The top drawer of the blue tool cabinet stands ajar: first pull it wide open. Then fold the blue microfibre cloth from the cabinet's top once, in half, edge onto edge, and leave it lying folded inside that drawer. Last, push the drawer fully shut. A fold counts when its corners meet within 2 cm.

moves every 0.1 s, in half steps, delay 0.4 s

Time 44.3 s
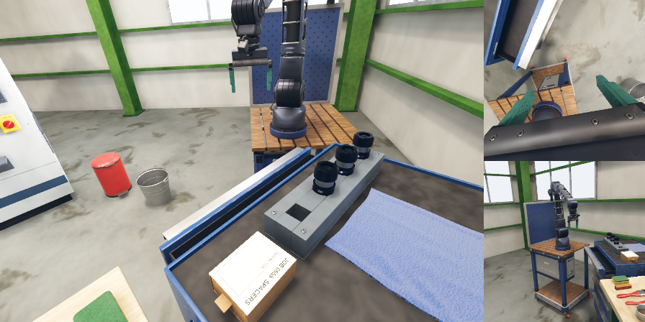C532 R509548446500600500400500502110e563440547

hold
R502506488500506500500
R505518470500514500500
R510534449500526500500
R513548433500536500500
R517554424500542500500
R518558418500544500500
R518560418498544500500
R516560417498544500500
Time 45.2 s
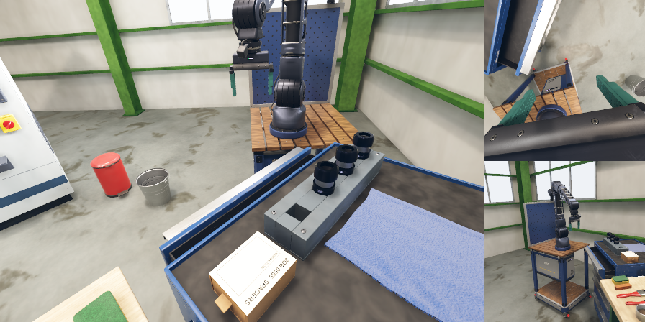C532 R510552441500600500401500511110e561440543

R516562415498544500500
R517566412500544500500
R519570410500544500500
R519570412500544500500
R515564421498540500500
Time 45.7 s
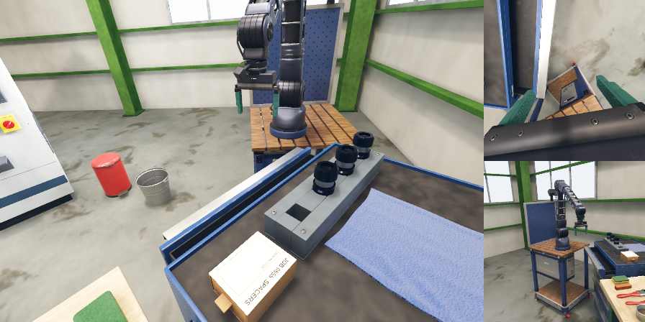C532 R513564424500600500409500540110e556439524

R513552435498532500500
R509536457498522500500
hold
R501506492
hold
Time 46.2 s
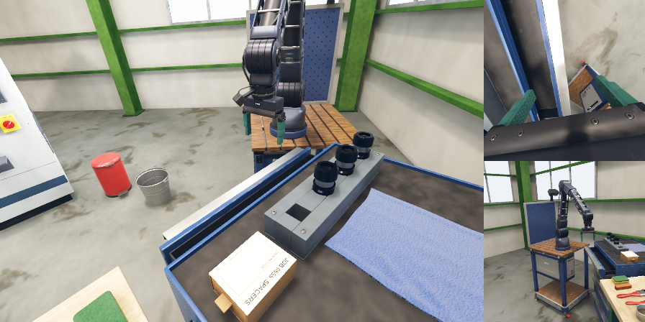C532 R516577407500600500425500566110e550442502

hold
R498524500
R498552502
R495588503500502500500
R497606506
R497612504
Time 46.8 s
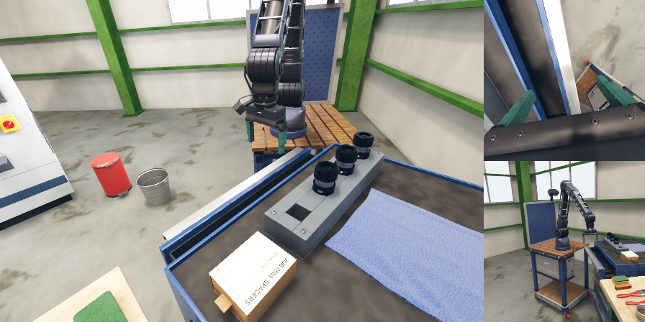C532 R517581403500600500430500571110e549443495

R497606504
R495592507
R488576512
R478550523
R468526533
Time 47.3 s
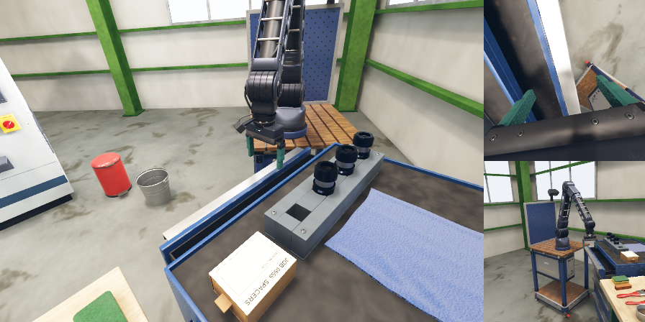C532 R516597403500600500430500572110e546447485

R456508547
R444500558
R427500575
R415500587
R405500596
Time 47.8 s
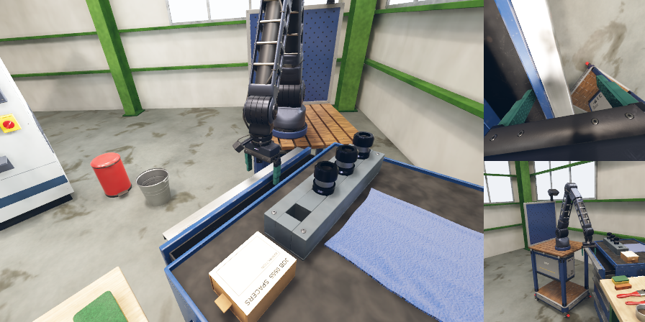C532 R513611407500600500430500572110e541451475

R403500599
R402500601
R403500599
R402500601
R403500599
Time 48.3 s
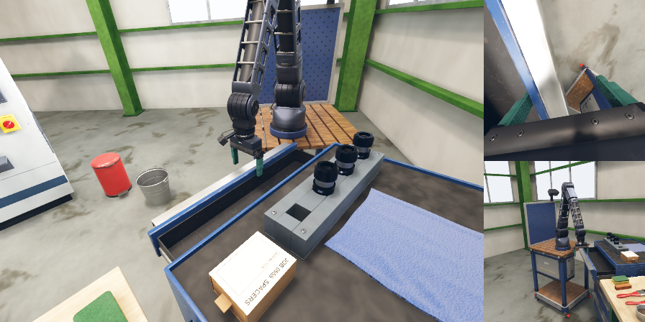C532 R500611421501600499430501572110e536449482

R405500598
R409500595
R422500580
R439500565
R463500539
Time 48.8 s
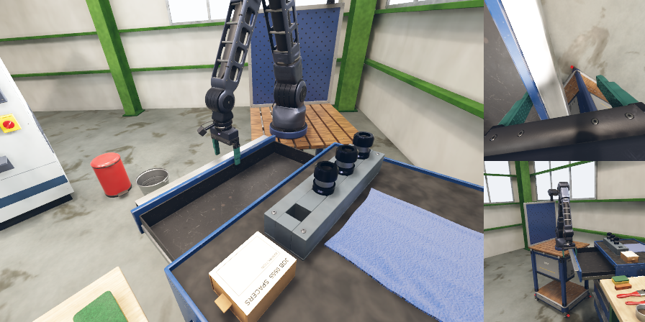C532 R480611441501600499430501572110e529448490

R481500519
hold
hold
hold
hold
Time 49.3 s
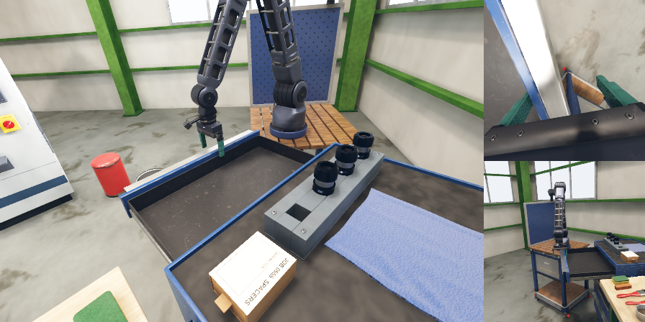C532 R465611456501600499431501572110e522448495

R502472498
R505444493
R517408483502504502500
R532392467502508500500
R558398443500518500500
R579418424500528500500
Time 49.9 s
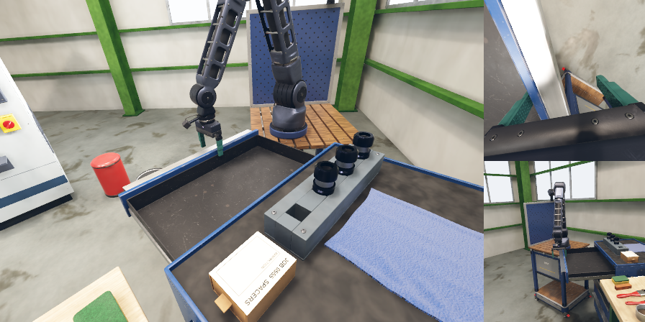C532 R465611457501600500430501572110e523448496

R596438408500536500500
R599446403500540500500
R602446399500540498500
R602446399500538500500
R604448400500538498500
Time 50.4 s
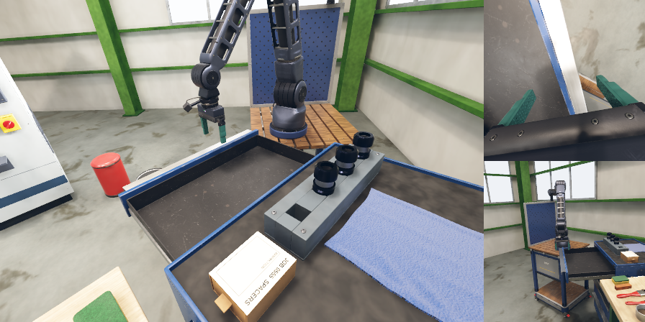C532 R472592449500600500437500577110e538442506

R603448401498538500500
R603448401498540498500
R601446401498540500500
R602446399500540498500
R602446399500538500500
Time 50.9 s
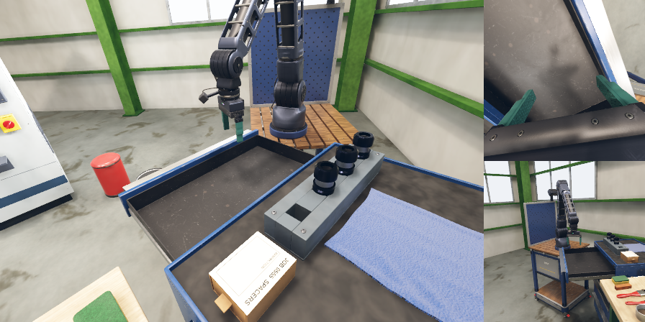C532 R492581429499600500460499592110e546441508

R604448400500538500500
R604452400500538500500
R604456400498540498500
R606460398498540498500
R606464398498540500500e505512444
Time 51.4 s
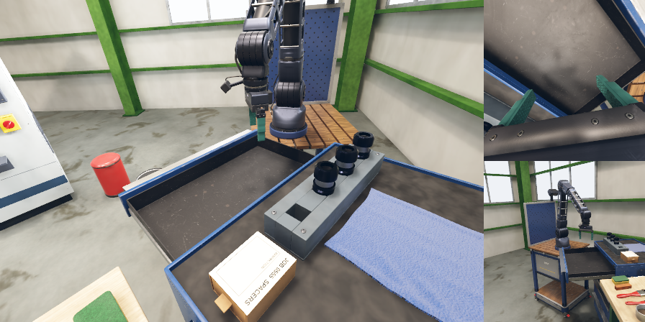C532 R513570409500600500487500599110e550441505

R608472396500540500500
R608478396500542500500
R608484396500542500500
R610490397498542500500
R610496397498542500500
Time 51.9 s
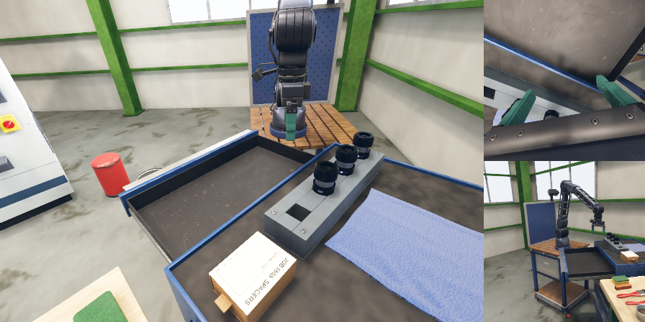C532 R534561388500600500515500599110e552443497

R611500395498542500500
R611502395500542498500
R610502397500540498500
R605504402500540500500
R589504415498534500500
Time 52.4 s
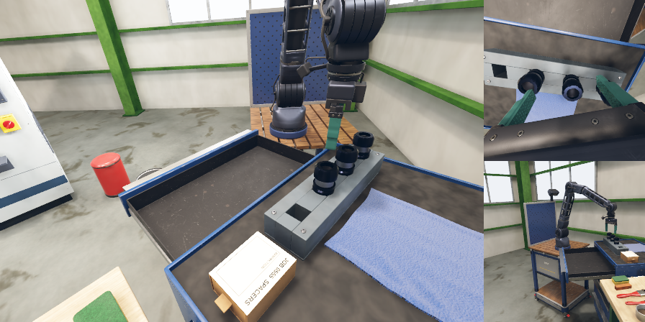C532 R556558367500600500543500590110e556448481

R570504434498526500500
R541500460498516500500
R522500479
hold
hold
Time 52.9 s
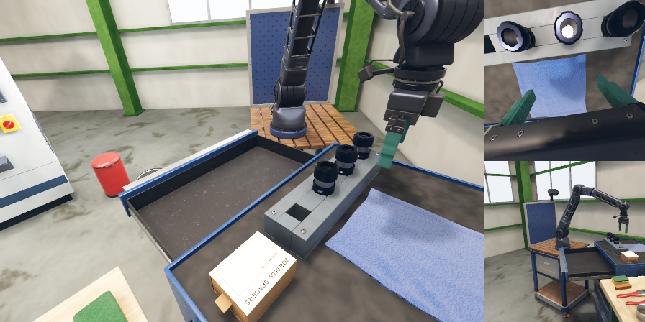C532 R578559346500600501567500574110e564456463

hold
R506516511500500500484
R513536522500500500460
R522564536500500500460
R527586547500500500460
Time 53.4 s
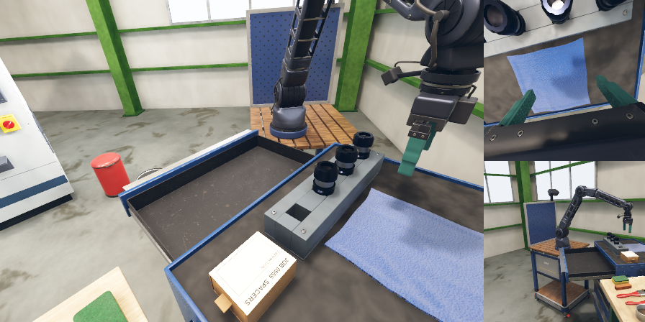C532 R583559341500600500572500569110e566459458

R532600552500500500460
R532606554500502500460e509502495
R525604543500500500460
R517600531500500500468
R509586518
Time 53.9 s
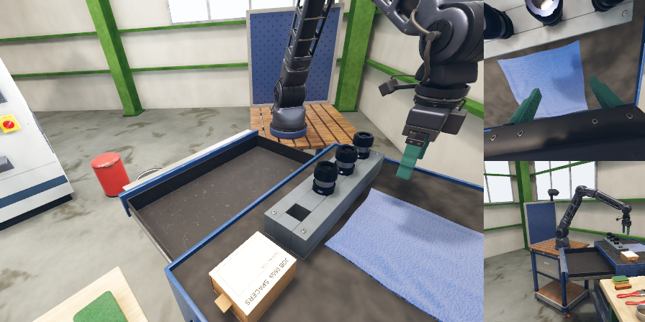C532 R586567346500600500572500569076e568459459

R507572509
R502556502
R500542500
R500526500
hold
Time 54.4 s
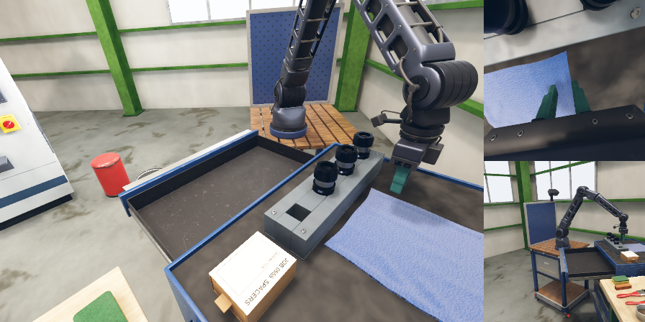C532 R590588354500600500572500569026e570460456

hold
hold
R500504500
R500506500
hold
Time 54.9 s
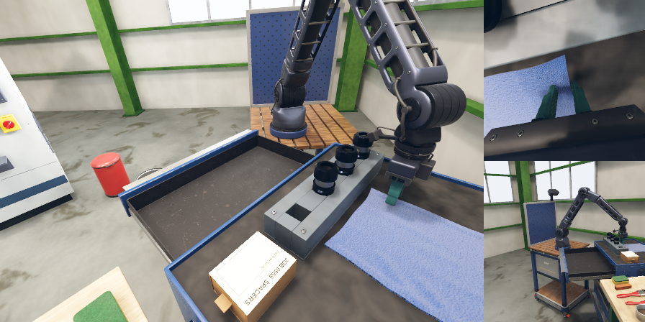C532 R591596354500600500572500569026e571463453

hold
R500506500500500500490
R500504500500500500490
R500504500500500498490
hold
R500506500502500498492
R500506500502500500492
hold
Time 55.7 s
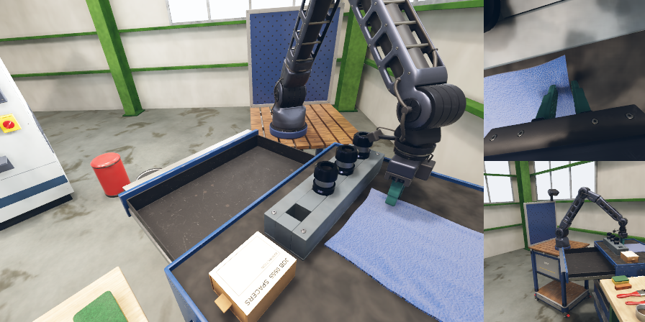C532 R591596354499600499572501569019e571463453

R502504502500500500495
hold
hold
R500502500
R495488493
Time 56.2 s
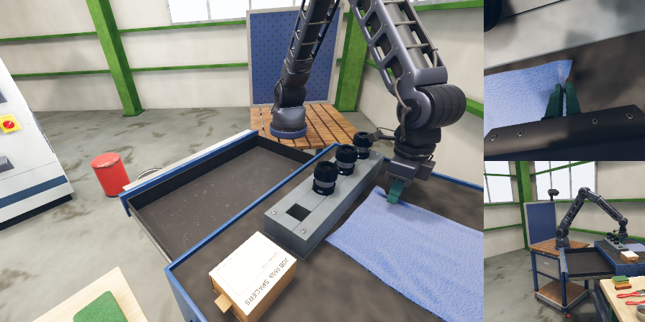C532 R591596354500600500572500569004e571463452

R488468486
R478446474
R471428465
R461422453
R454422446e474502496
R448430437
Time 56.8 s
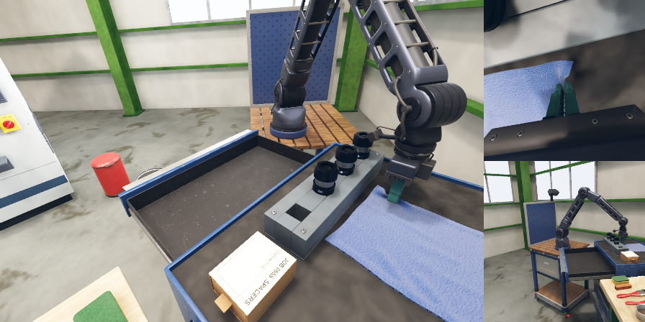C532 R590595353500600500572500569004e570463453

R444438432
R453452440
R461464453
R476478472
hold
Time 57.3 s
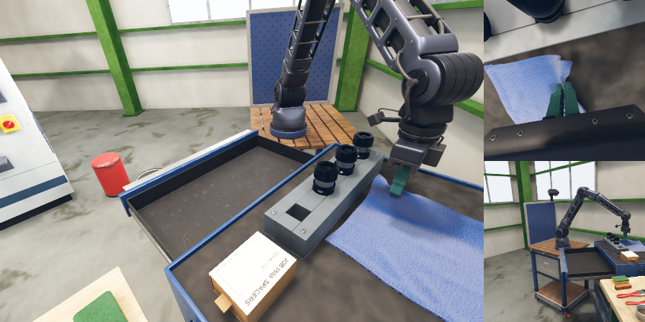C532 R582580344500600500572500569004e566462453

hold
hold
hold
hold
hold
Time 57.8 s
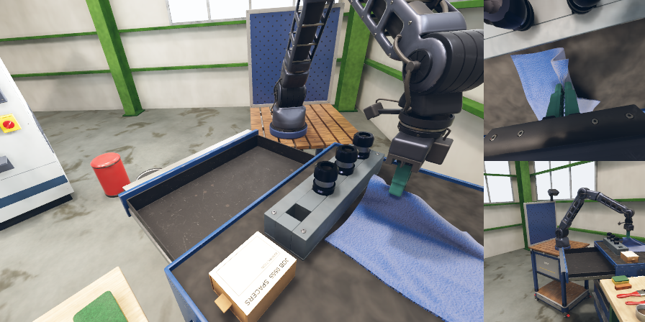C532 R575573335500600500572500569004e564465449

hold
R485510491
R469522481
R445542467
R430554460
R426558457
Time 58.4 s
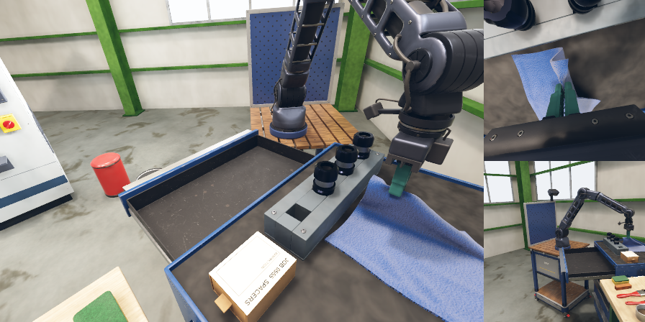C532 R575573335500600500572500569004e564465449

R430558460
R439556466
R448554469
R458548475
R465542480e478526472
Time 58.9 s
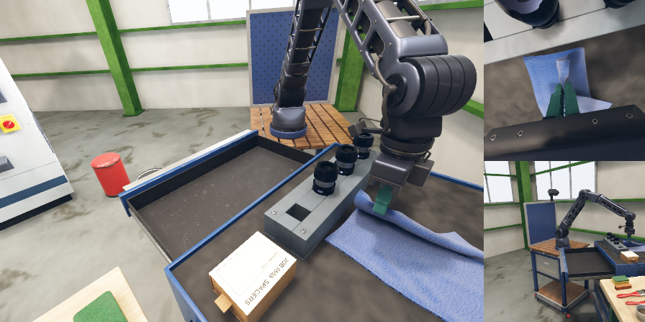C532 R565581329500600500572500569004e560470443

R478528486
hold
hold
hold
hold
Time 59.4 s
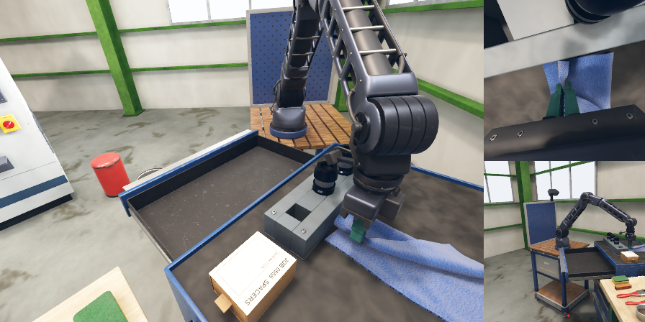C532 R554591323500600500572500569004e556477435

R500500502500500500530
hold
hold
hold
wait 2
R500494500
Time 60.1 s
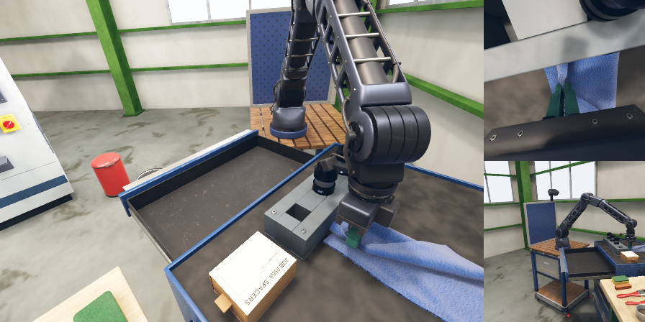C532 R553593322500600500572500569004e554478434

R502474500500492500500
R502450500500484500507
R506438503500472500500
R507438505500466500519
R511450506500458500500
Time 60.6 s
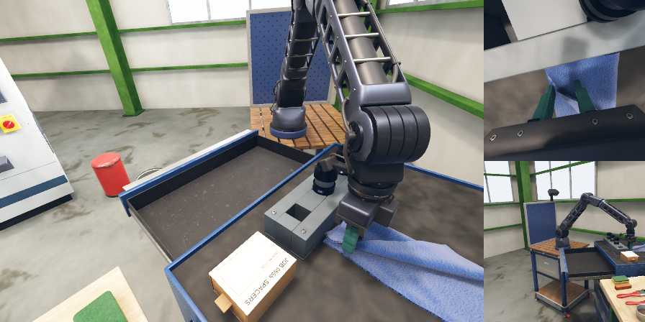C532 R553593322500600500572500569034e554478434

R513456508500454500513
R513462508500450500500
R514464510500448500512
R514466510500448500500
R516464511500448500512
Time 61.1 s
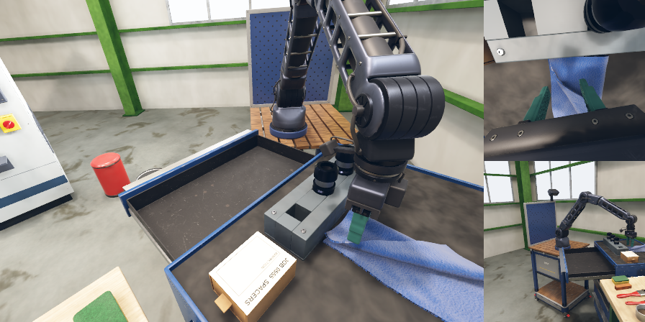C532 R554583323500600500559500581053e553474438

R514464510500448500500e483488515
R514464510500448500511e481488515
R514466510500450500500
R514468510500454500500
R511478508502468500500
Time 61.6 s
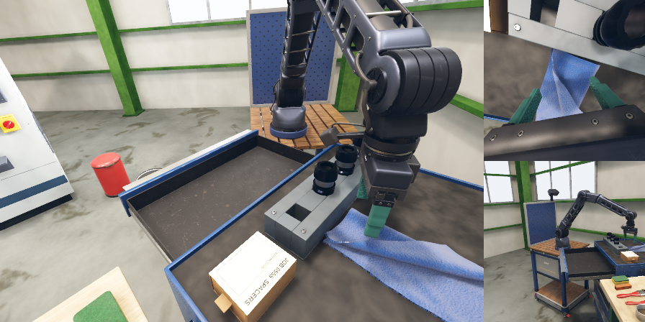C532 R557576324500600500526500597090e551471441

R506488503
hold
hold
hold
R494510501500486500486
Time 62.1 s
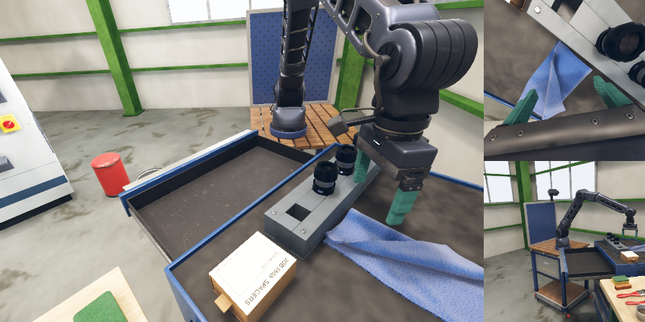C532 R559569327500600500493500600101e548469445

R488520502500472500472
R481530503500460500500
R481532503500456500472
R481534503500454500500
R483534503500454500487
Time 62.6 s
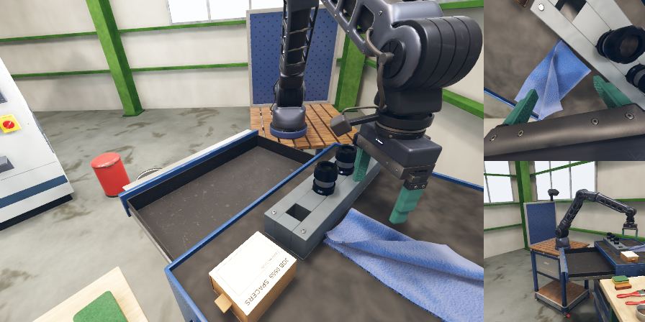C532 R559569327500600500487500599097e548469444

R481532503500454500500
R481532503500454500484
R485532504500454500500
R485536504500456500500
R488546502500468500500e472516487
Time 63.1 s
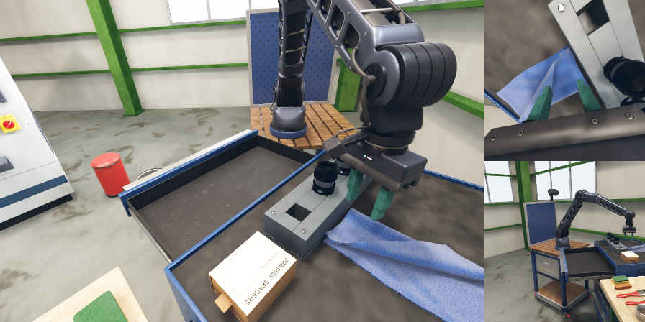C532 R556576327500600500457500590045e544471443

R489558502500480500500
R490566500
R498564502
R500556500
R500544500
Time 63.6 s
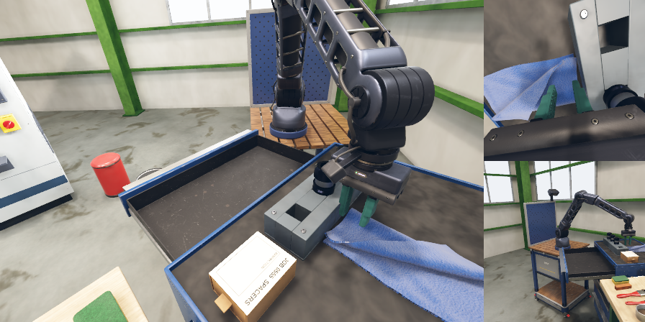C532 R553583328500600500433500574029e539473441

R500528500
hold
hold
hold
R500506500500500500490
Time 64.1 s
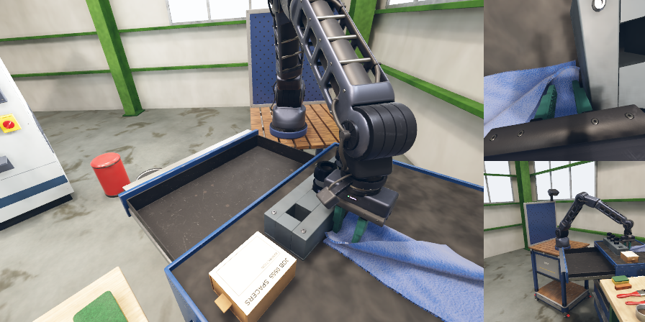C532 R552595328500600500431500573029e537477437

R500506500500500500490
R500506500500500500490
R500504500500500500490
R500506502500500500490
R500506502500500500492
R500506502500500500494
hold
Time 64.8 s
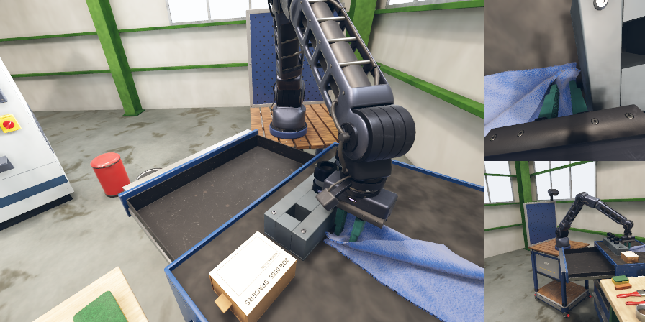C532 R552595328500600500431500573015e537477437

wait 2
R505494497
R512470488
R520440479
R525412470
R520392465
R512380462
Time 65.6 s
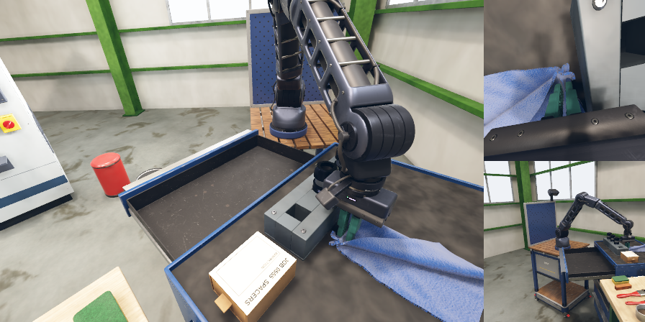C532 R552595328500600500431500573007e537477437

R499370459e502496502
R485364457
R470362461
R461362467
R453362478
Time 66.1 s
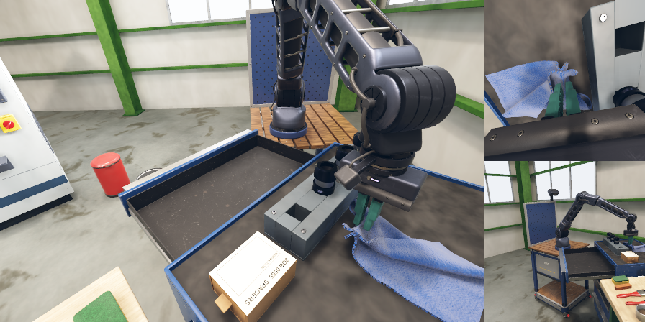C532 R556579322500600500431500573007e540475438

R443362489500498500500
R437364500
R434368505
R438382508
R450402506
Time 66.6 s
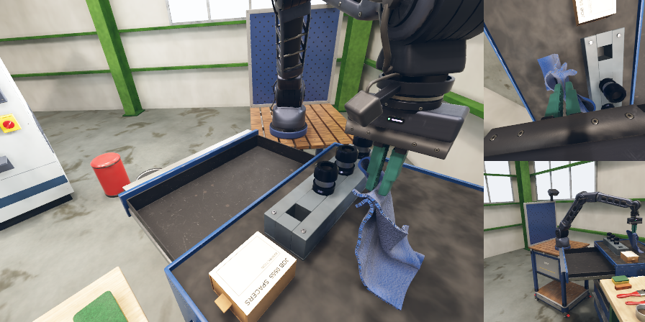C532 R550551315500600500431500573007e540475438

R465432504
hold
hold
hold
R500498500
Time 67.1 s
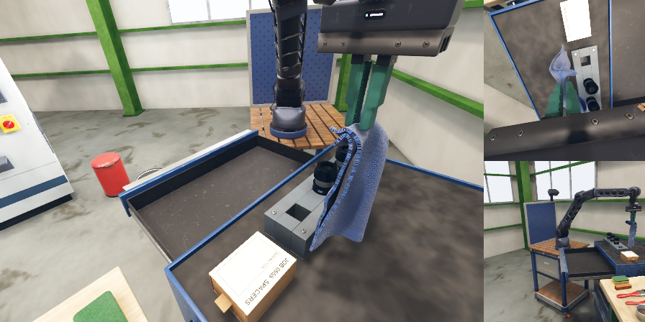C532 R538526315500600500431500572007e537474440

hold
hold
hold
hold
hold
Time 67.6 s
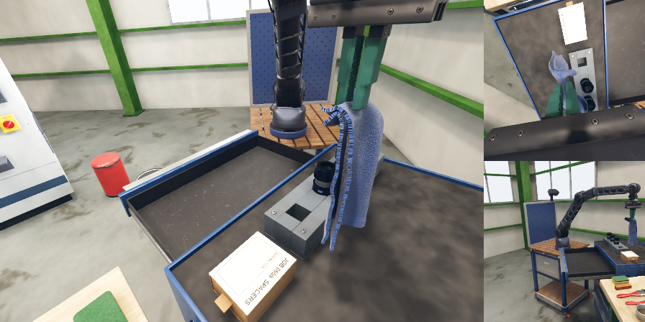C532 R535521315500600500431500572007e537474440

hold
hold
R483500519e483486519
R463502541
R434504568
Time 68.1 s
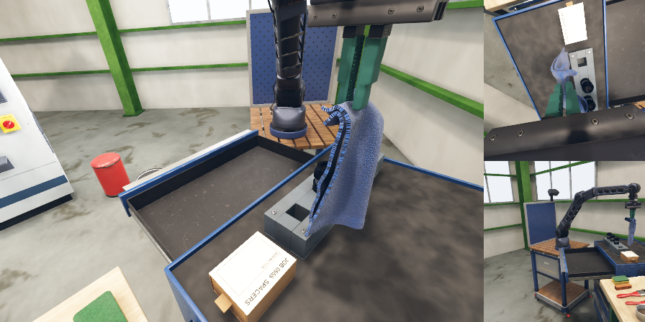C532 R535521315500600500431500572007e537474440

R417506586
R405506598
R398506603
R398508605
R398508605
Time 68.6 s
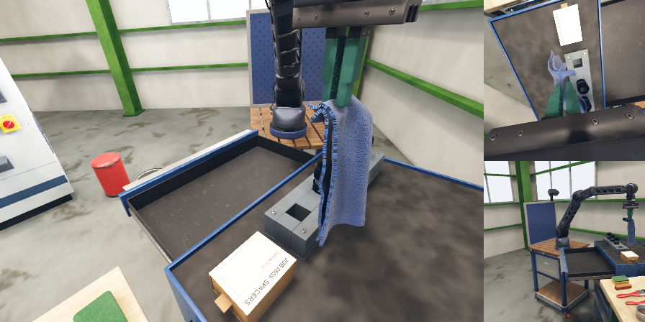C532 R531521320500600500431500572007e534470445

R398512605
R400520605
R406542600
R416562594
R430590578
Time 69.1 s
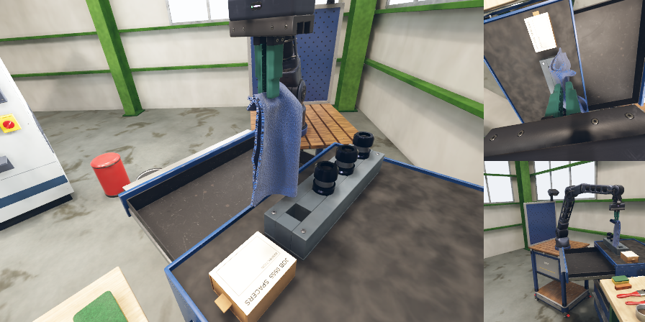C532 R511523341500600499430500572007e529459465

R447612562e481494527
R466628545
R480638533
R490642525
R492642523
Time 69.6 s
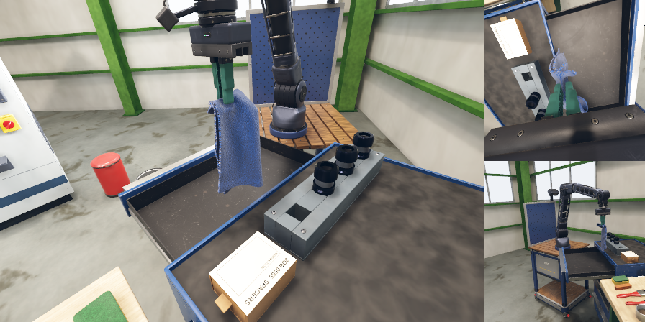C532 R492532360500600500431500572007e527452479

R485640528
R476638535
R462632544e458522483
R453626551
R444618560
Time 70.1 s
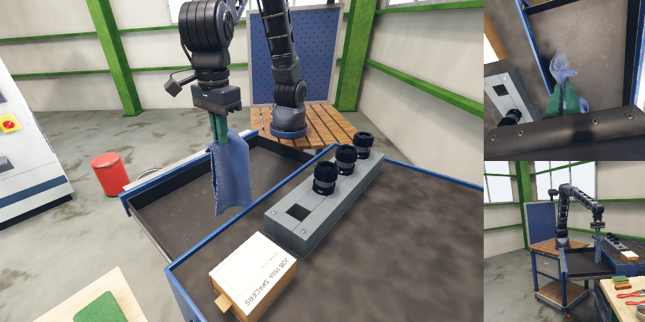C532 R488560367500600500431500572007e523454478

R439612565
R431604572
R424596579
R419586584
R415576585
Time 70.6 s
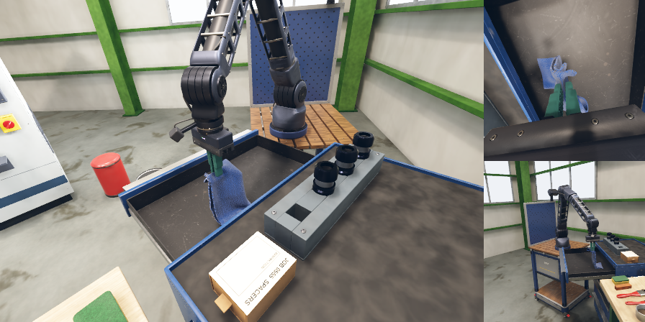C532 R480587376500600500431500572007e515458474

R417564584
R422554580
R434540568
R447530554e464510520
R468526533
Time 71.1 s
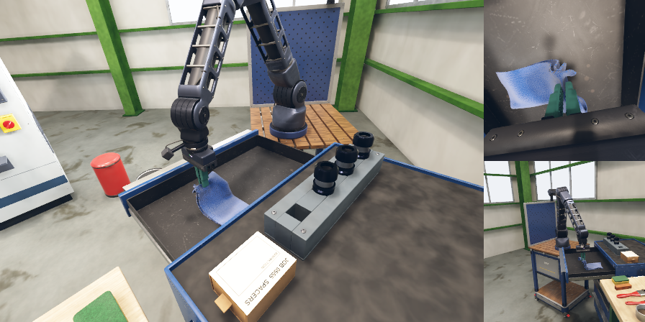C532 R465606392500600500431500572007e505462475

R485528516
R505528497
R514528488
R519522481
R520518479
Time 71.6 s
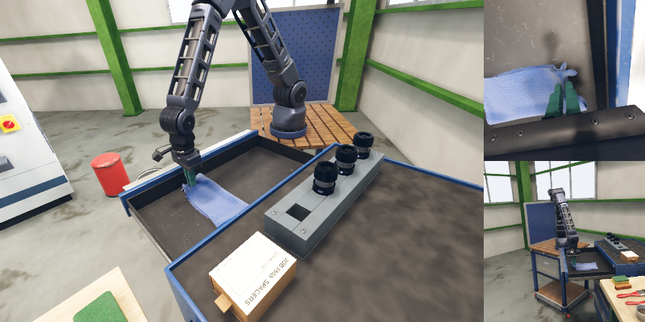C532 R452615405500600500431500572007e497465478

R517516483
R512516488
hold
R502510498
hold
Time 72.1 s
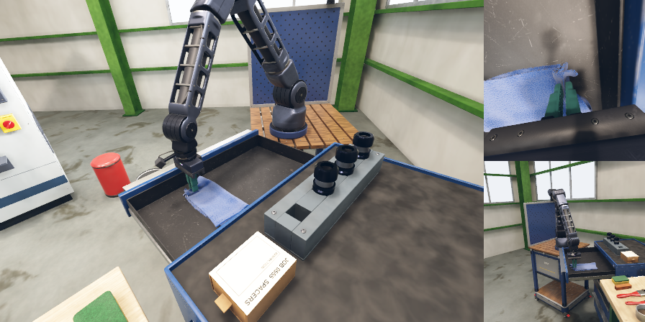C532 R454620403500600500431500572007e495467475

hold
R502508500500500498537
hold
hold
hold
hold
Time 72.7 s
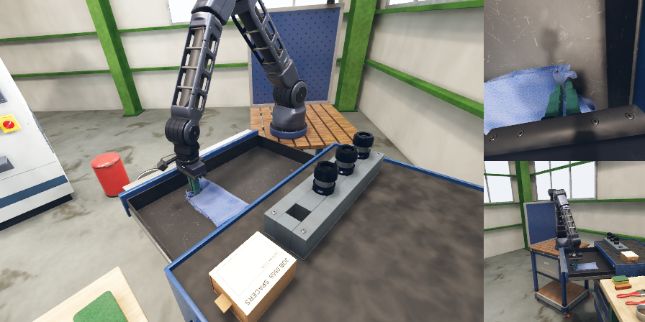C532 R456622402500600500431500572007e496468473

hold
R500490500
R500470500
R504440499500500502509
R511412494
R527394482500500500533
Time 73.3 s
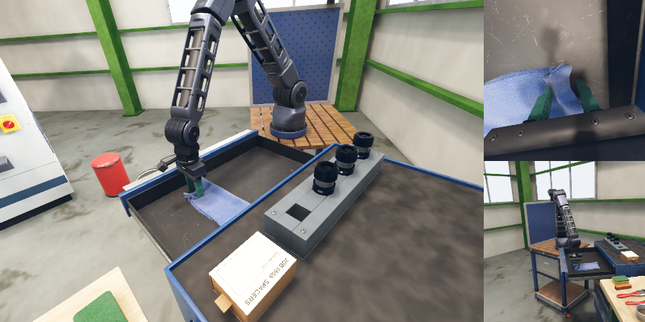C532 R456622402500600500431501572044e495468473

R545388471
R559392463500500500540
R566398458500500500531e557464526
R561412461500500500523
R550430470
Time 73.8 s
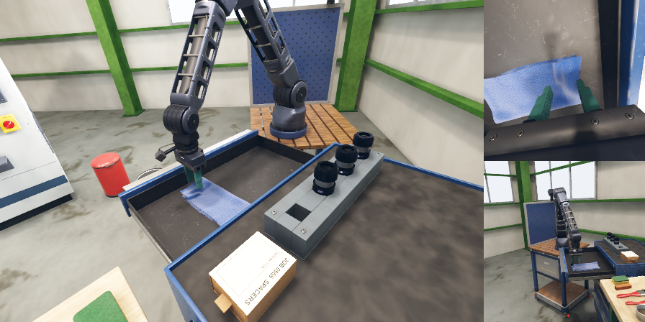C532 R457610401500600499431500572047e501463478

R536452480
hold
R507488495
hold
hold
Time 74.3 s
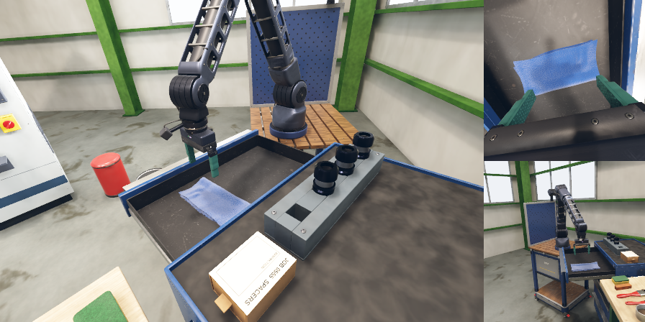C532 R469591393500600499431500572110e512455483

R500500500
R500500498500496500489
R504504488500484500500
R506508479500470500478
R507514469500458500500
R508514465500452500489
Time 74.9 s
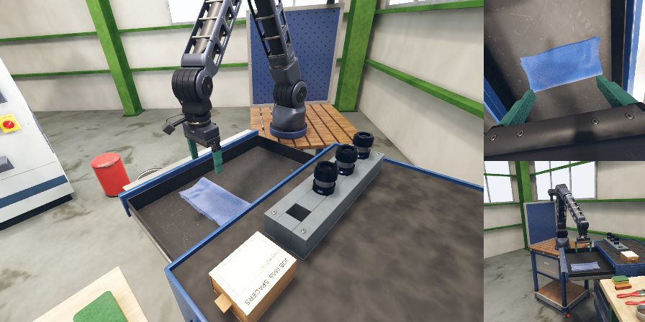C532 R471587392500600500431500572110e514454484

R510516463500450500500
R512514463500450500489
R510514463500450500500
R510516463500450500490
R510514463500450500500
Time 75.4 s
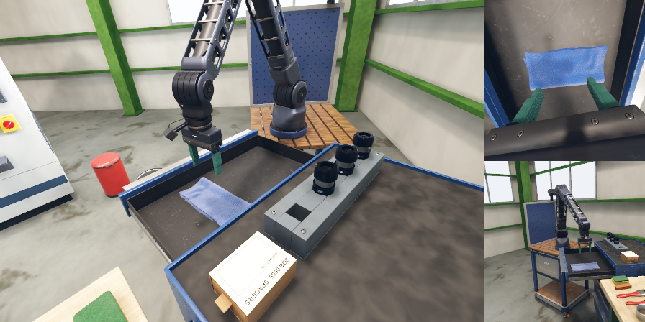C532 R472589388500600500418500557077e512456481

R508514463500450500489e468522483
R510514463500450500500e468524483
R508514465500450500489
R510514465500450500500
R510514463500450500489
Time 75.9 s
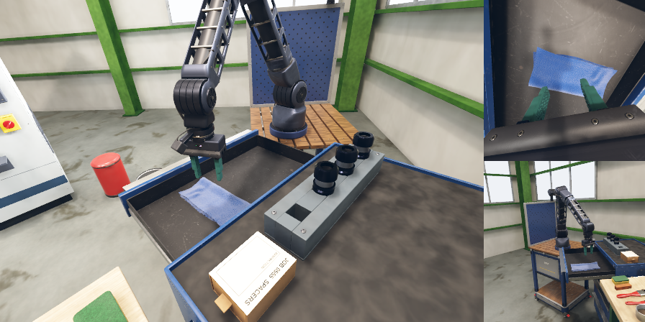C532 R474592380500600500403500524056e507460477

R510516463500450500500
R510516463500450500489
R510516465498450500500
R509518469500450500488
R509520471498450500500
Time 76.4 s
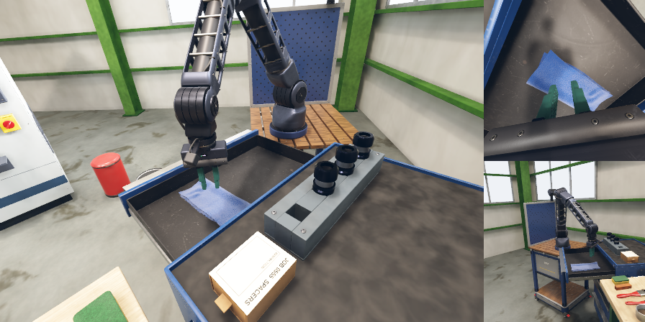C532 R476595373500600500401500489023e501465473

R507524473500450500500
R507538473500458500500e467534476
R509554469500468502500e469542467
R509576471500476500500e468548458
R510586475500480500500e473550455
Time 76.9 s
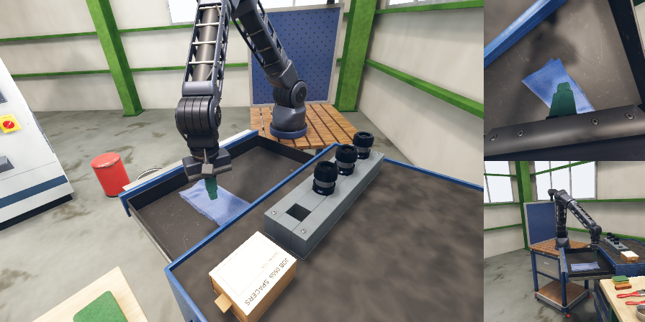C532 R478598366500600500411500455000e495470469

R507584481500482500500e476548460
R506574487500486500500
R503548492498490500500
hold
hold
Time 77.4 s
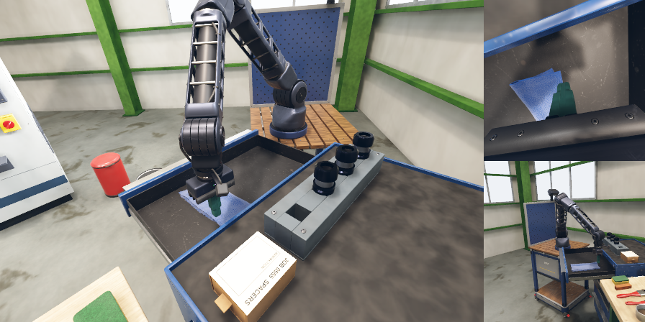C532 R480610360500600500424500435000e489479462

hold
R500500500
hold
R504504503
R507512507
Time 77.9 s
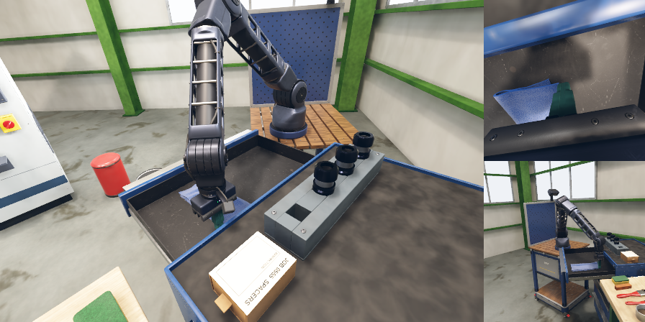C532 R480620358501600500428500430000e486484458

R511518510
R507524507
R503520505
R502514502
hold
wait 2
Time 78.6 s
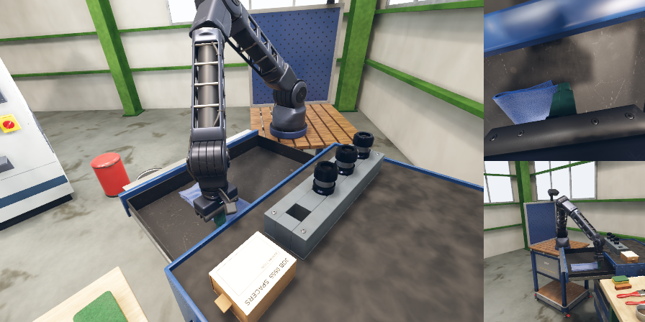C532 R482622359500600500428500430000e486485457

R504504499
R508504499
R512504498
R514504498
R514504498
R514504498
hold
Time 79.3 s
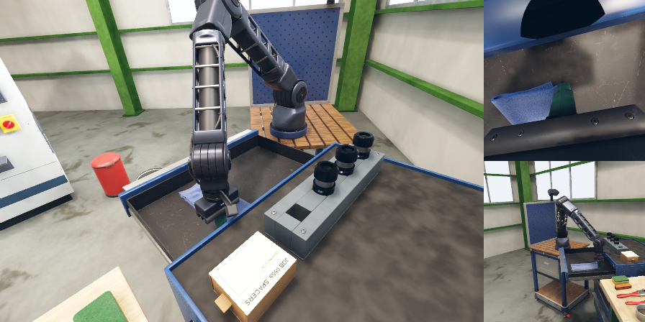C532 R482623360500600500428500430000e487485456

R508504499500500500500
hold
hold
hold
R502490500
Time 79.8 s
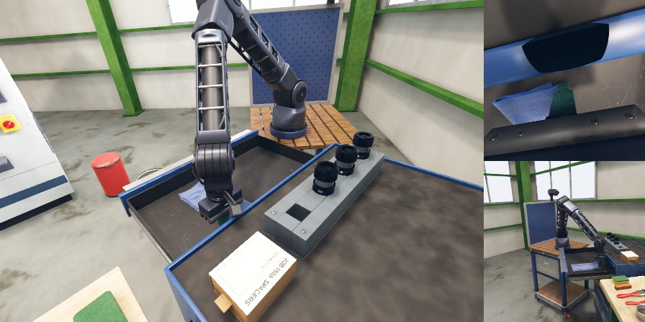C532 R484623359500600500428500430000e488485456

R506478503500500498516
R519472509495494493500
R532474517490488484534
R544484526485482477500
R552488529484480473517
R554492529486480473500
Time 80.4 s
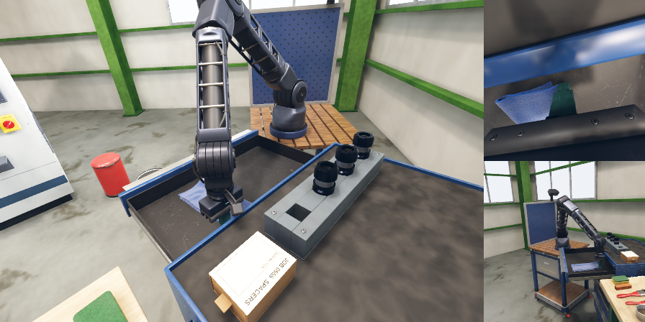C532 R485622359501600500428500430000e488484456

R548494526488482476500
R532496517491488482500
R516498511
hold
hold
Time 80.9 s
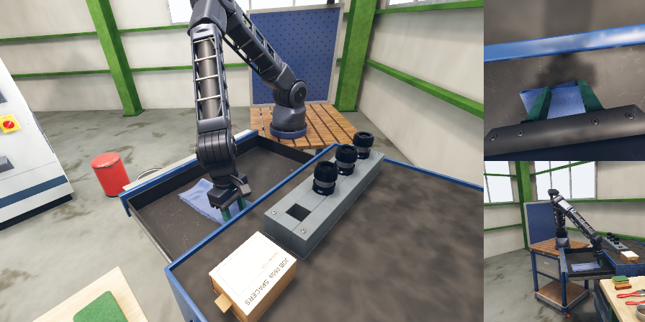C532 R494619364516598492438504422049e481482466

hold
hold
R500510500502490498500
R502520498502482498500
R500530498502482498500
R500528498
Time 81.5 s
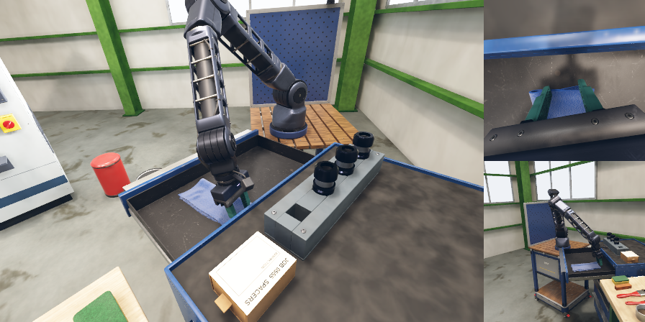C532 R497618366522597489441505419049e477483470

R500522500
hold
hold
hold
R502508502500500500504
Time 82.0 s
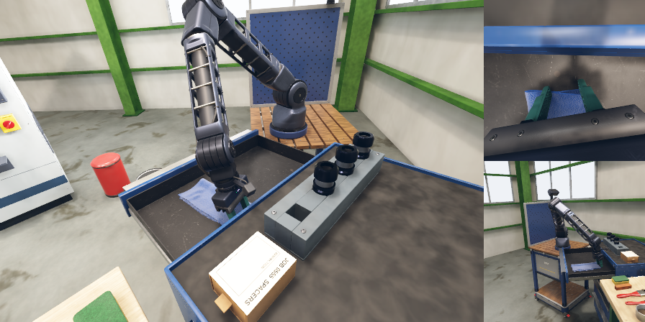C532 R497622366524597492448506415048e474488468

R503508505500500500508
R505508509
R505508509500500500505
R507508509
R505508509
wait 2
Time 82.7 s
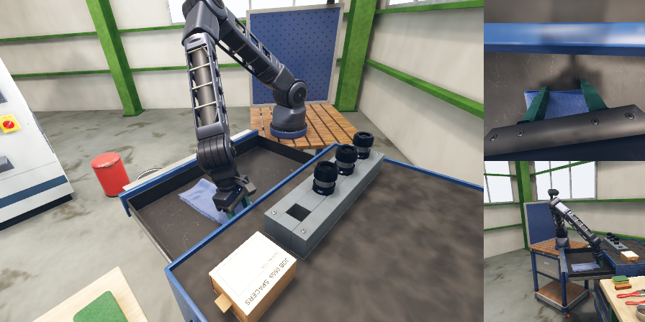C532 R498622366524597492449505414056e474487468

R503508505
hold
hold
R503508505502500500504
R505508507
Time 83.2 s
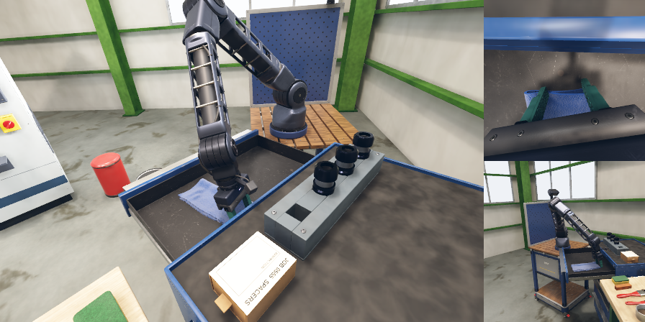C532 R498622368523597491449505414060e474486469

hold
hold
hold
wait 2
R499490504500502500500e496496510
R493474505500500502507
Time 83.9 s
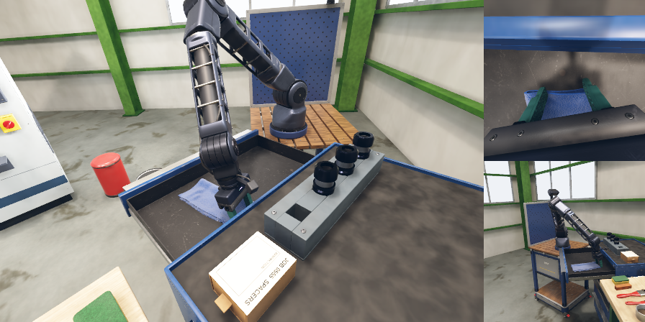C532 R499622368523597492449505414064e475486469

R481458505501494506500
R468448499502486511517
R451444492504476513500
R439446488504468515514
R430448484505462517500
R428448482505460519511
R426448480503458521500
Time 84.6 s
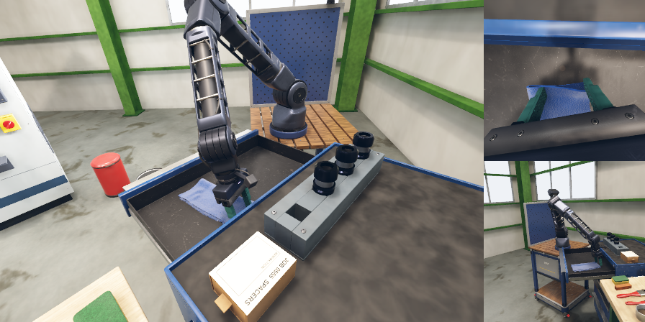C532 R496617369520598492451503413078e476483472

R428448480501460520507
R434454483501464518500
R444460485499470516500
R463474490500480510500
hold
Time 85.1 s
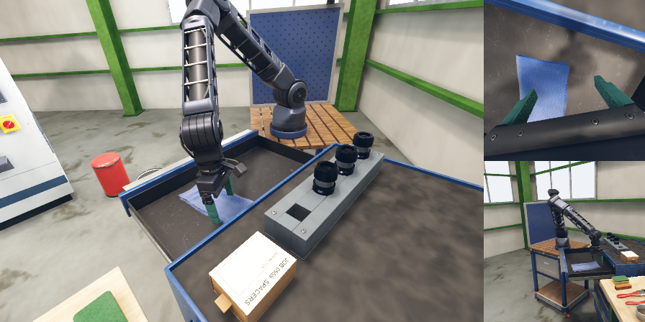C532 R483607366510600499474502403103e477482473

hold
hold
hold
R482500509500502500485e488504510
R461500518500504500460
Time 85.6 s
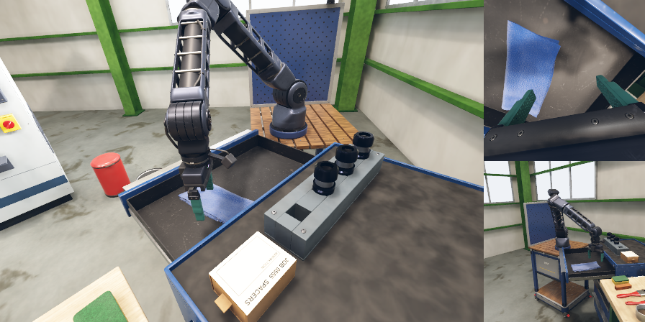C532 R473599363500600500493500400110e477481473

R430502531500508500460
R412502540500510500460
R397504548500510500500
R390504551500510500460
R390504551500510500460e465510543
R397502548500510500460e467512541
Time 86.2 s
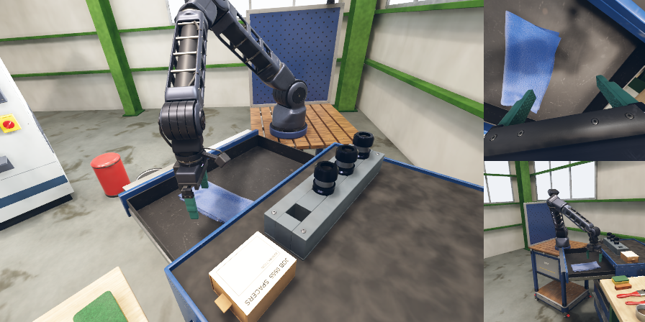C532 R468599365500600500492500400110e475482475

R414502541500510500460
R434500530
R461500518500504500460
R480500509500502502466
hold
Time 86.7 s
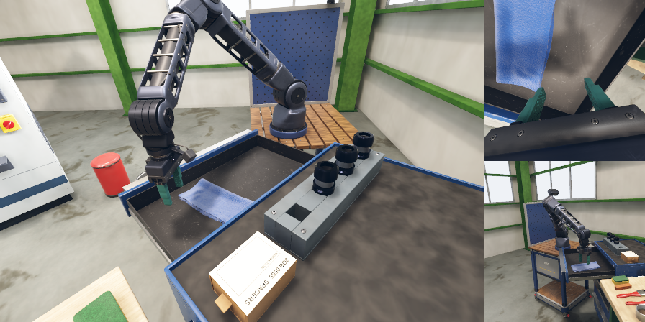C532 R446600375500600500484500401070e469483484

hold
R500500500500500500500
hold
hold
hold
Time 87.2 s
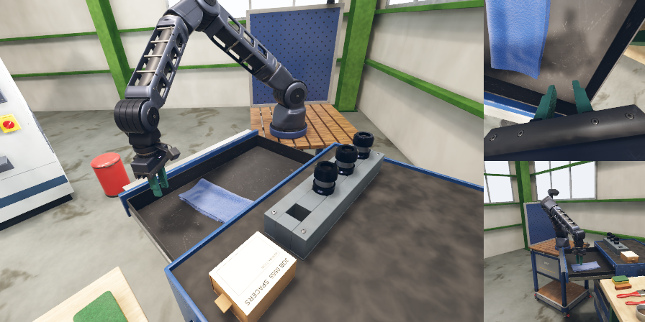C532 R438600379500600500481500402030e467484487

R498498526500508500500
R495496556500516500500
R490494596500528500500
R486496623500536500500e527446580
R485494639500542500500
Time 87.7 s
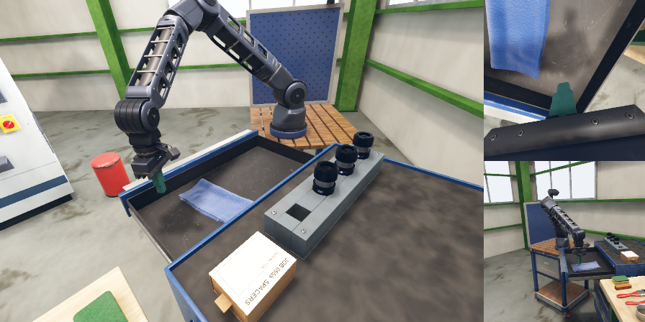C532 R438601379500600500481500402000e467484487

R484494647500544500500
R486494650500546498500
R484494649500546498500
R484498649500546498500e548450577
R487504642502544500500e544458568
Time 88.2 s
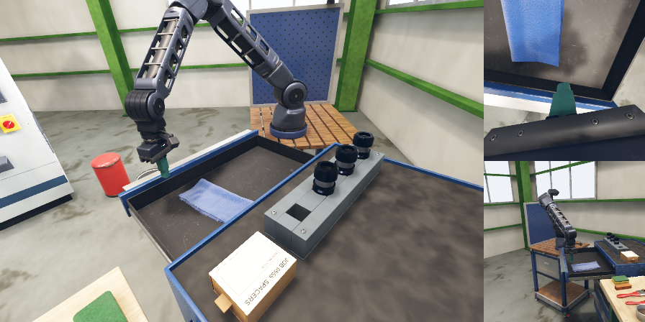C532 R435600400500600500461499408000e471475498

R492528612502534500500e523478546
R496554576502522500500
R502572537500512500500
R504570513
R504548501500502500500
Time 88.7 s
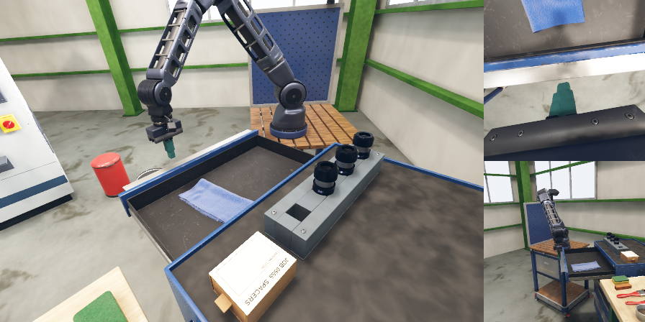C532 R432599430500600500434500425000e481464514

R502524498
hold
hold
hold
R512500488
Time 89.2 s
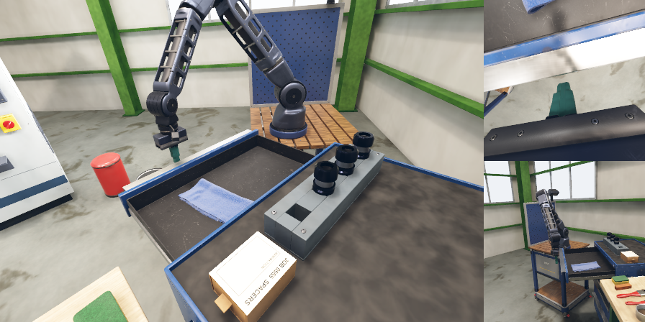C532 R433611436500600500428500430000e478466515

R524500476
R536500463
R544500457
R556500444
R571500427
R585500413
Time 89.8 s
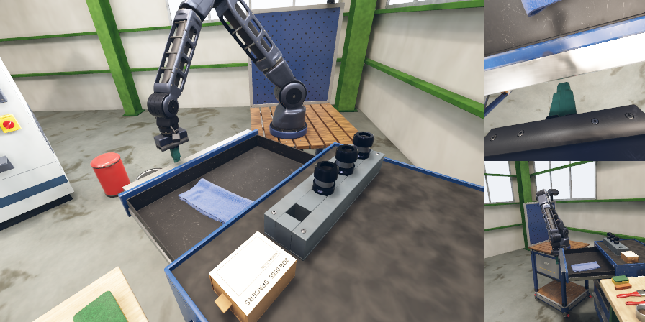C532 R434612435500600500428500430000e478466514

R593500406
R595500402e519504436
R597498401e517506434
R597498401
R597498401
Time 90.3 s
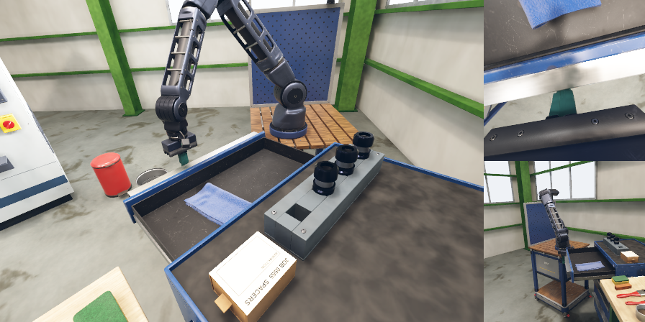C532 R445612424500600500428500431000e481465506

R597498401
R597498402
R597498402
R597498402
R597498402
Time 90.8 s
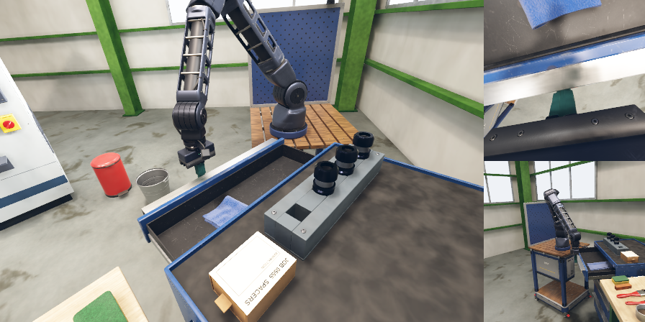C532 R464612404500600500428500431000e485466492

R595498404e522522429
R588498411
R575498423
R558498441
R544498457
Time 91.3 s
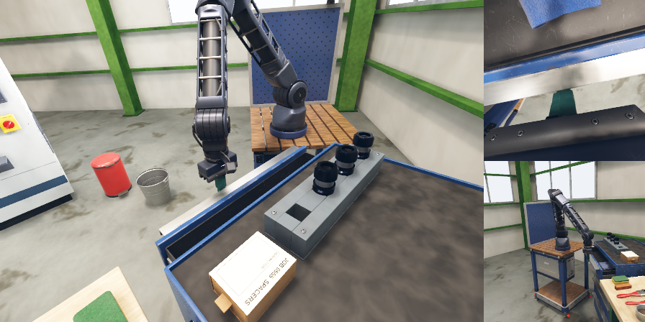C532 R483612385500600500428500431000e490469477

R532498469
R525498474
R517500483
hold
hold
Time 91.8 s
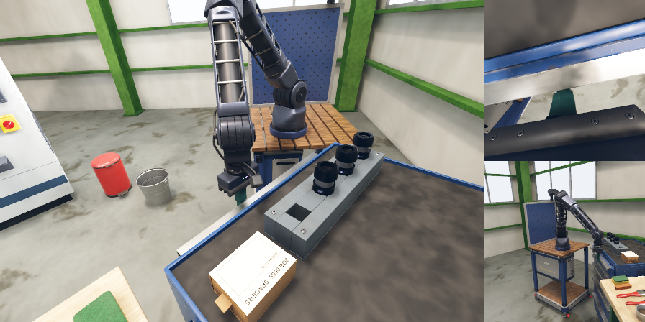C532 R497612370500600500428500430000e494473466

hold
R488494514
R468484533500500500523
R448458556
R438432569500500500540
R444404568500500500540e508446597
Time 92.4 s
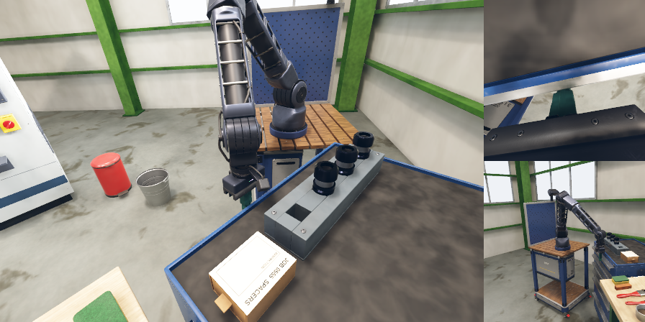C532 R500612367500600500428500431000e495474464

R451386563500500500540
R458378556500500500540
R463380553500500500539
R469398543
R476420533
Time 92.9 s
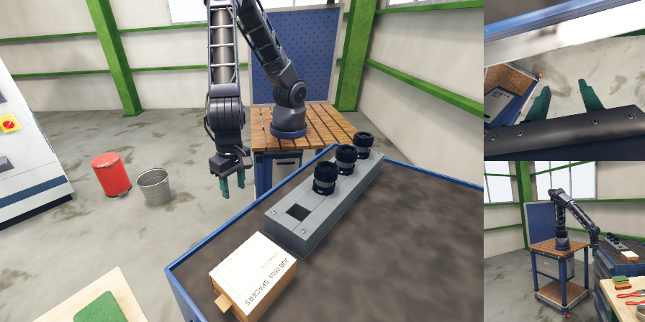C532 R490600378500600500428500430060e496467476

R485452520
R492476511
hold
hold
hold
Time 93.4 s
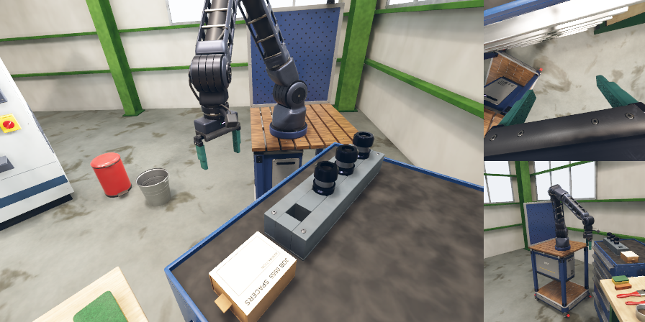C532 R484579387500600499428499431110e503456492

hold
hold
hold
hold
hold
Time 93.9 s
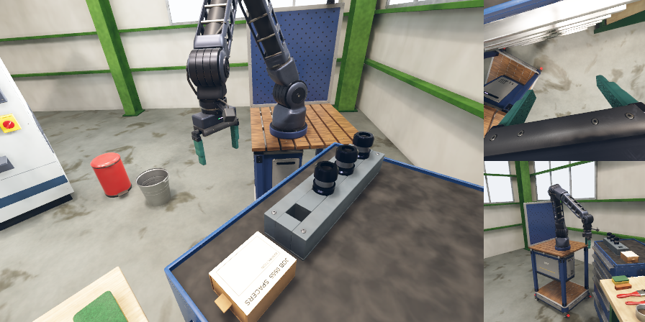C532 R483577388500600500428500431110e504455494

hold
hold
hold
hold
hold
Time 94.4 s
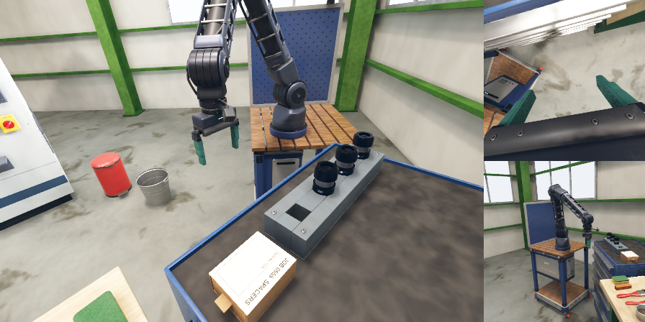C532 R483577388500600500428500431110e504455494

done
